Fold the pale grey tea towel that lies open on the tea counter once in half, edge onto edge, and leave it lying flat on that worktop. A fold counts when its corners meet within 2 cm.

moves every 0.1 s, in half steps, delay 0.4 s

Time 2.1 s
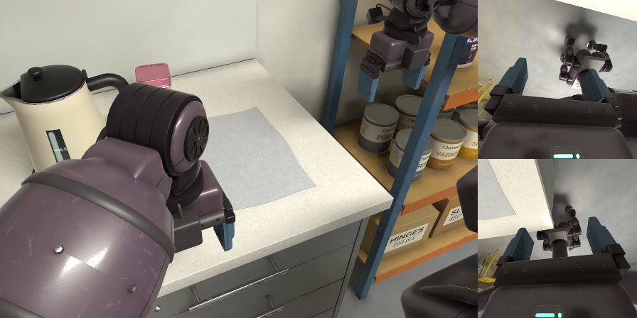C541 R568599417499600500592501539094e653572427 L482597325501600500592499539094e455579247

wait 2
R500500500
hold
L498502501
L498504501502500499500
L497504500e497510500
L497504500500498497500e496512501
L496504501e496510501
L496504501502498499500e497510500
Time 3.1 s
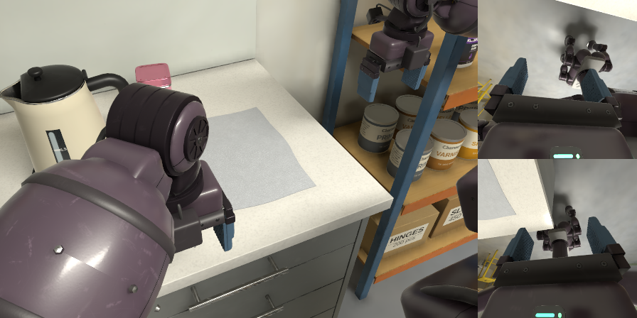C541 R568599417499600500592501539094e653572427 L481597325501600500592499539094e455579247

L497506500502500499500e496512498
L496508501500500497500e496512501
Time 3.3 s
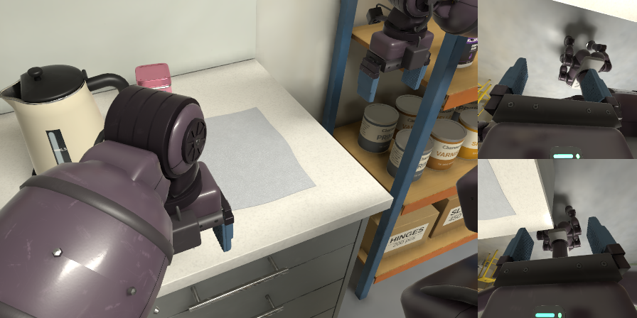C541 R568599417499600500592501539094e653572427 L481597325501600501592499539094e455579247

L494508502502498496500e497514500
L494508502502498496500e496516498
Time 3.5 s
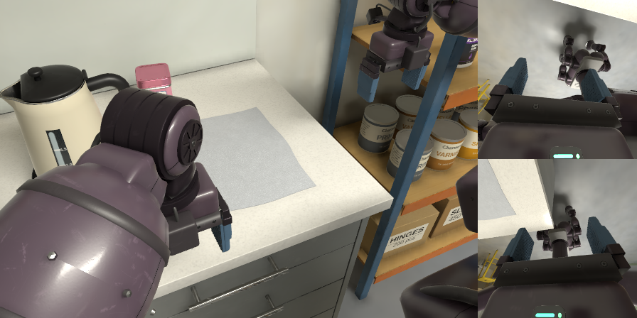C541 R568599417499600500592501539094e653572427 L481598326502600501592498540094e454581247

L496508501e494516499
L497510503502498496500e494516502
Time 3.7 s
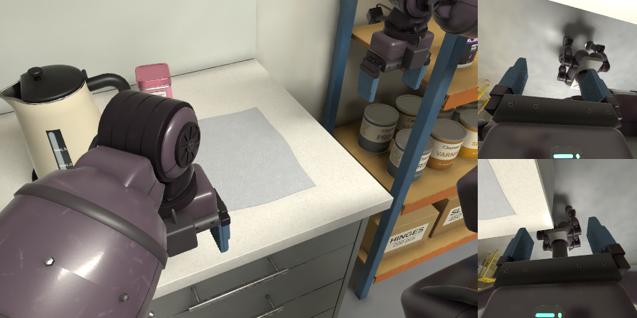C541 R568598417499600500592501539094e653572427 L480598326503600502592497540094e454582247

L495512504e494518502
L494512505502500496500e494520502
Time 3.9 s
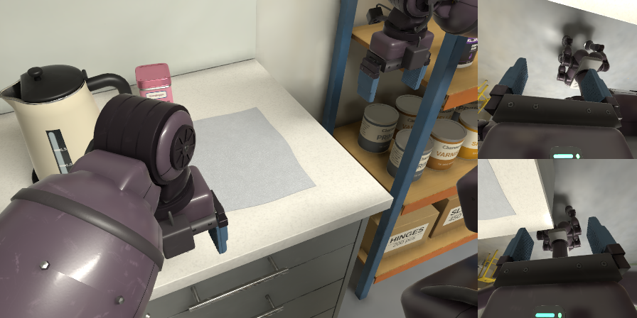C541 R568599417499600500592501539094e653572427 L480599326504600502591495541094e453583247

L494512505502500496500e493524503
L495512507502498496500e494518505
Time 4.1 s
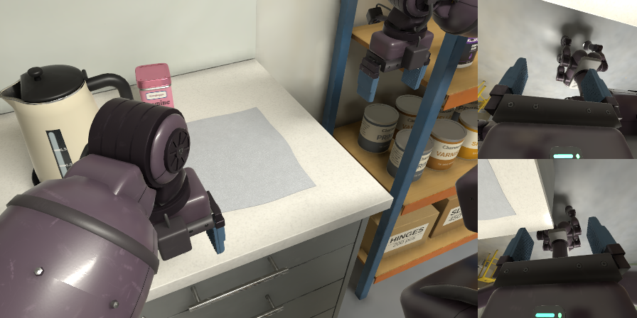C541 R568598417499600500592501539094e653572427 L479600326505600502591494541094e453585247

L497512505502498496500e492522506
L496514508502500496500e492522506
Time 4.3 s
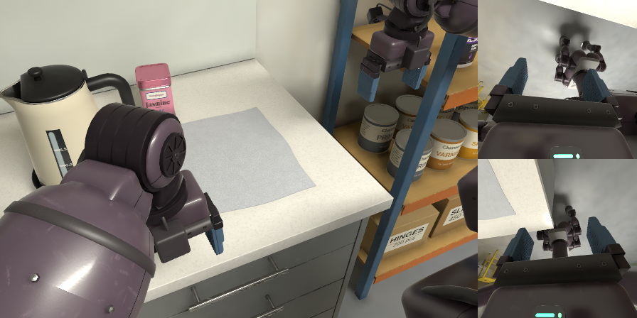C541 R568598416499600500592501539094e653572427 L479601326507600503591493542094e452587247

L495514509502500496500e492522506
L495514509501500494500e492522509
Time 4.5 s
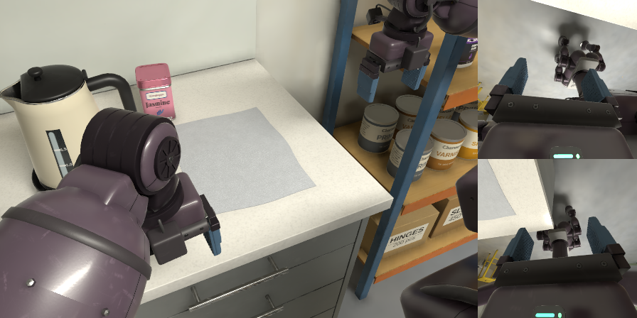C541 R568599417499600500592501539094e653572427 L478602327508600504591491542094e452589248

L498514510502500493500e492524509
L497516513e490526510
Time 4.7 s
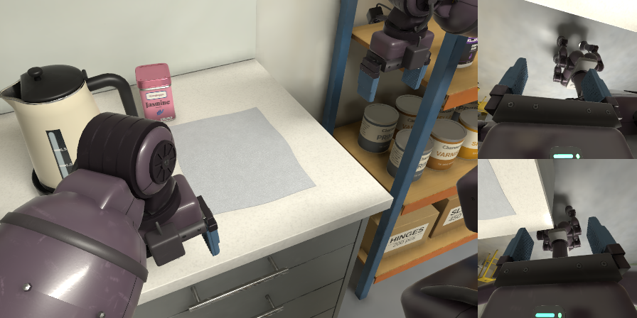C541 R568598416499600500592501539094e653572427 L478604328510599505590489542094e451591248

L496516514502500496500e491524515
L498516514502502496500e491522515
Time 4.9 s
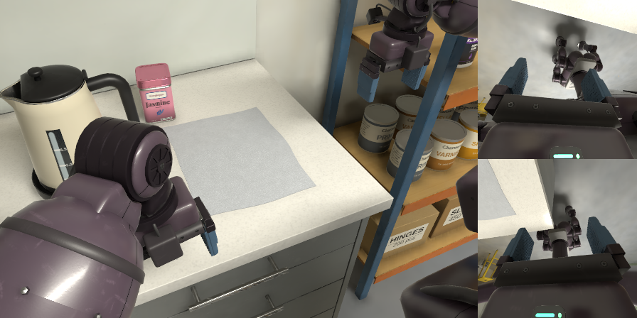C541 R568599417499600500592501539094e653572427 L477605329511599505590488542094e450594249

L498516514501502494500e491522515
L500516516501502494500e491522518
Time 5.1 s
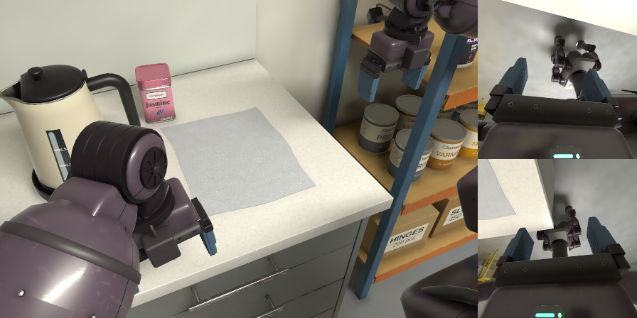C541 R568598416499600500592501539094e653572427 L477607330514599506590485542094e449596250

L499516518e489522519
L501516520502502496500e489524519
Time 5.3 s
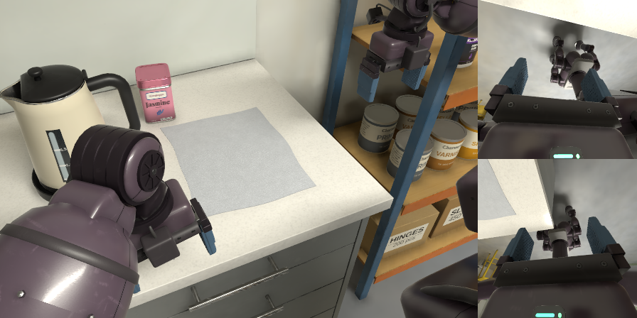C541 R568599417499600500592501539094e653572427 L476608331515599506589484542094e448599251

L502514519e491518520
Re500502500 L501514520500502497500e492518522
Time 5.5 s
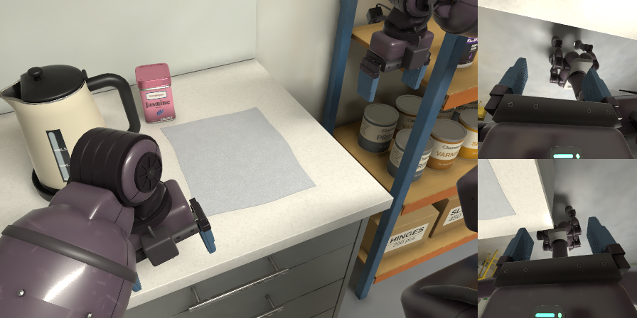C541 R568598417499600500592501539094e653572427 L476610333517598507589482541094e447601253

L500514523500502497500e493516523
Re500500500 L503514523500502497500e493520523
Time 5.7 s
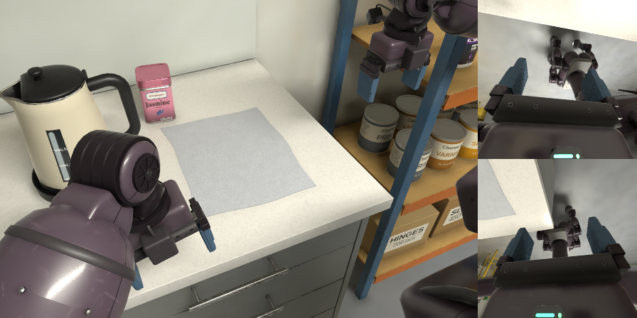C541 R568599417499600500592501539094e653572427 L476612335518598506589481541094e446604255

L505514522500504497500e493516526
L505510522e493514526
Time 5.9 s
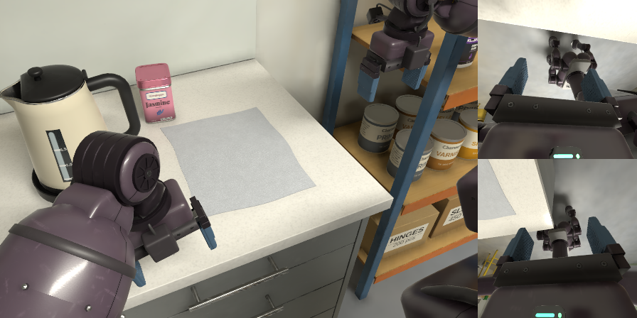C541 R568598416499600500592501539094e653572427 L476613336520598507589479540094e445606258

L505512522499502498500e493514529
L504512527499504498500e492512532
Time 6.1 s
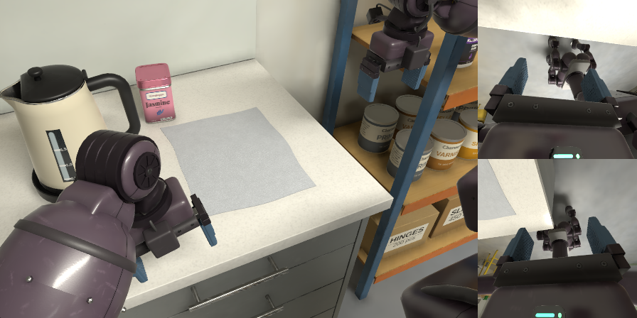C541 R568599417499600500592501539094e653572427 L476615339521598507589478539094e444607260

L506508526e494504531
L508506522500504500500e494504528
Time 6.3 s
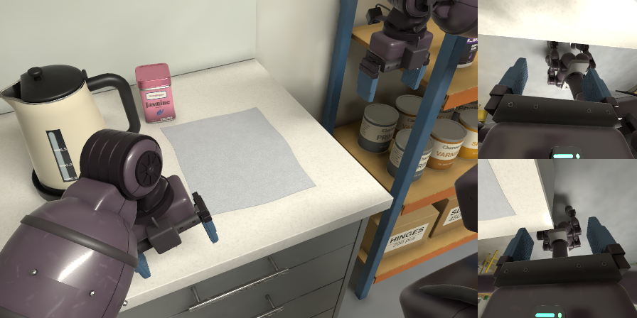C541 R568598417499600500592501539094e653572427 L477616342522597507590477538094e443609263

L507508525e494508531
L506508526500502500500e494506528
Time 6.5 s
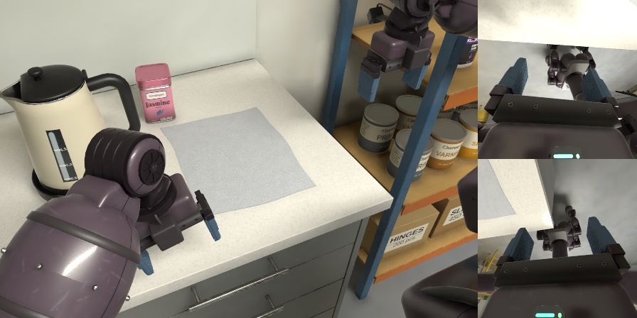C541 R568599416499600500592501539094e653572427 L477618344522597506590477538094e443611266

L504506525498504501500e494502528
L506504523e497496531
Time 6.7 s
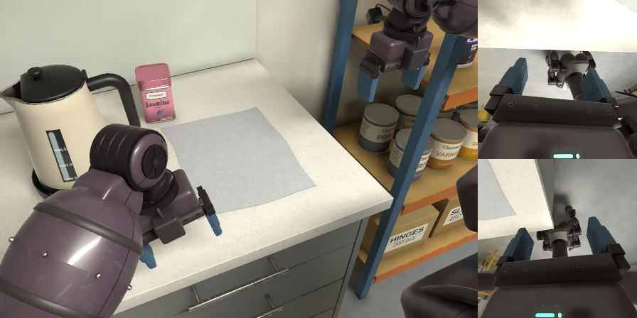C541 R568599417499600500592501539094e653572427 L478618347523597506590477536094e442611269

L508504522500502503500e496500527
L506504523500502503500e496500527
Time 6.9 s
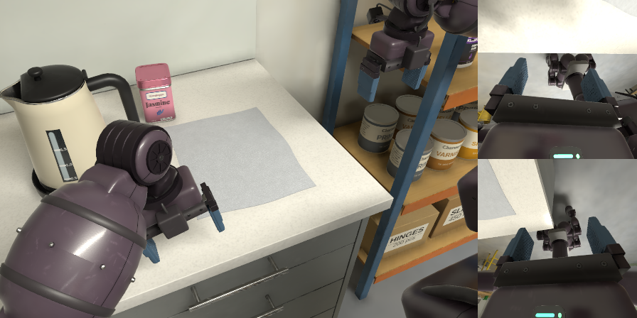C541 R568599417499600500592501539094e653572427 L479619349523597505591477535094e441612273

L506502523500504503500e497496528
L506500523e498494530
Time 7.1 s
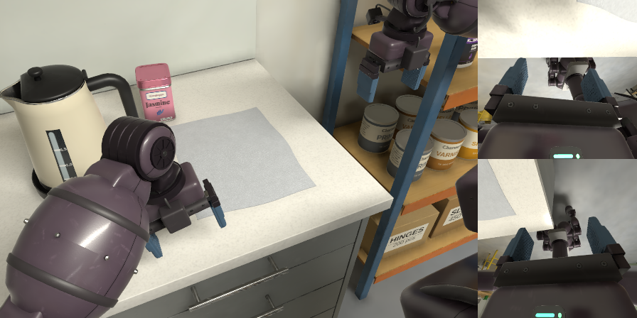C541 R568599417499600500592501539094e653572427 L479620352522597504591478534094e441612276

L506500521500502503500e498492522
L505500519498502504500e499492527
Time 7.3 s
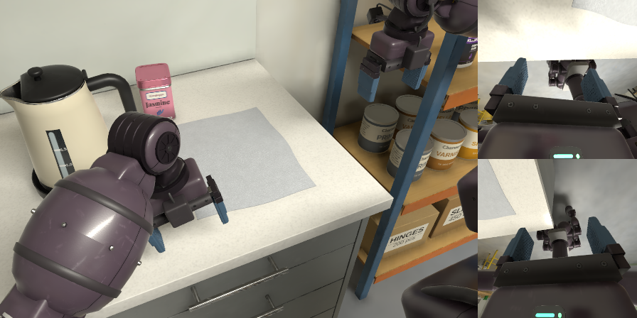C541 R568598416499600500592501539094e653572427 L480620354521598504592479534094e440611279

L504500520499502506500e499490524
L505498519
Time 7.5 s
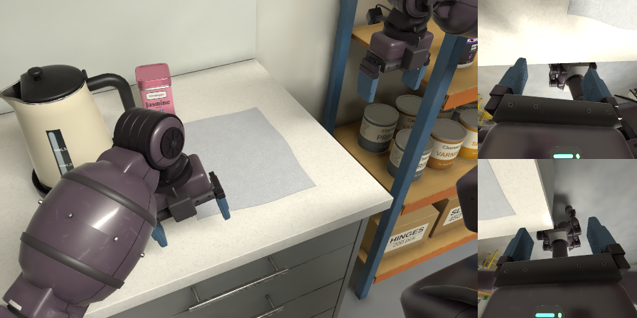C541 R568599417499600500592501539094e653572427 L480621357521598503592480533094e440611282

L504498517500500503500
L504498517498502504500e500486523
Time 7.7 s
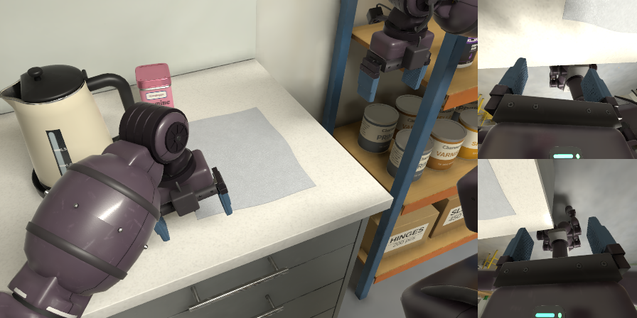C541 R568598416499600500592501539094e653572427 L481621359520598503593481532094e440610285

L504496517499502506500e501482520
L503494516499500506500e500484516
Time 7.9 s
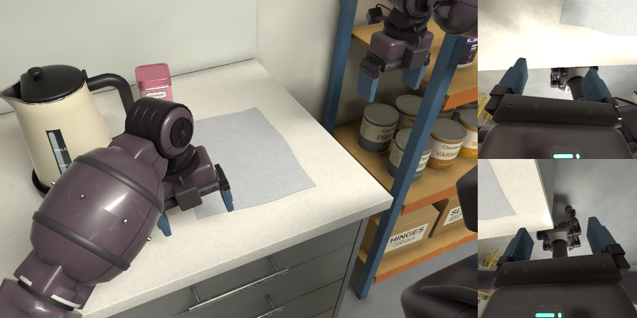C541 R568599417499600500592501539094e653572427 L481621361518598502593483532094e440609288

L501496514499500506500e500484513
L500496513499500506500e500484510
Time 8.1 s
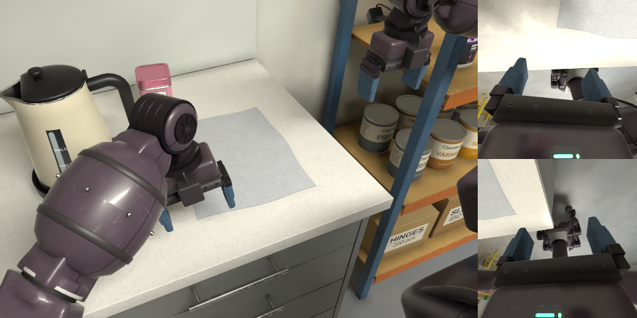C541 R568598416499600500592501539094e653572427 L482620363517599502593484532094e439608290

L502496512e502486512
L502496512501500504500e502486512
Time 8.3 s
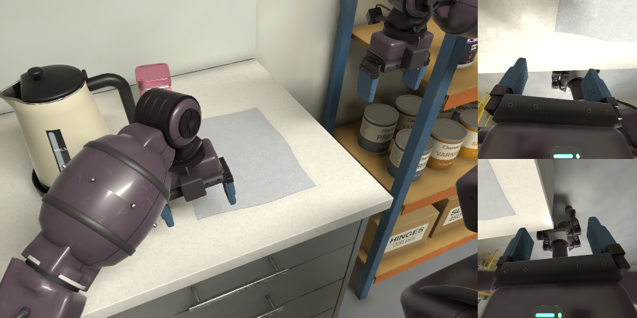C541 R568599417499600500592501539094e653572427 L482620365514599501594486531094e440606292

L499496511499500506500e502484512
L499494511e502482509
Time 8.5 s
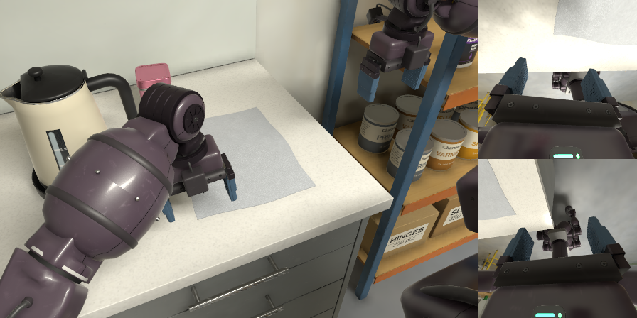C541 R568598417499600500592501539094e653572427 L482620366512599501594488531094e440604294

L499494508501498504500e503486510
L498494507501498504500e502486506
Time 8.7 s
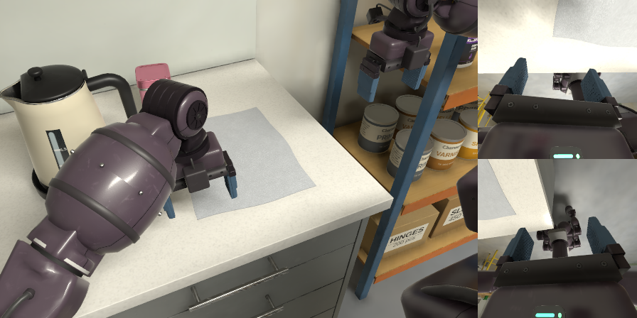C541 R568598417499600500592501539094e653572427 L482619368511599501594489531094e440603295

L498496507498500504500e502488509
L498496507498500504500e502488509
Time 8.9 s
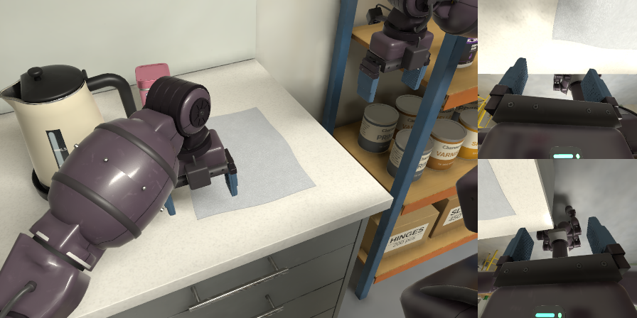C541 R568599417499600500592501539094e653572427 L482619369509600500595492531094e440601296

L499496506501498504500e503486507
L499494506501498504500e501486502
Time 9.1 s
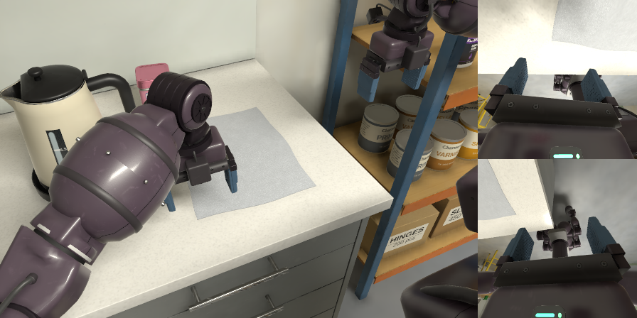C541 R568598416499600500592501539094e653572427 L482618370507600501595493532094e440600297

L498494504e501490502
L498496504500500503500e501494504
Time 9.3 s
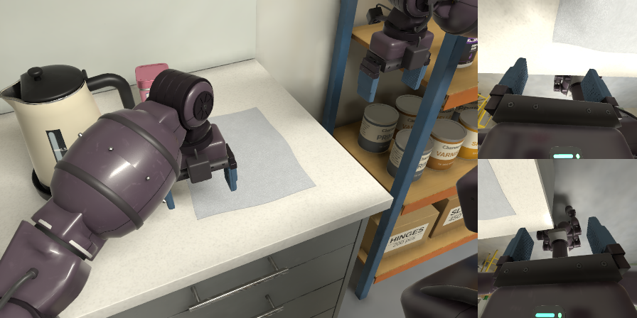C541 R568599417499600500592501539094e653572427 L482618371506600500595494532094e440598298

L498498504e502492506
L498496504500498503500e501490502
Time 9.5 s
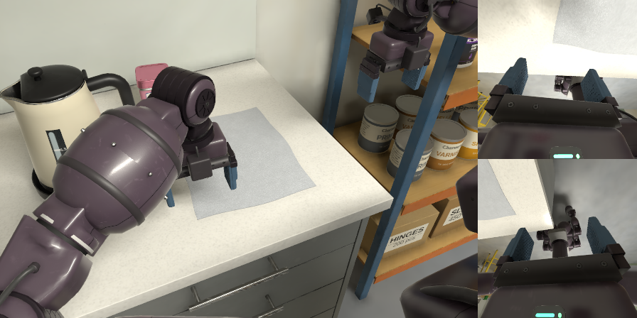C541 R568599417499600500592501539094e653572427 L482617371504600500594496533094e441597299

L497496503e501494502
Le501496502
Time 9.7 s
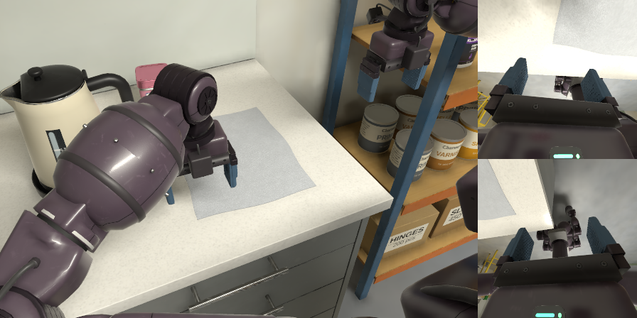C541 R568598417499600500592501539094e653572427 L482616372503600500594497533094e441596299

L500498503501500502500
L500498503500500503500
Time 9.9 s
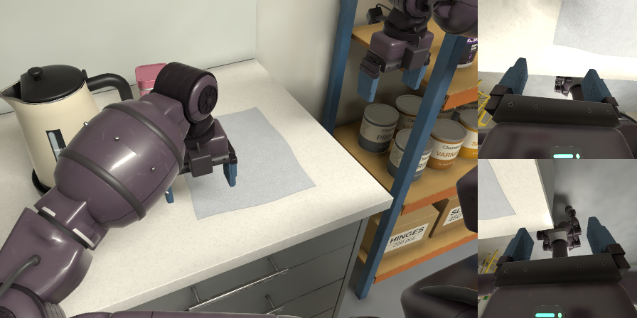C541 R568599417499600500592501539094e653572427 L481616372502600500594498533094e441595300

Le501492502
L498498501
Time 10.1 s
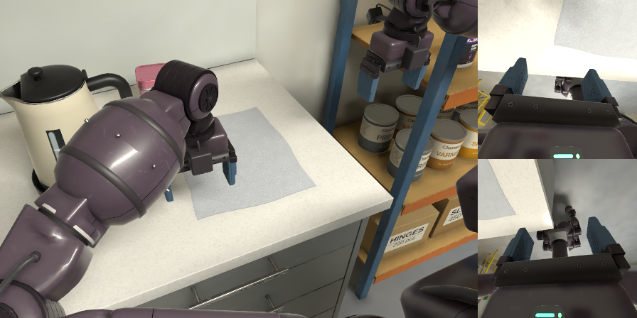C541 R568598417499600500592501539094e653572427 L481616372501600500594499534094e441594300

hold
hold
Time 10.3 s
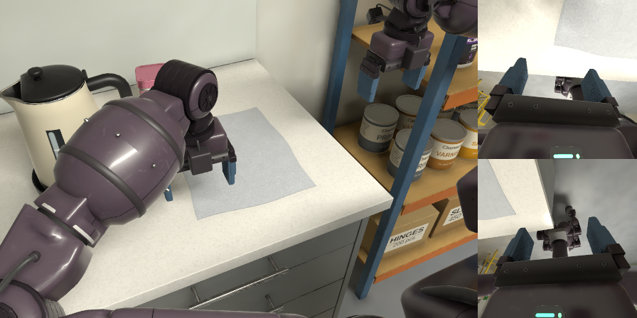C541 R568599417499600500592501539094e653572427 L481616373501600500594499534094e441594300

hold
L500500513
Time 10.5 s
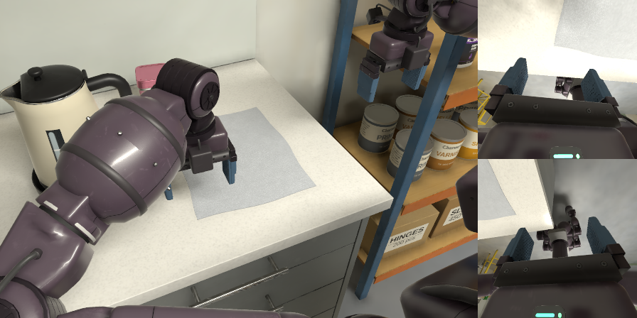C541 R568599417499600500592501539094e653572427 L481616373500600500594500534094e441594300

R497500500 L503500529
R486502496 L503502549
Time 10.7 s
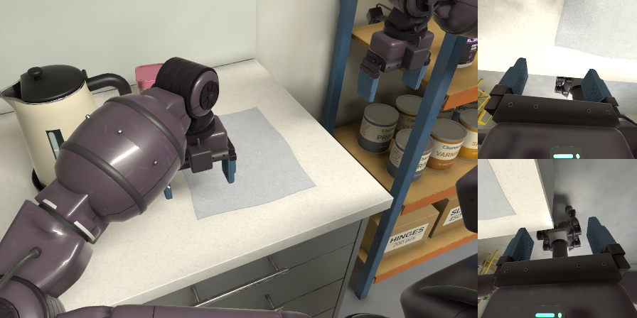C541 R568599417499600500592501539094e653572427 L481615373500600500594500534094e441593300

R470502488 L503502562
R454502481 L503504577501500502500
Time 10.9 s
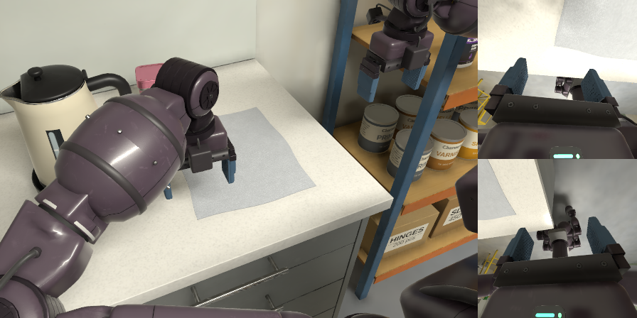C541 R568599417499600500592501539094e653572427 L481615373500600500594500534094e441593300

R439502475500502500500e439488498 L506504590e518506583
R421506466e421486494 L507506597e525498585
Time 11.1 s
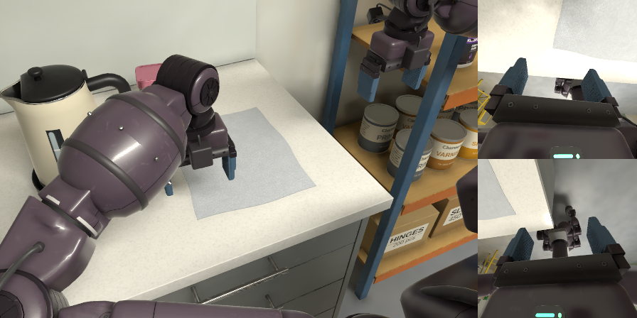C541 R568598416499600500592501539094e653572427 L481615376500600500594500534094e441594304

R408510459500502500500e406490491 L507506597e529498584
R402518458e400498488 L505512596e532490577
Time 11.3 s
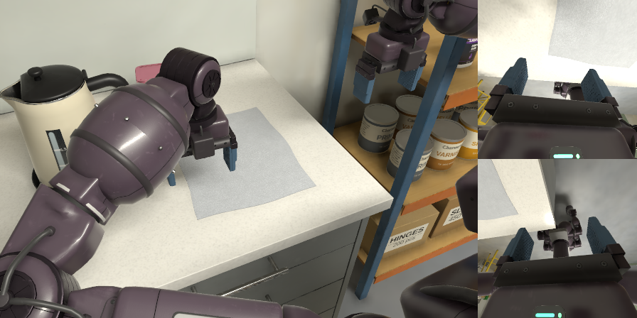C541 R565599415499600500592501539094e649572427 L481615382500600499594500534094e442596311

R402524461500502500500e402502484 L505514599e535490575
R406526460e404504480 L507512597e540500575
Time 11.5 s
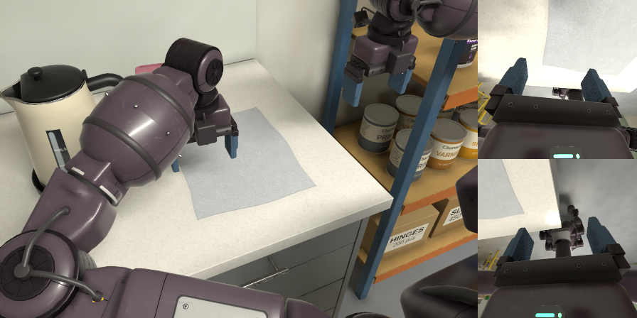C541 R559599413500600500592501539094e643571427 L482616392500600500594500534094e444598320

R406530460501502502500e407508474 L505516596e544508577
R407538462 L505522596e547508575
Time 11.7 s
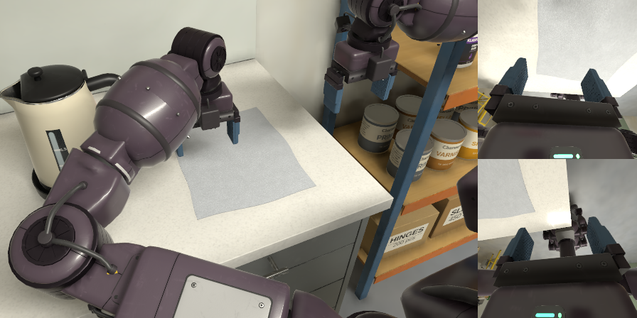C541 R549600408500600500593500538094e633570426 L482616402500600500594500534094e447597329

R410548462 L506528593
R417558467500502500500 L504530579501498502500
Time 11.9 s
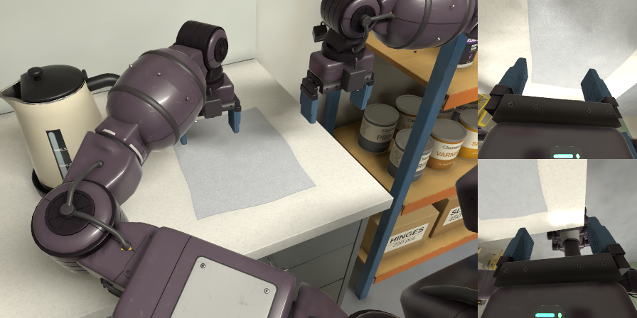C541 R538603404500600499593500537094e622570425 L483618413500600499594500534094e451596337

R425562468 L503528562
R443564474501502502500 L501526540
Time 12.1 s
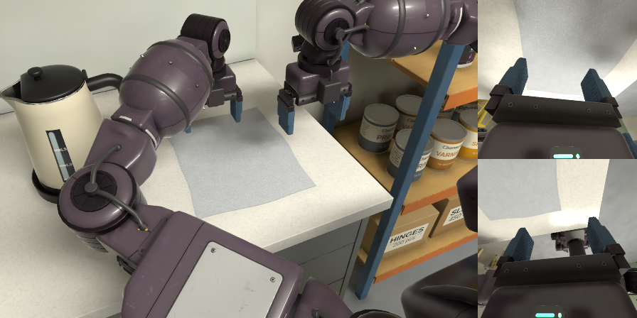C541 R528605400500600500593500537094e612570422 L484619423500600500594500534094e456597346

R462564485 L500528523
R479554494e481522495 L500520510
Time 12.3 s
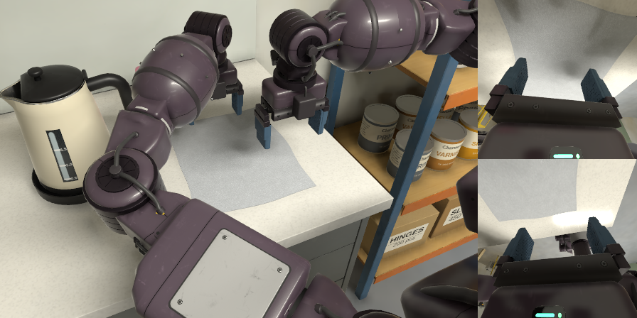C541 R519611396500600500593500536094e602573419 L484622434500600499594500534094e461598354

R492538496 L500506503
R499518498
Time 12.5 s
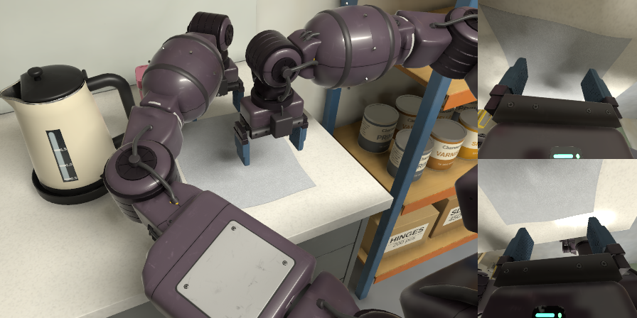C541 R510617392501600500593499536094e594577416 L485625440500600499594500535094e466599359

hold
hold
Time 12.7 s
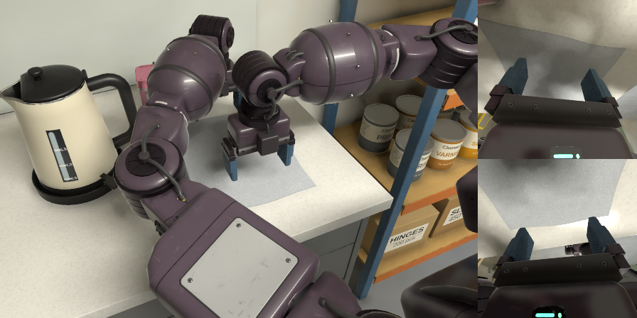C541 R506624390501600500594499535094e589580414 L485628443500600500594500535094e467601361

R500502500500502500500
hold
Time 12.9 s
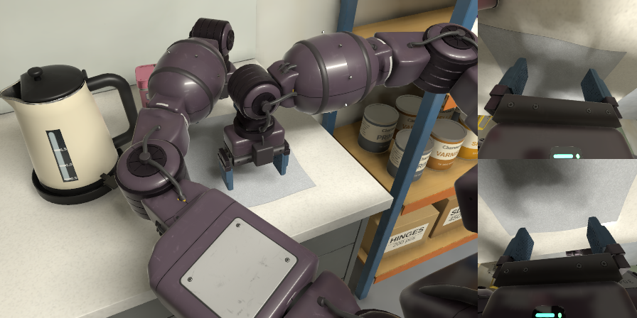C541 R505628390500600500594500535094e588582414 L485629444500600500594500535094e467601361

hold
R500502500 L500502500
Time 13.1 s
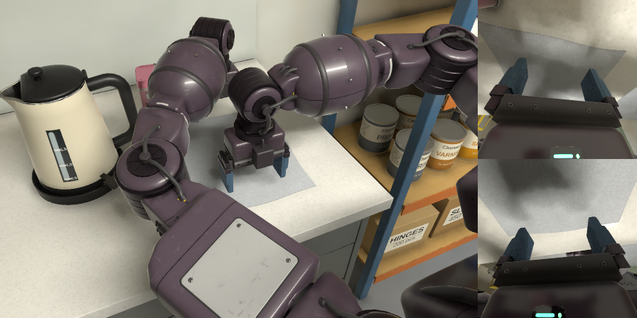C541 R505629390500600500594500535094e588582414 L485629443500600500594500535094e467601361

R501516502 L498516501500502500500
R503530503500502500500 L496532501500504500500
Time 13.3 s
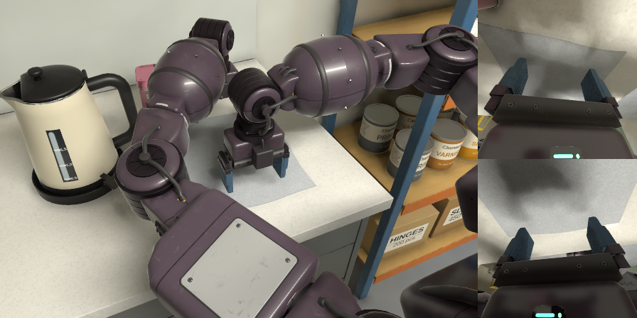C541 R505629390500600500594500534094e588582414 L485629443500600500594500535094e467601361

R503536503 L496536501
R503530503 L497530503
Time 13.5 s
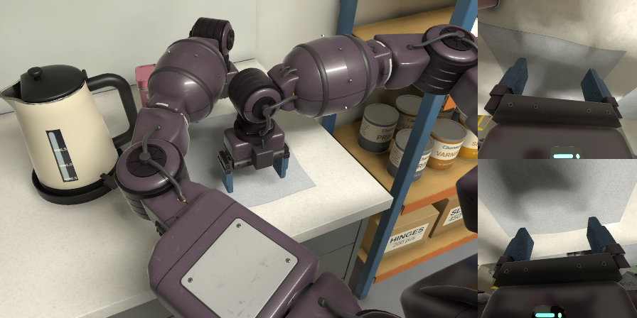C541 R505629390500600500594500534094e588582414 L485629443500600500594500535094e467601361

R503518500 L500518500
R502510499 L500512500
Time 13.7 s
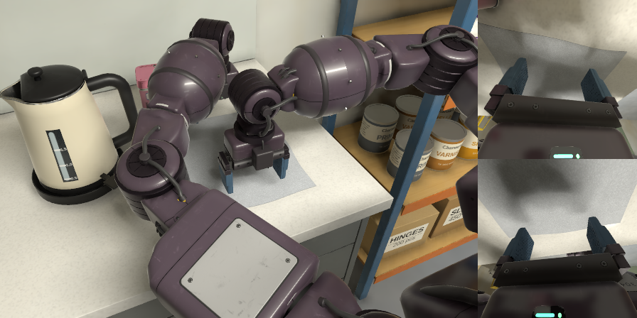C541 R505630390500600500594500534094e588583414 L485630443500600500594500534094e467602361

R500510500 L500508500
R500510500 L500508500
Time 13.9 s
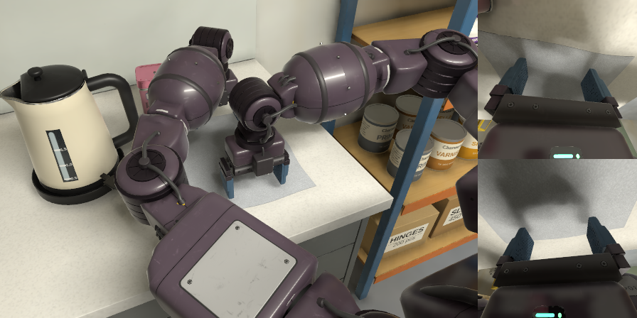C541 R505635390500600500594500533094e588585415 L484635444500600500594500533094e467604361

R500508500 L500508500
R500508500 L500510500
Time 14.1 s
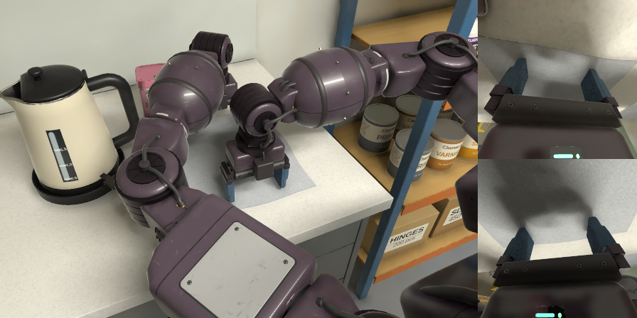C541 R505637390500600501594500533094e588586416 L484637444500600500594500533094e466605361

hold
R500510500
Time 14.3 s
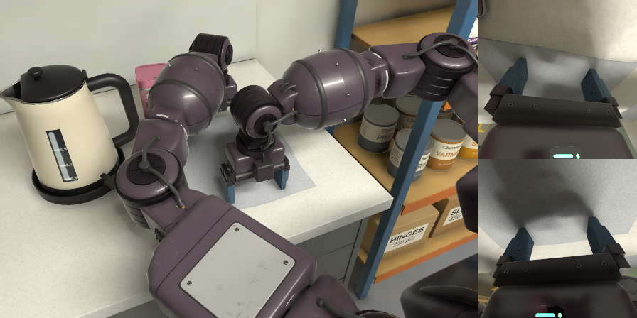C541 R505638390500600500594500533094e588587416 L484638444500600500594500533094e466606361

hold
hold
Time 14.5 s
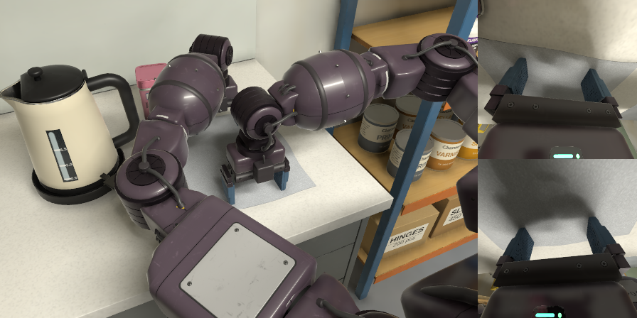C541 R505638390500600500594500533094e588587416 L484638444500600501594500533094e466606360

R500508500499500498490 L500510500498500501490
R500508500499500498490 L500510500497500500490
R500508500500498500490 L500510500497498500490
R498508501502498499490
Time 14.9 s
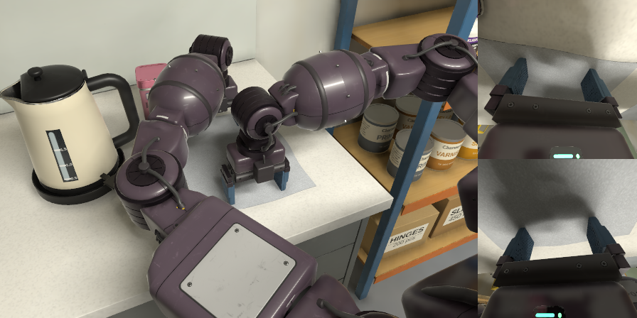C541 R505638390499600500594501533094e588587416 L484638444500600501594500533094e466606360

R498508501502498499490 L498510501500498500490
R498508501500498500490 L498510501500498500490
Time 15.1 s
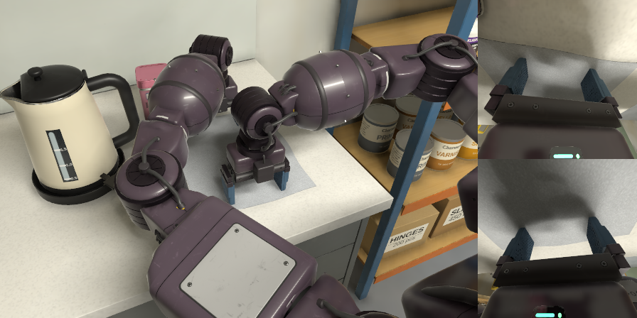C541 R505638390500600500594501533094e588587416 L484638444500600501594500533094e466606360

R501508502500498500490 L498510501498498501490
R500508503502498499490 L498510501497498500490
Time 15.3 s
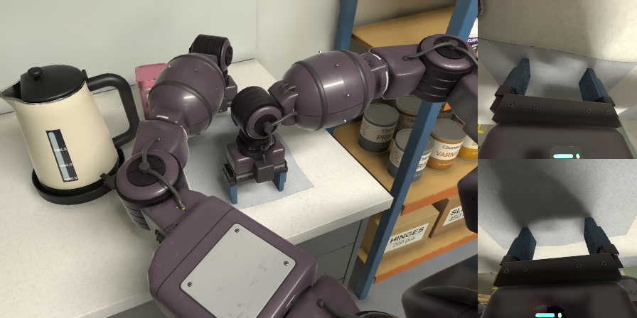C541 R505638390499600499594501533084e588587416 L484638444500600501594500534084e466606360

R498508501502498499490 L498510501499498498490
R498508501500500500490 L497510500500498500490
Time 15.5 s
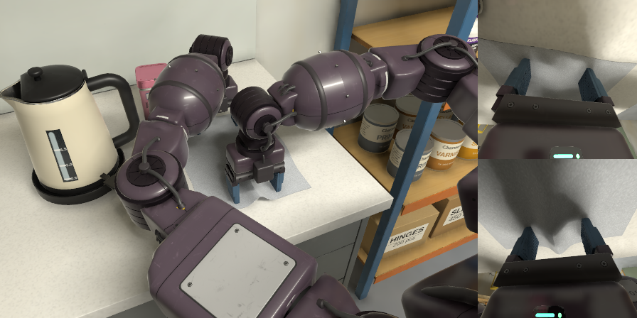C541 R505638390500600500594500534075e588587416 L484638444500600501594499534084e466606360

R500508500500500500490 L498510501498498501490
R501508502500498500490 L498510501497498500490
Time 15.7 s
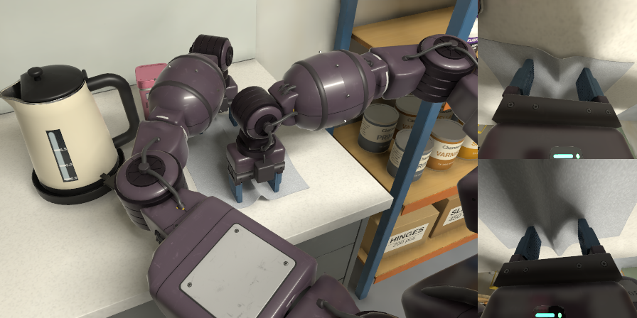C541 R505638390499600499594501535065e588588416 L484638444500600501594500535074e466606360

R498508501502498499490 L498510501499498498490
R498508501502498499490 L497510500500498500490
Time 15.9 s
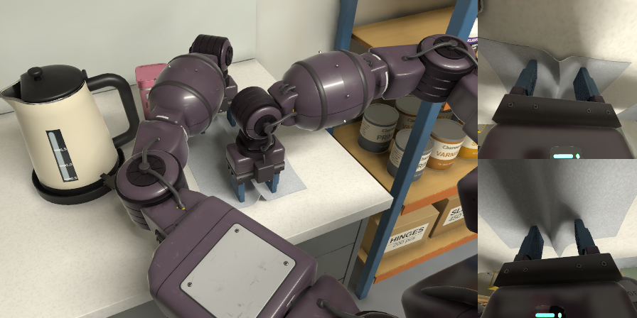C541 R505638390500600500594500535055e588587416 L484638444500600501594499535064e466606360

R498508501500498500490 L497510500498500501490
R501508502500498500490 L498510501498500501490
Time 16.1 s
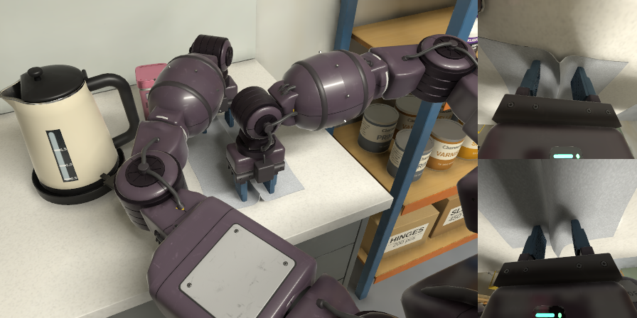C541 R505638390499600500594501535045e588588416 L484638444500600501593500536054e466606360

R500508503500498500490 L500510503500498500490
R498508501500498500490 L498510501499498498490
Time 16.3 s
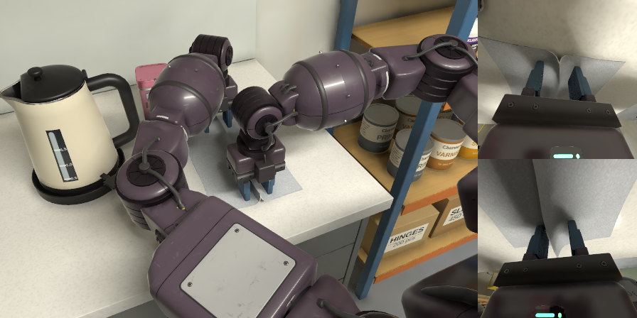C541 R505638390500600500593500536036e588588416 L484638444500600501593499537044e466606360

R498508501500500500492 L498510501497498500490
R498508501502500499493 L500510500498500501491
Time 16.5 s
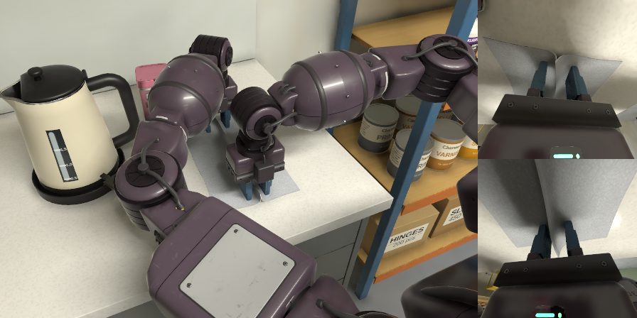C541 R505638390500600500593500537026e588588416 L484638444500600501593500537035e466606360

L500510500500500500492
L498510501499500498495
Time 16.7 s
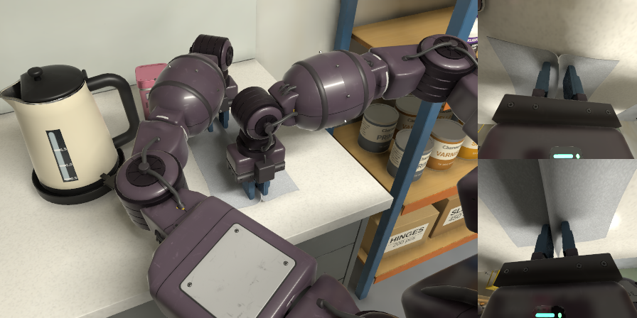C541 R505638390500600500593500537017e588588416 L484638444500600501593500537025e466606360

R501508502500500500495
hold
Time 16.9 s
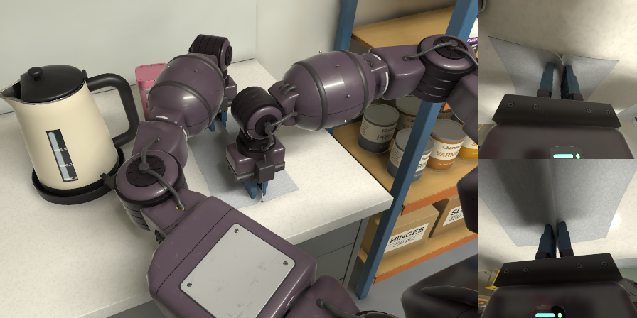C541 R505638390499600500593501537009e588588416 L484638444500600501593500538016e466606360

hold
hold
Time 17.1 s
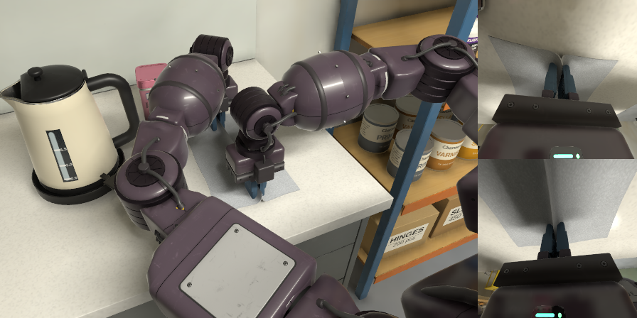C541 R505638390500600500593500537004e588588416 L484638444500600501593500537008e466606360

hold
hold
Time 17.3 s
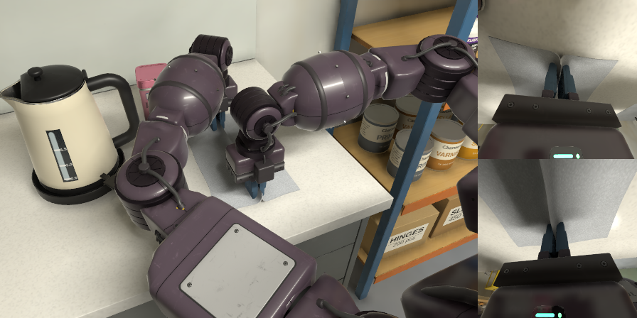C541 R505638390500600500593500537003e588588416 L484638444500600501593499537007e466606360

hold
R500494503500502500500 L498494501498502501500
R498478504500506500500 L497478500498504501500
R497456503 L494456499500504500500
R492440496 L492440496
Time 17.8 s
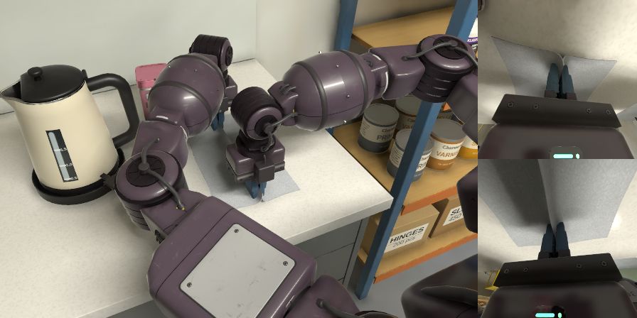C541 R505638390499600500593500537003e588588416 L484638444500600501593499537003e466606360

R482432494 L482432494
R471428493 L471430493e502458496
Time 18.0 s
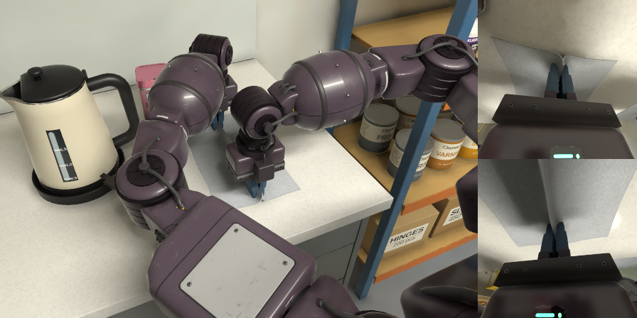C541 R505637390500600500593500536003e588587416 L484637444500600500593500536003e466606361

R457430488 L457432488
R449434485 L449434485
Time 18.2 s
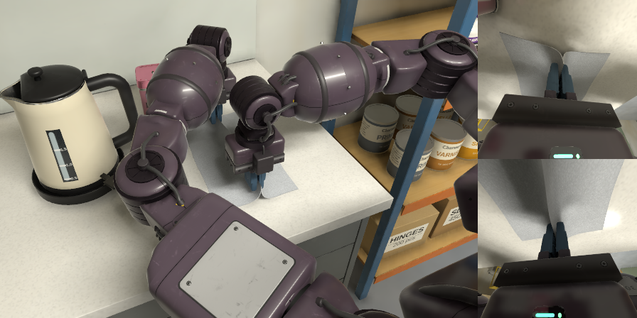C541 R505631390499600500594501535003e588585416 L483631444500600501594500535003e466604361

R452454485 L452454485
R461474490 L461474490
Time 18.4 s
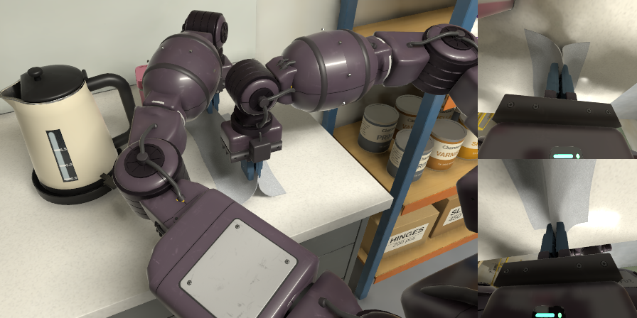C541 R502624390499600500594500535003e587582413 L481623443500600500594500535003e467600360

R479490496500500500500 L479490496
R493496498
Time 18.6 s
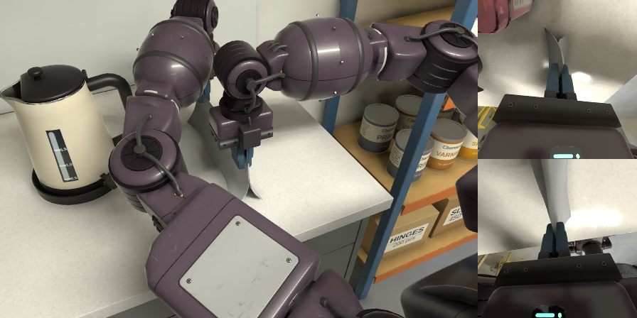C541 R498616388499600500594501535003e583578409 L476615441500600501594500535003e467596360

R500500500
hold
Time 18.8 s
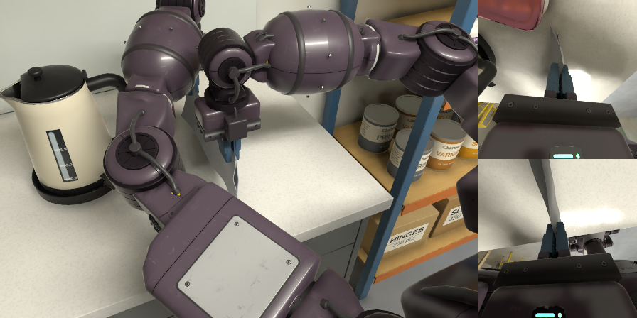C541 R493611387500600500594500535003e579576404 L471611440500600501594500535003e466593358

hold
hold
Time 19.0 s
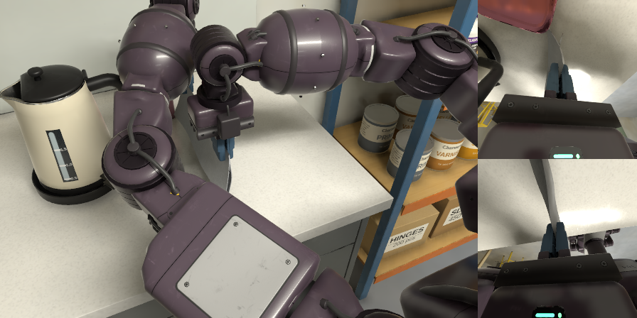C541 R491610386500600500594500535003e576576401 L469610439500600500594500535003e466592358

hold
R500502503 L501504502
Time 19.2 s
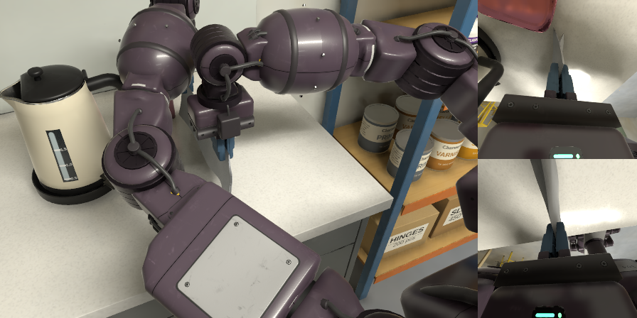C541 R491610386500600500594500535003e576576401 L469610439500600501594500535003e466592358

hold
hold
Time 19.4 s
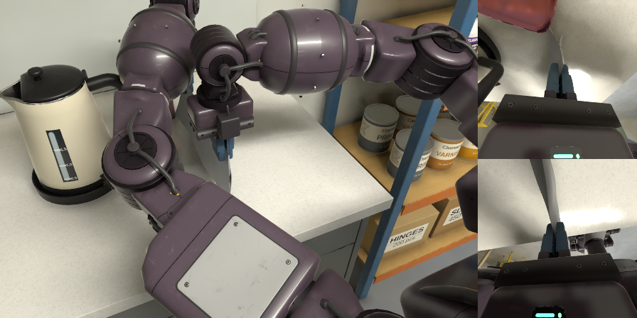C541 R491610386500600500594500535003e576576401 L469610439500600500594500535003e466592358

hold
hold
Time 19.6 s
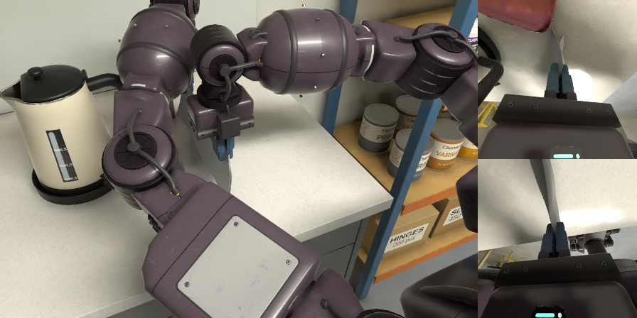C541 R491610386500600500594500535003e576576401 L469610439500600500594500535003e466592358

hold
hold
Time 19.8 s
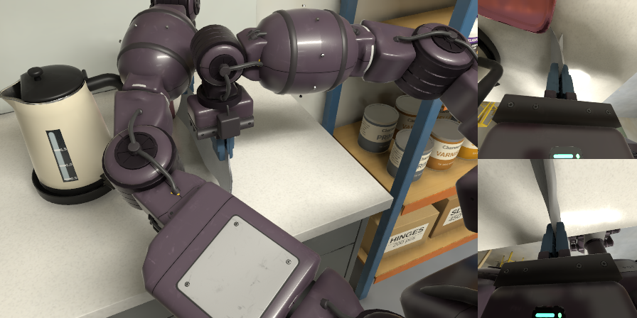C541 R491610387500600500594500535003e576576401 L470610440500600500594500535003e466592358

hold
R515504503 L515502506
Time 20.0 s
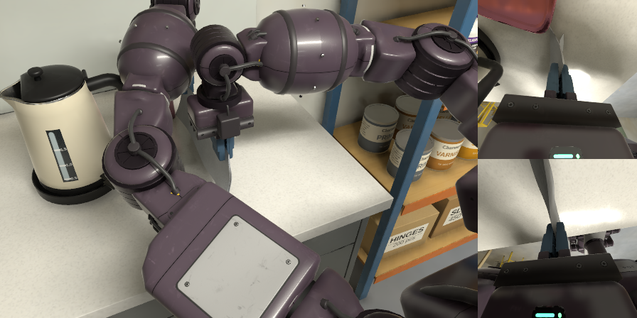C541 R491610387500600500594500535003e576576401 L470610440500600500594500535003e466592358

R532508508e529492526 L532508510
R545524515 L547524516
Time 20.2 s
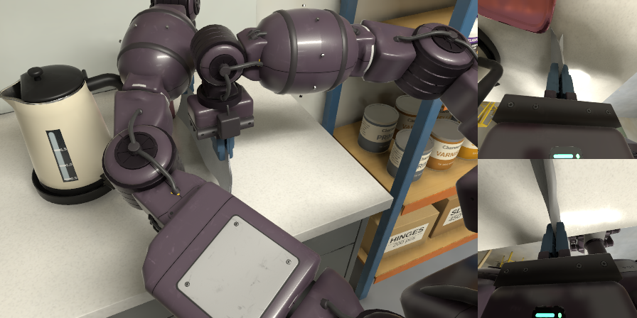C541 R491610387500600500594500535003e576576401 L470610440500600500594500535003e466592358

R549540517 L551540518
R555558520 L552558523
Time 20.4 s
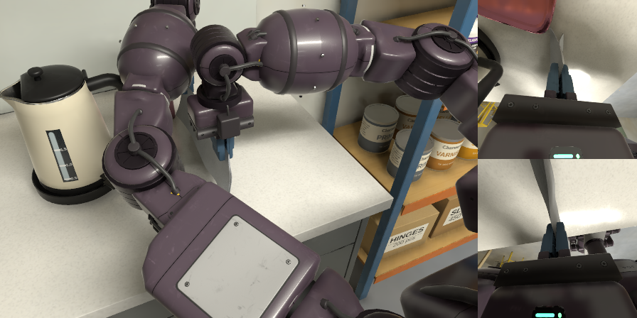C541 R491610387500600500594500535003e576576401 L470610440500600500594500535003e466592358

R556562522 L554562523
R556560519 L556560519e514526517
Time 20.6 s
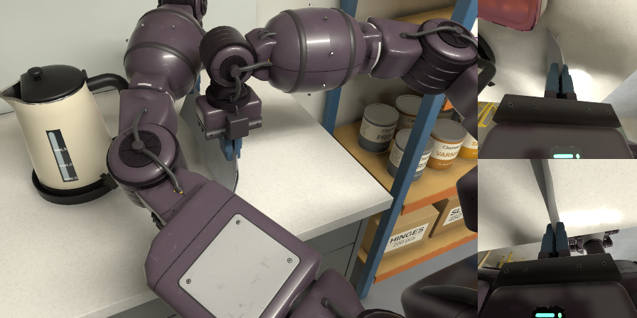C541 R495611388499600500594500535003e579575404 L474611441500600500594500535003e467593359

R553556519 L555556517e517522517
R552550520 L552552520e519522521
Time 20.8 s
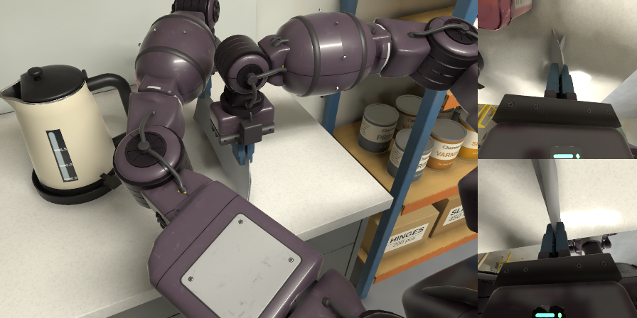C541 R501617390499600500594500535003e584576409 L479616443500600500594500535003e468595361

R549544519499500498523 L549546519500500500523
R541532516 L540532514
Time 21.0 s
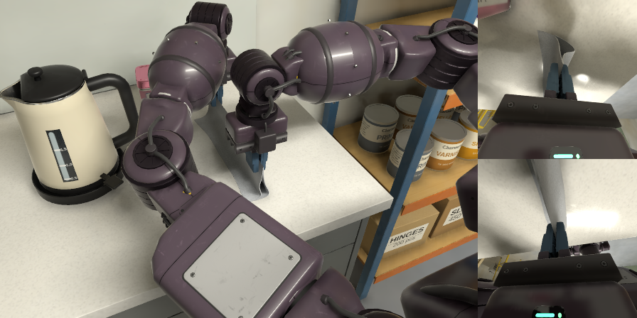C541 R507624392499600500594500535003e590580414 L485623446500600500594500535003e470599363

R532522510 L532520510
R515518506 L513514507
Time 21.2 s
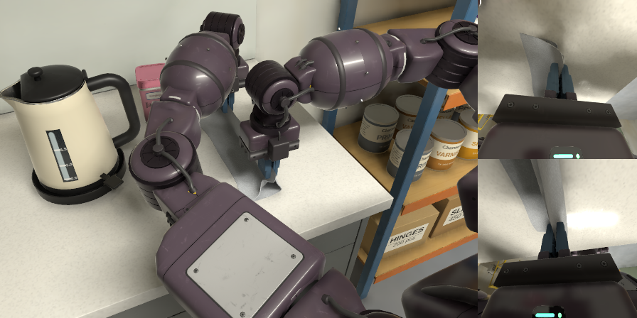C541 R513629394499600500594500535003e595582419 L491629447500600500594500535003e472601365

hold
L499496498
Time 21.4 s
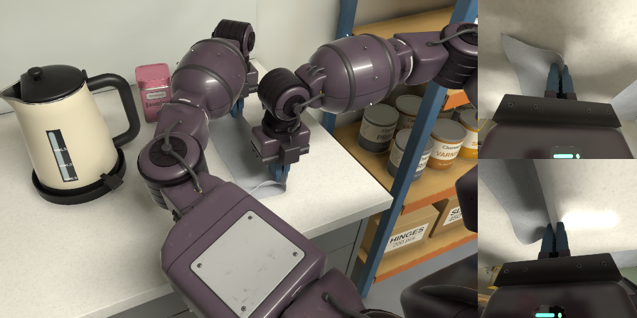C541 R518633396500600500594500535003e600584422 L497633450500600500594500535003e474603367

L500498500
hold
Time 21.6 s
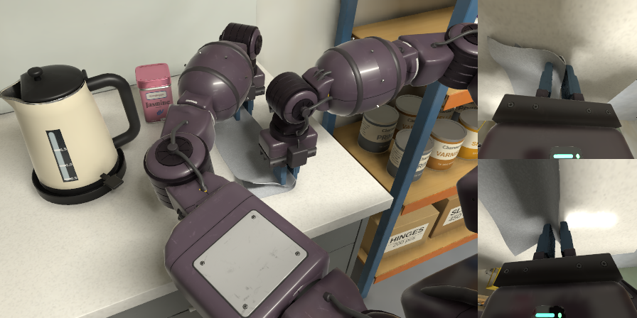C541 R521636397500600500594500535020e603586424 L499636451500600500594500535025e476604369

R500502503
R500498500e504492499
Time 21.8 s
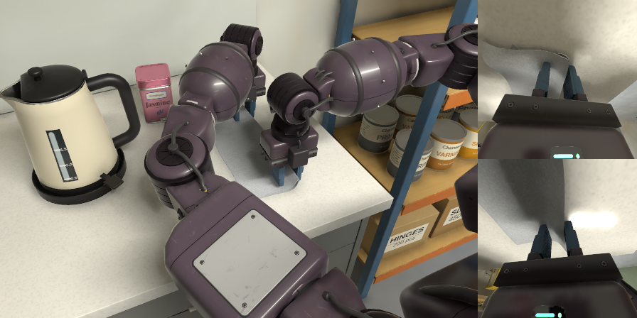C541 R521636397500600500594500535026e604586424 L499635451500600500594500535026e476605369

hold
hold
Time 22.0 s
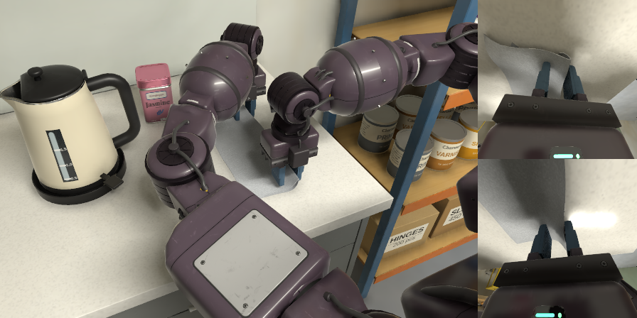C541 R521636397500600500594500535026e604586424 L500635451500600500594500535026e476604369

hold
hold
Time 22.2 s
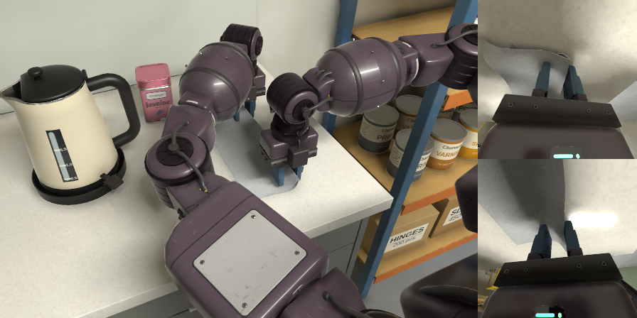C541 R521636397500600500594500535026e604586424 L499636451500600500594500535026e476605369

hold
R499498498 L499498498
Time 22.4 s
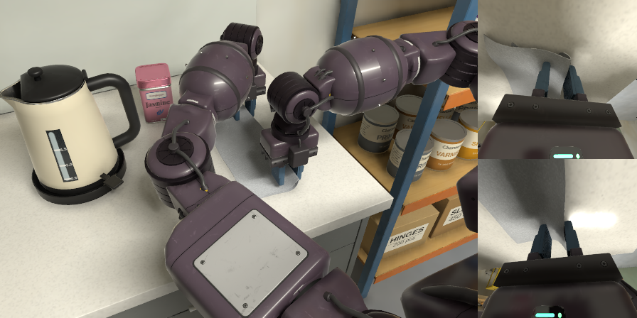C541 R521635397500600500594500535026e604585424 L499635451500600500594500535026e476604369

hold
hold
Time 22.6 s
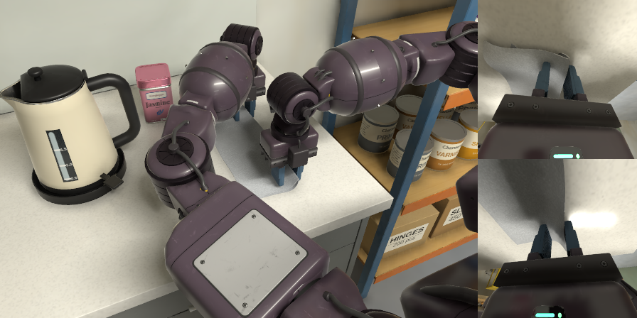C541 R521636397500600500594500535026e604585424 L499636451500600500594500535026e476605369

hold
hold
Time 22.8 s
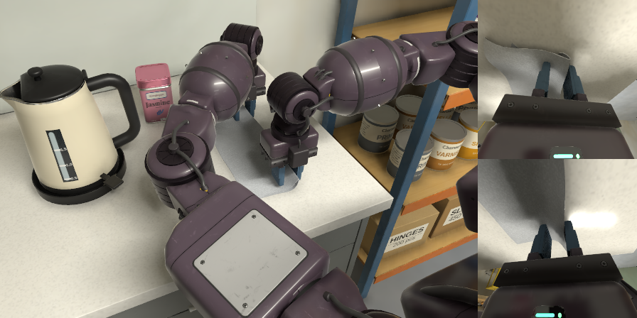C541 R521635397500600500594500535026e604585424 L499635451500600500594500535026e476604369

R510504502 L510502502
R519506508 L519506508
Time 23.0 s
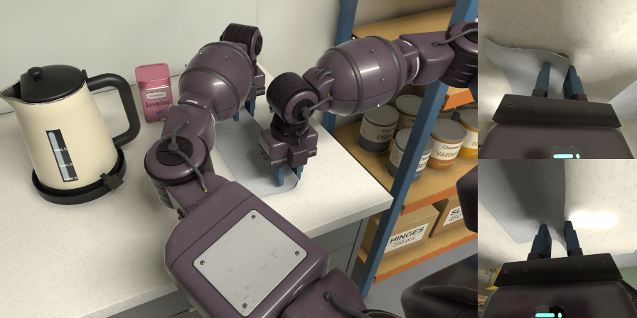C541 R521636397500600500594500535026e603585424 L499635451500600500594500535026e476604369

R527506511 L527508511
R529506510 L527506511
R528504509 L528502509
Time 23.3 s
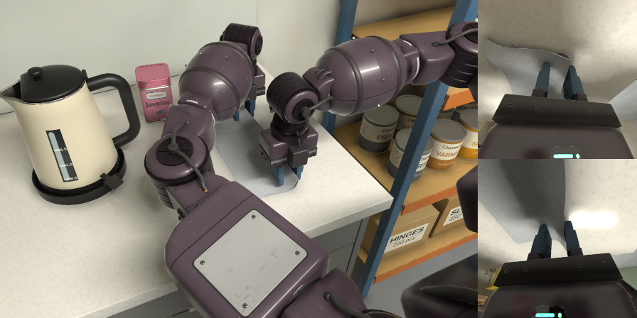C541 R521635397500600500594500535026e603585424 L499635451500600500594500535026e476604369

R523498510500500500510 L525498508500500500510
R514480504 L515482506
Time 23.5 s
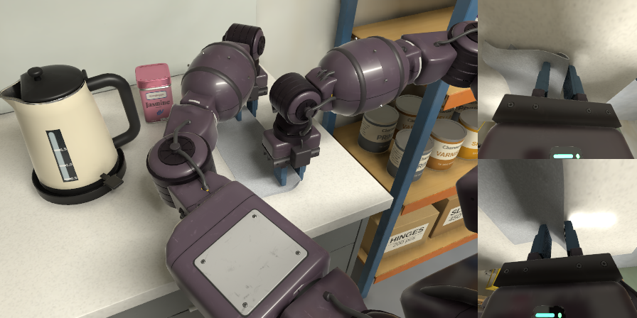C541 R523636398500600500594500535026e605585425 L501636451500600500594500535026e477605370

R506460498500500500530 L506460501500500500530
R500432490 L496432498
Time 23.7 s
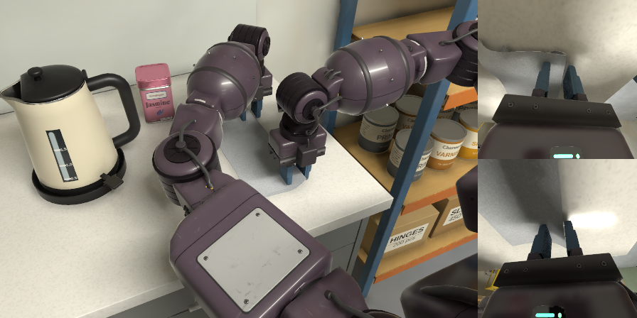C541 R526637399500600500594500535026e608585426 L504637453500600500594500535026e479605371

R495414481500500500540e496450483 L490414498500500500540e509452498
R490404472500500500536e487442474 L482404494500500500532e507444497
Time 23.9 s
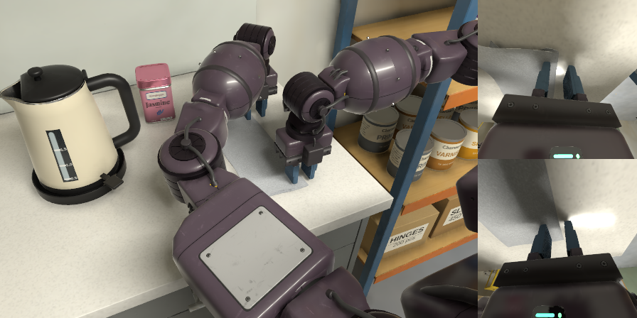C541 R528637400500600500594500535026e611586427 L507636454500600500594500535026e481605373

R485402463500500500538 L474402490500500500534e505444493
R481412461 L471414490e504440489
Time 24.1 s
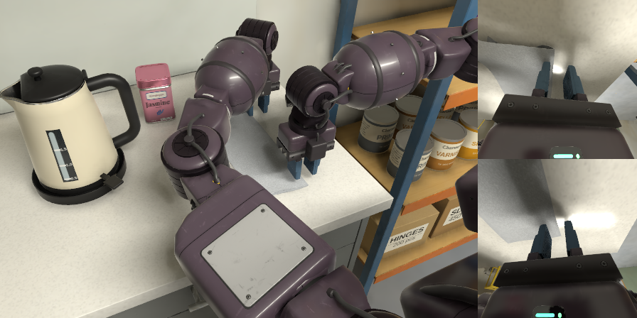C541 R529633400500600500594500535027e612584427 L508633454500600500594500535031e482603373

R482432465 L475430492e504448489
R491460479 L485458494e502470493
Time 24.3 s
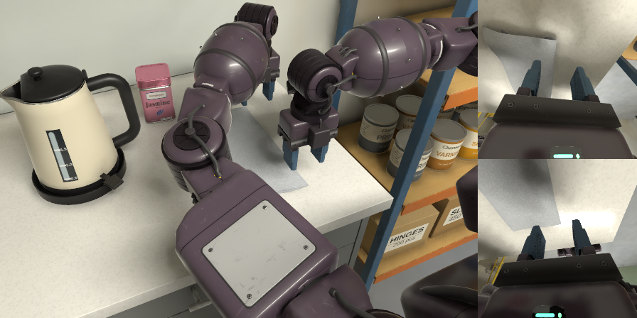C541 R529623398500600500594500535056e612578425 L507623454500600500594500535060e483598373

L495486497
hold
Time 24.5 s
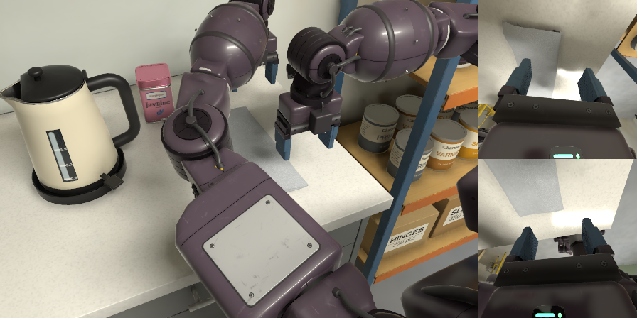C541 R527613394499600500594501535085e610572422 L504612452500600500594500535089e483592372

hold
hold
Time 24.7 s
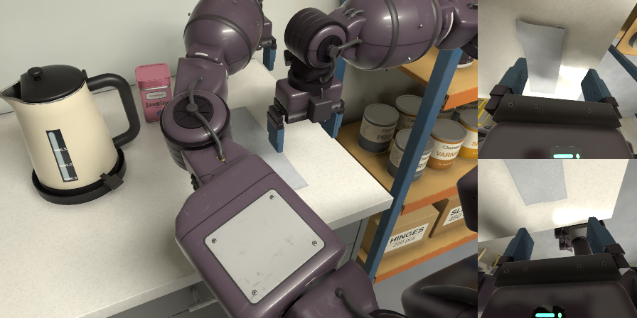C541 R525605390500600500594500535094e607568419 L501605451500600500594500535094e484586371

hold
R500500500 L501502502
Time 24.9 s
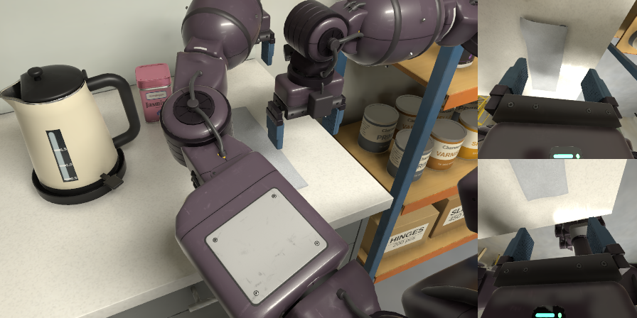C541 R525603389500600500594500535094e607567419 L501603451500600500594500535094e484585371

L501500502
hold
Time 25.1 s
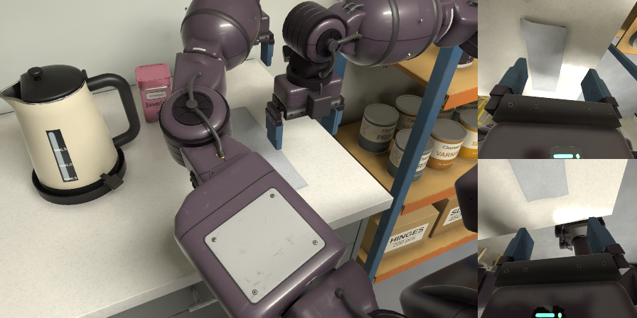C541 R525603389500600500594500535094e607568419 L500603451500600500594500535094e484585371

hold
R500500500
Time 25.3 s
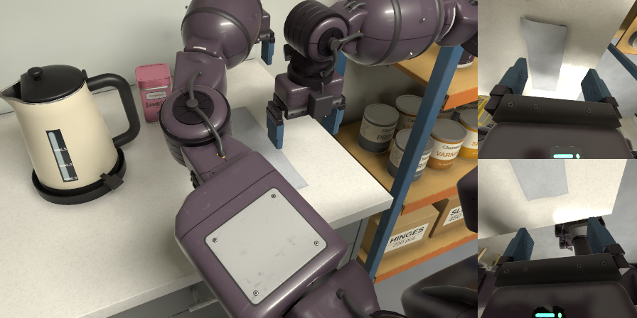C541 R525603389500600500594500535094e607567419 L501602451500600500594500535094e484585371

hold
L494504499500504500494
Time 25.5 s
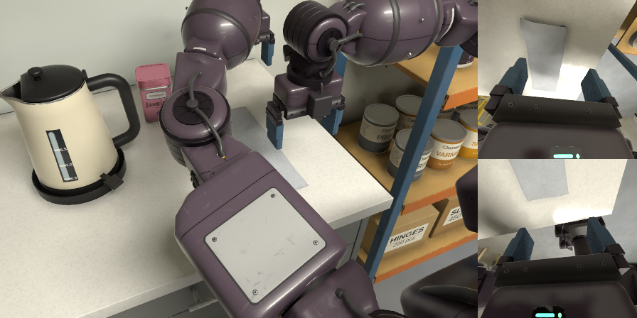C541 R525603389500600500594500535094e607568419 L501603451500600500594500535094e484585371

L489510496500510500500
L481520492500518500481
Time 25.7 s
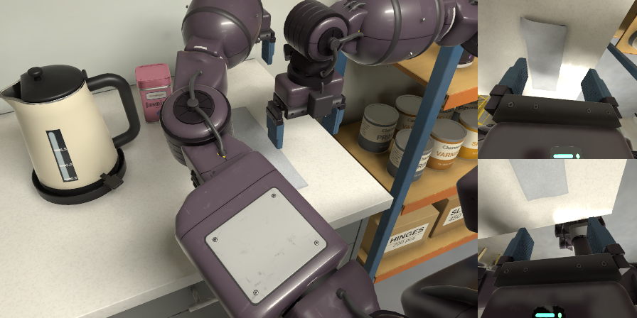C541 R525603389500600500594500535094e607567419 L501602451500600500594500535094e484585371

L471530490500526500500
L468536490500530500487
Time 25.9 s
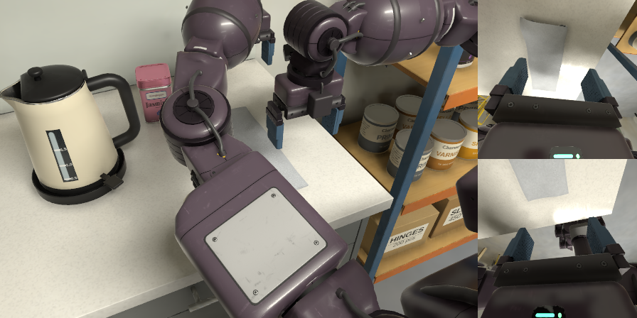C541 R525603389500600500594500535094e607567419 L501603451500600500594500535094e484585371

L468538490500532500500
L471540490500534500488
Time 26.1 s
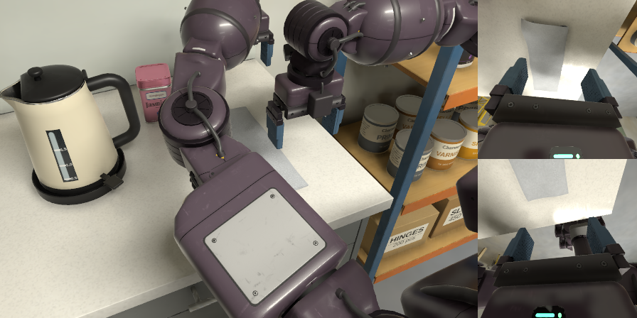C541 R525603389500600500594500535094e607567419 L500603450500600500595500532090e483585371

L471540490500534500500
L475544492499532498493
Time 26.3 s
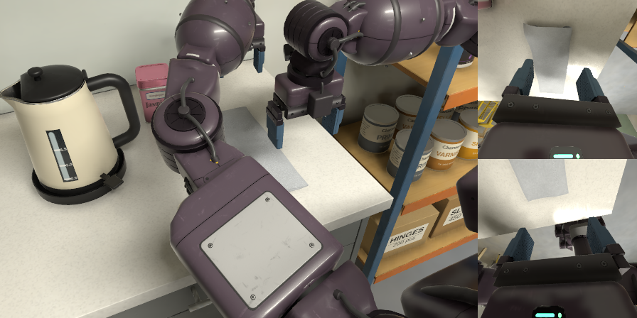C541 R525603389500600500594500535094e607567419 L497607449500600500597500523075e480587369

L478546492499532498500
L482548494500532500500
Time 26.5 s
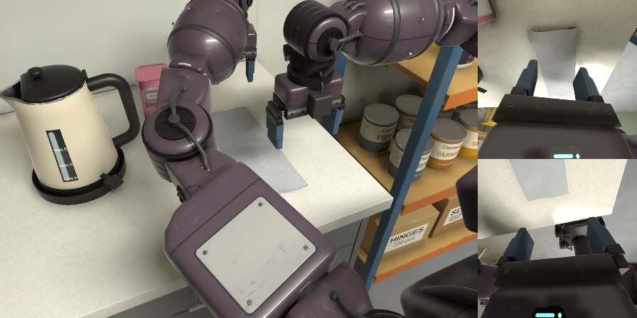C541 R525603389500600500594500535094e607567419 L494611448500600501599500511063e477590367

L485548494500532500500e484516490
L492542496500528500500
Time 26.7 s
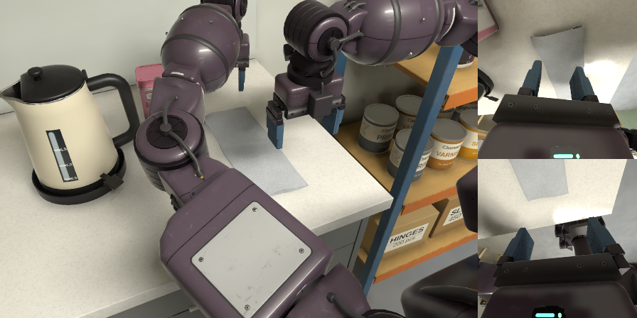C541 R525603389500600500594500535094e607567419 L490615447500600501600500498051e474592366

L496534498500522500500
L497522500500514500500
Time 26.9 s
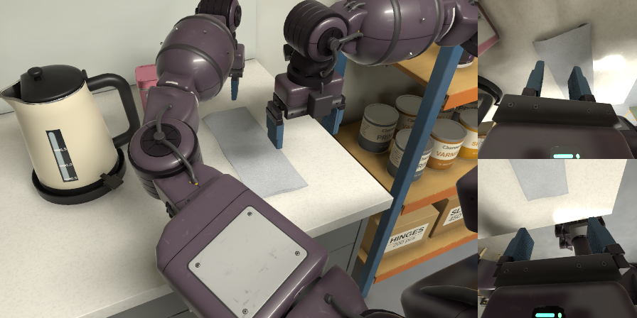C541 R525603389500600500594500535094e607567419 L488620446500600500599500486044e472595364

hold
hold
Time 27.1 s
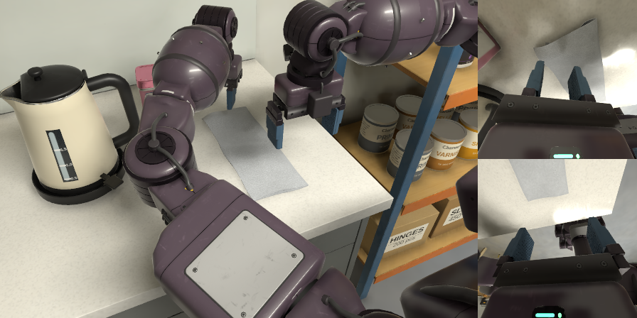C541 R525603389500600500594500535094e607567419 L486625446500600500597500474044e470597363

hold
L500510500
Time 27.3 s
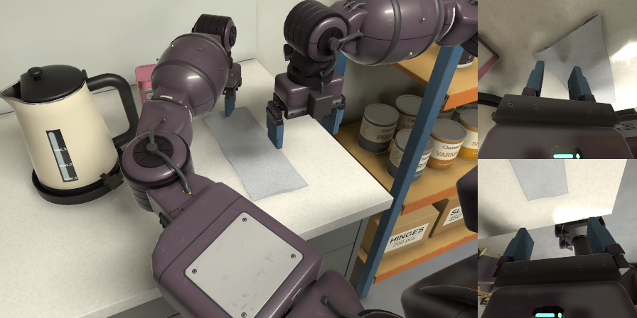C541 R525603389500600500594500535094e607567419 L486629446500600500594500466044e469599362

L500522500
L500522500
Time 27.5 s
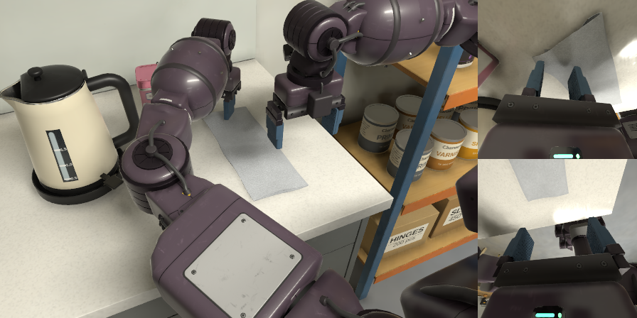C541 R525603389500600500594500535094e607567419 L486630446500600500593500463044e469600362

L501516502
L504512499
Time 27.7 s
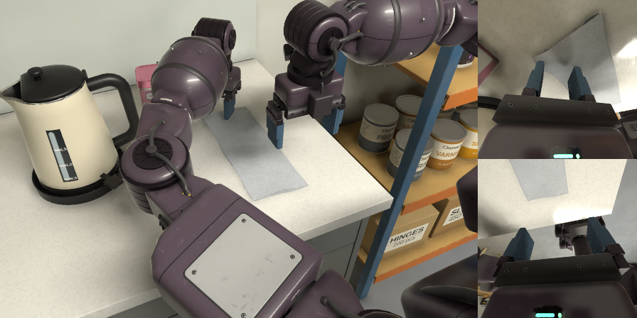C541 R525603389500600500594500535094e607567419 L486630446500600501593500463044e469599362

L506512498
L505512496
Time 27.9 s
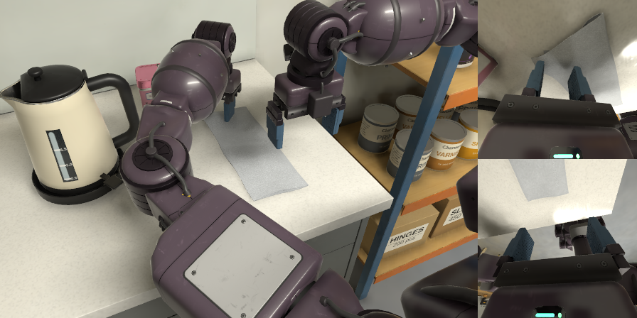C541 R525603389500600500594500535094e607567419 L486632446500600500593500463044e469601362

L506510498
L504506499
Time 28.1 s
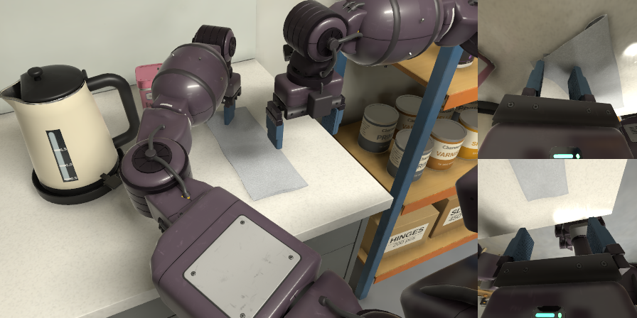C541 R525603389500600500594500535094e607567419 L486634446500600500593500464044e468602362

L504504499
L502502499
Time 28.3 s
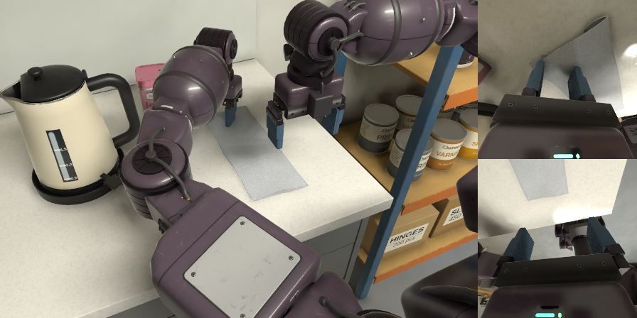C541 R525603389500600500594500535094e607567419 L486635445500600501593500464044e468602362

hold
hold
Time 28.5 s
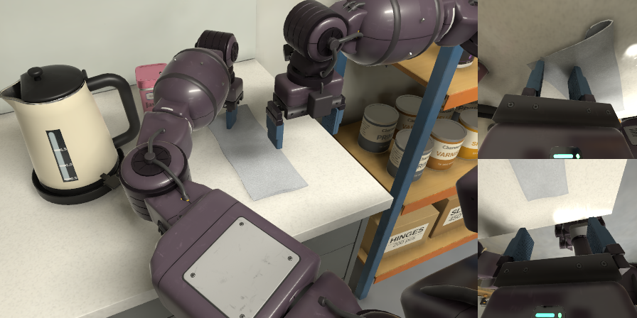C541 R525603389500600500594500535094e607567419 L487637445500600500593500464044e468603362

hold
hold
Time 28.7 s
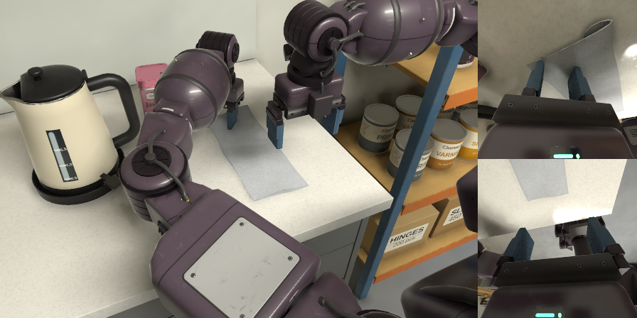C541 R525603389500600500594500535094e607567419 L487637445500600500593500464044e468603362

hold
L498502501
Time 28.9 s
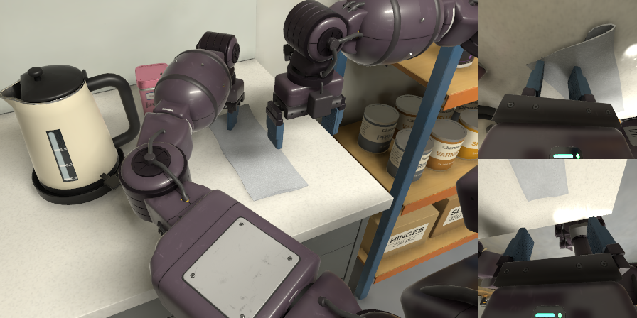C541 R525603389500600500594500535094e607567419 L487637445500600500593500464044e468603362

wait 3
L500488500500496500500
L500472500500492500522
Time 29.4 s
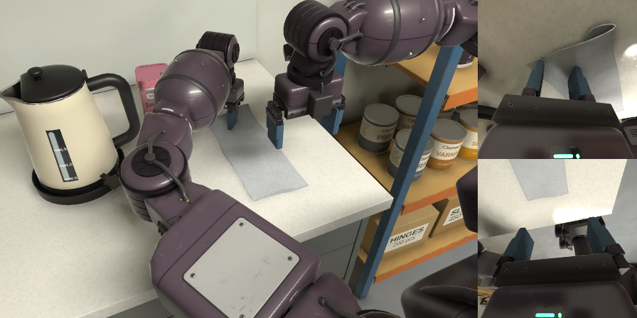C541 R525603389500600500594500535094e607567419 L487637445500600500593500464044e468603362

L503456500500486500500
L507444499500482500540
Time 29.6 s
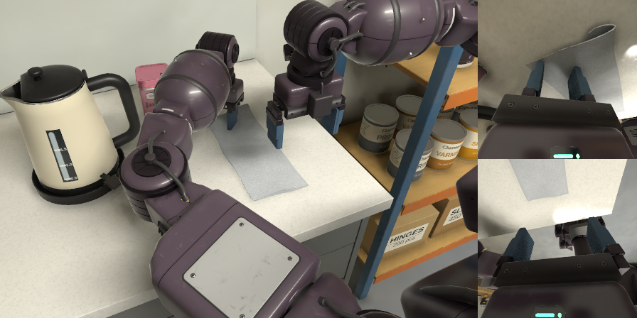C541 R525603389500600500594500535094e607567419 L487637445500600500593500464044e468603362

L513428500500476500540e513460507
L516416500500472500536e519452511
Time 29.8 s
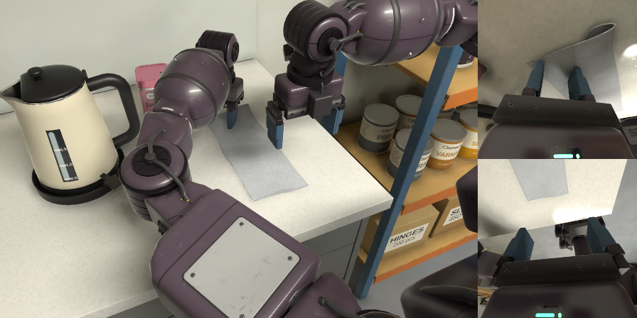C541 R525603389500600500594500535094e607567419 L487635445500600500594500465044e468603362

L524410501498470501500
L531416501500470500500
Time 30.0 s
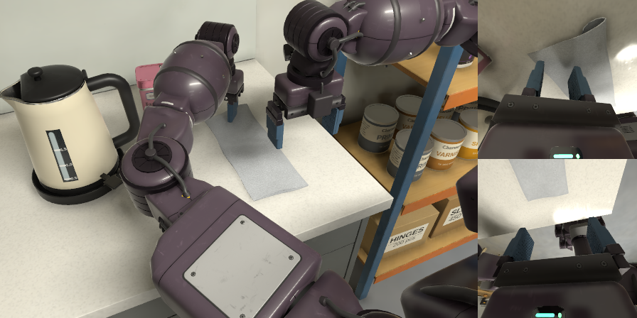C541 R525603389500600500594500535094e607567419 L488630445500600500596500471050e469601362

L530436502501476502500e523456510
L521456501500482500500e518458503
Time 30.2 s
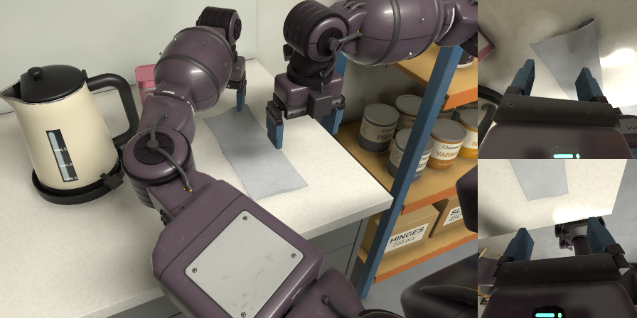C541 R525603389500600500594500535094e607567419 L489622445500600500598500480079e470597363

L513476500500490500500e511474501
L504492499
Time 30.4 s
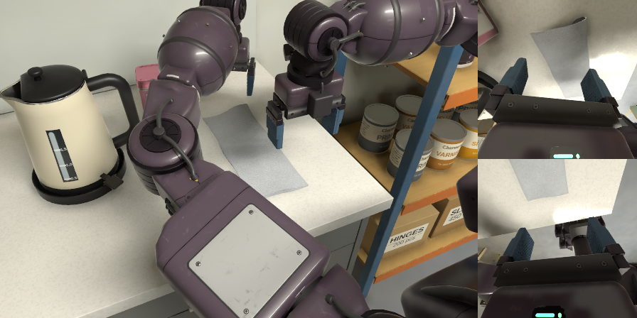C541 R525603389500600500594500535094e607567418 L492612445500600500600500491094e473592364

hold
hold
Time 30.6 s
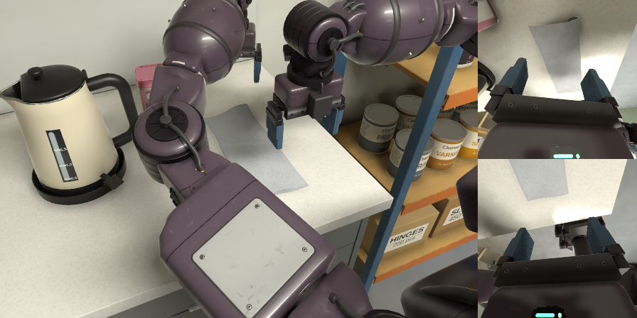C541 R525603389500600500594500535094e607567419 L495606445500600500600500500094e475587365

L492516506500494500500
L485536510500486500493
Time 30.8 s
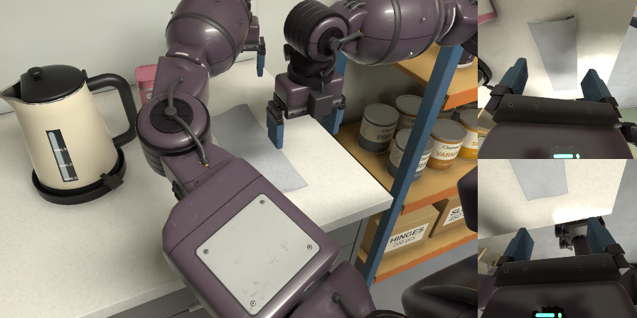C541 R525603389500600500594500535094e607567418 L496604445500600500600500503094e476584365

L479562515500478500500
L474580519500472500490
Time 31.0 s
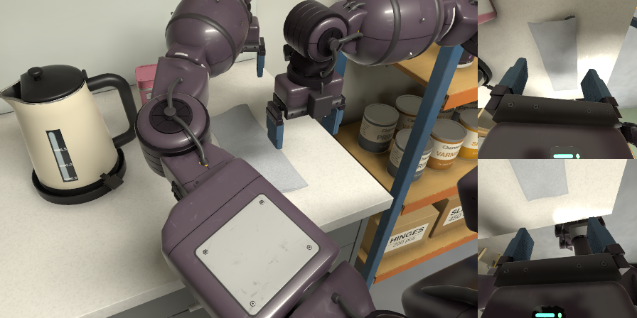C541 R525603389500600500594500535094e607567418 L496604445500600500600500503094e476584365

L477588516500470500500
L483586511500470500500e490536500
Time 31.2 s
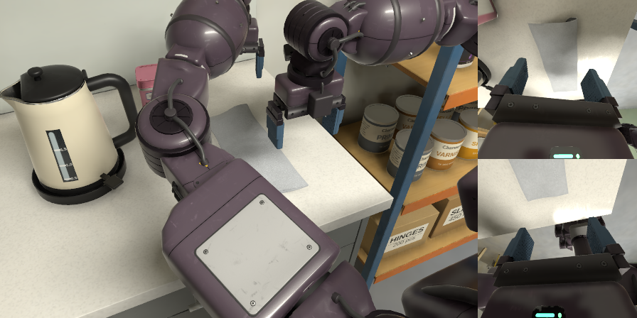C541 R525603389500600500594500535094e607567418 L495606446500600500600500506094e476585365

L492570506500476500500
L495552504500484500500
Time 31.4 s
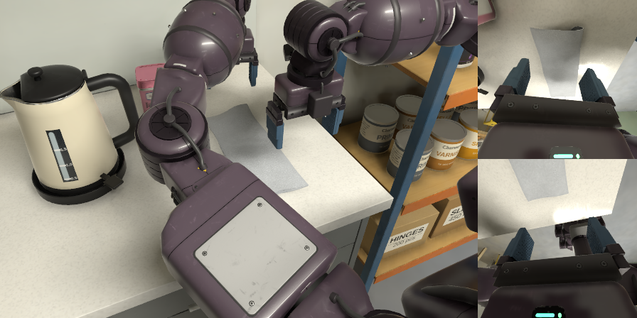C541 R525603389500600500594500535094e607567418 L492614448500600500599500515084e476588366

L500536503502492499500
L504528502
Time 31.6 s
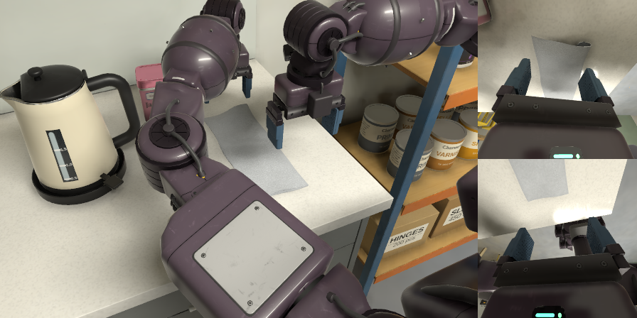C541 R525603389500600500594500535094e607567418 L490623449500600500597500526084e475593366

L505520503
L507516505
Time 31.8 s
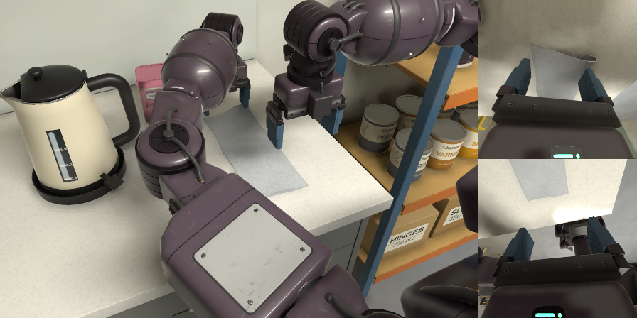C541 R525603389500600500594500535094e607567419 L489630450500600500594500534084e474596366

L507510505
L507506505
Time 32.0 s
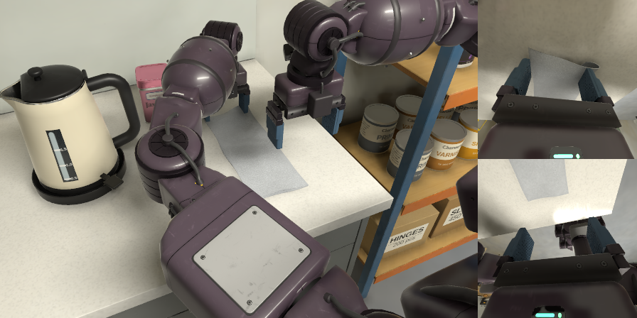C541 R525603389500600500594500535094e607567419 L489634450500600500593500536084e473598366

hold
hold
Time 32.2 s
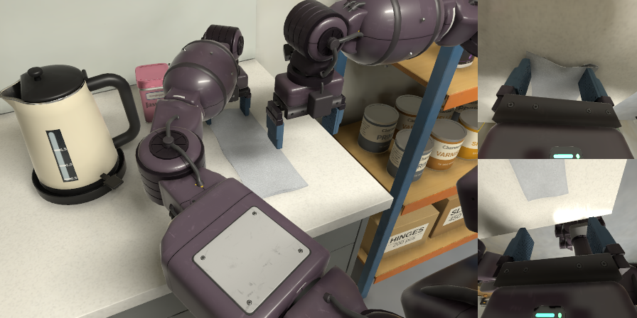C541 R525603389500600500594500535094e607567419 L490636451500600500593500536084e473600366

L502500499
hold
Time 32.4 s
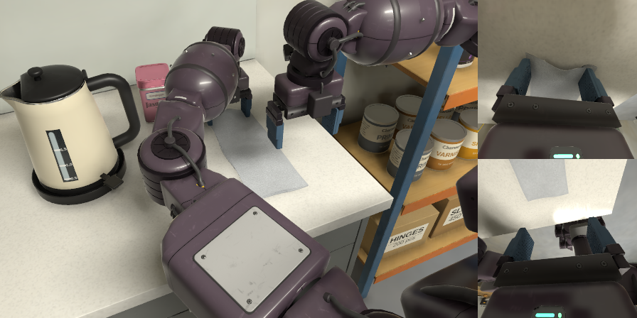C541 R525603389500600500594500535094e607567419 L491637451500600500593500536084e474600367

hold
hold
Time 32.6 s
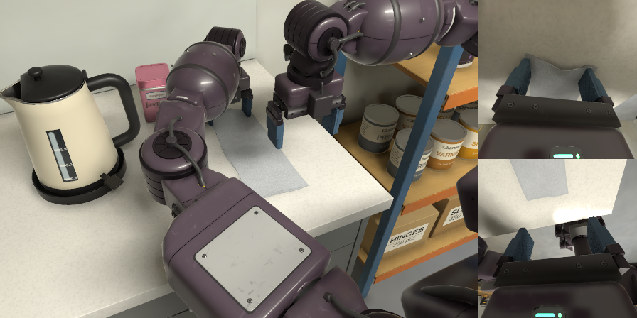C541 R525603389500600500594500535094e607567419 L491637451500600500593500536084e474600367

L500486500
L500470500500500500504
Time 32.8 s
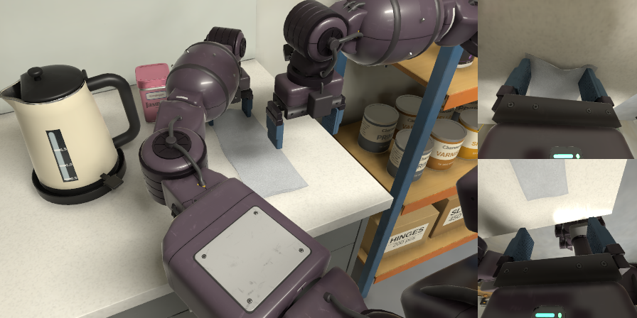C541 R525603389500600500594500535094e607567419 L491637451500600500593500536084e474600367

L503440497
L505416493498500501508e510454500
L510400487e510444497
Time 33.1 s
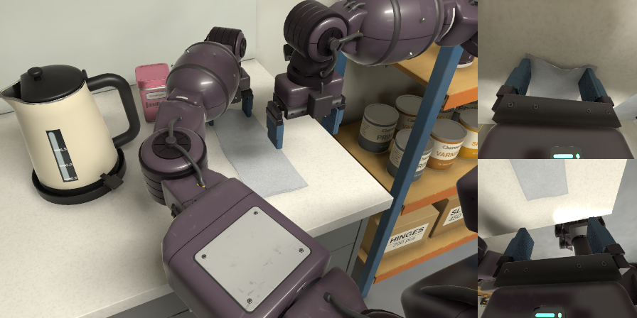C541 R525603389500600500594500535094e607567419 L491637451500600500593500536084e474600367

L515398480e508448494
L520408476e505456491
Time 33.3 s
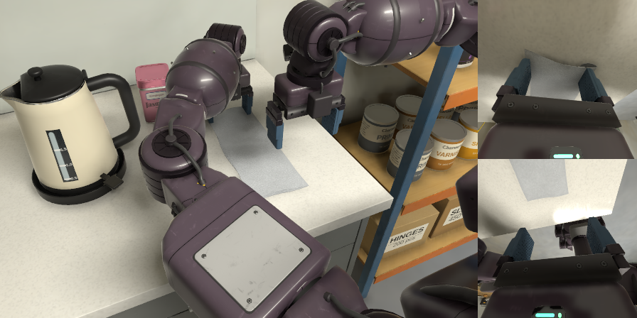C541 R525603389500600500594500535094e607567419 L491634451500600500593500536084e474599367

L520426476
L512458486
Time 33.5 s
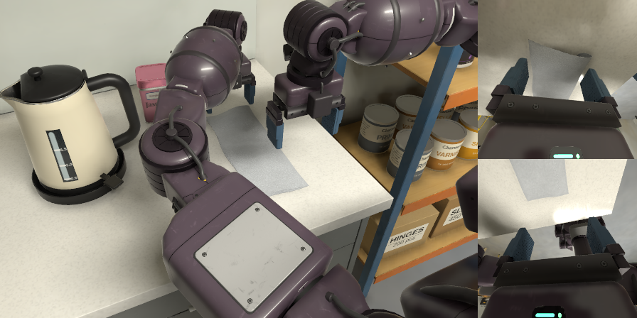C541 R525603389500600500594500535094e607567419 L492625451500600500593500536092e475594367

hold
hold
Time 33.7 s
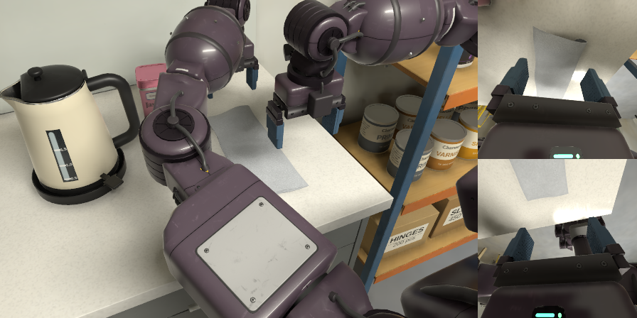C541 R525603389500600500594500535094e607567419 L493614449500600500593500536092e476589367

L500500500
hold
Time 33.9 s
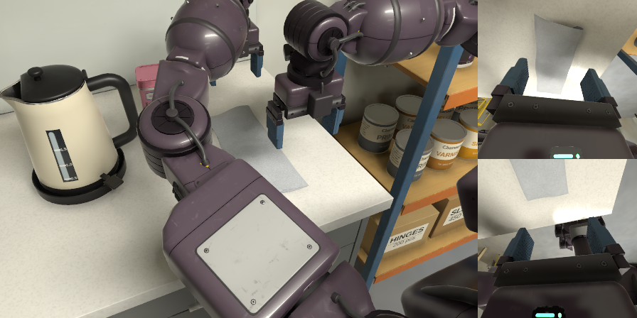C541 R525603389500600500594500535094e607567418 L496606446500600500593500536092e477585366

hold
hold
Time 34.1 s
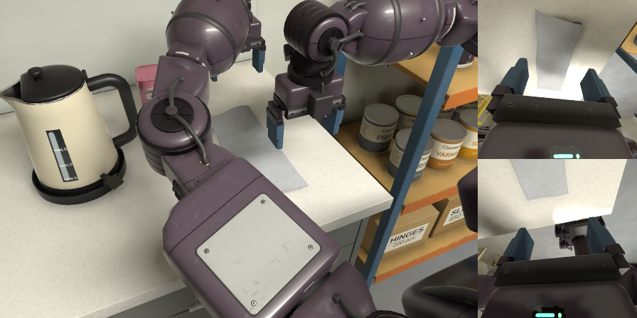C541 R525603389500600500594500535094e607567419 L496604445500600500593500536092e477584365

hold
hold
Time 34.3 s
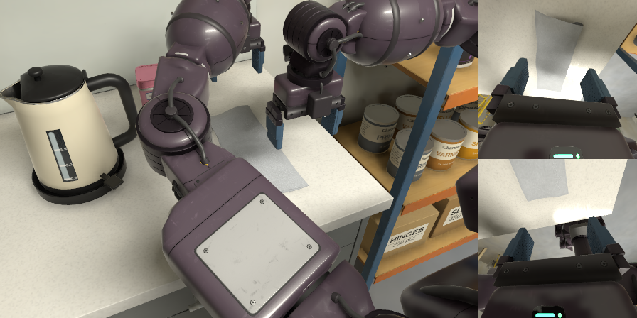C541 R525603389500600500594500535094e607567419 L496604445500600500593500536092e477584365

hold
hold
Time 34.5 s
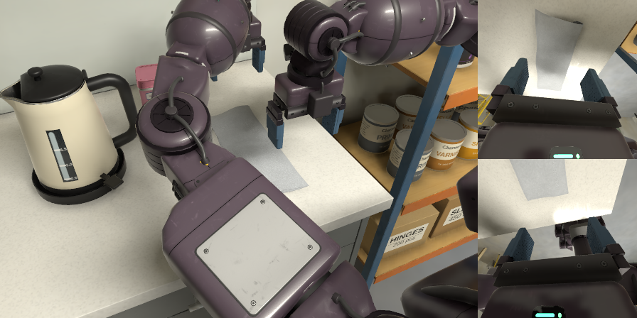C541 R525603389500600500594500535094e607567418 L496604445500600500593500536092e477584365

hold
hold
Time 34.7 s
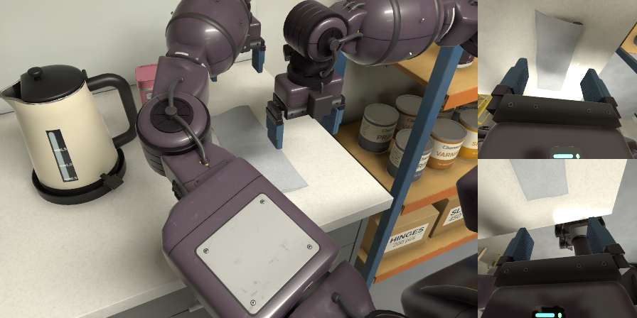C541 R525603389500600500594500535094e607567419 L496604445500600500593500536092e477584365

hold
hold
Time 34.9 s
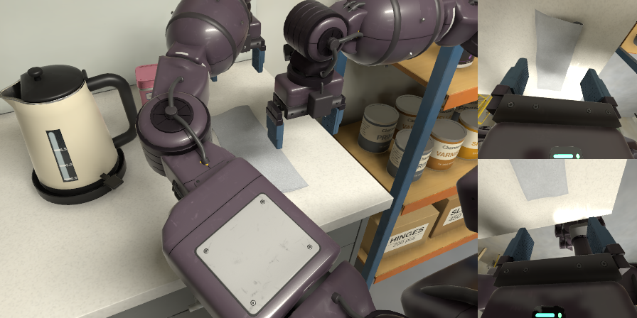C541 R525603389500600500594500535094e607567419 L496604445500600500593500536092e477584365

hold
hold
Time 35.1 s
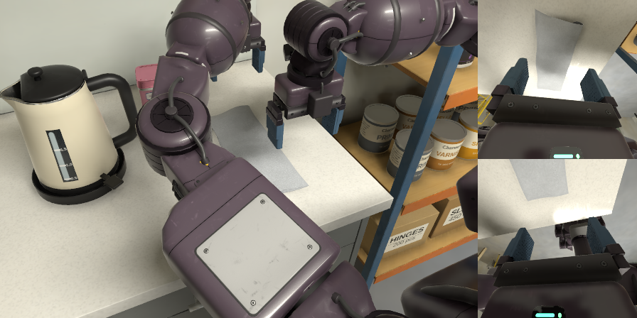C541 R525603389500600500594500535094e607567419 L496604445500600500593500536092e477584365

hold
hold
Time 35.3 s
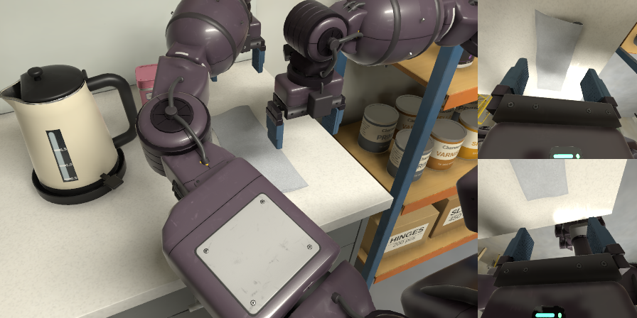C541 R525603389500600500594500535094e607567419 L496604445500600500593500536092e477584365

hold
hold
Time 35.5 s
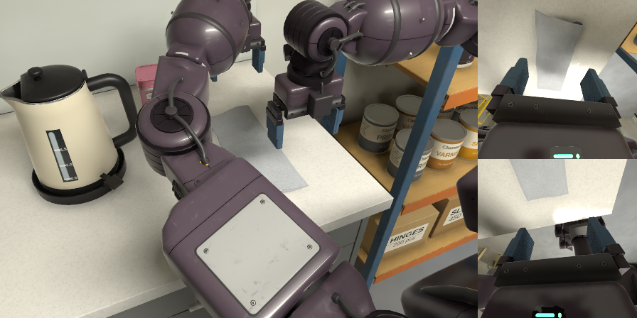C541 R525603389500600500594500535094e607567419 L496604445500600500593500536092e477584365

done
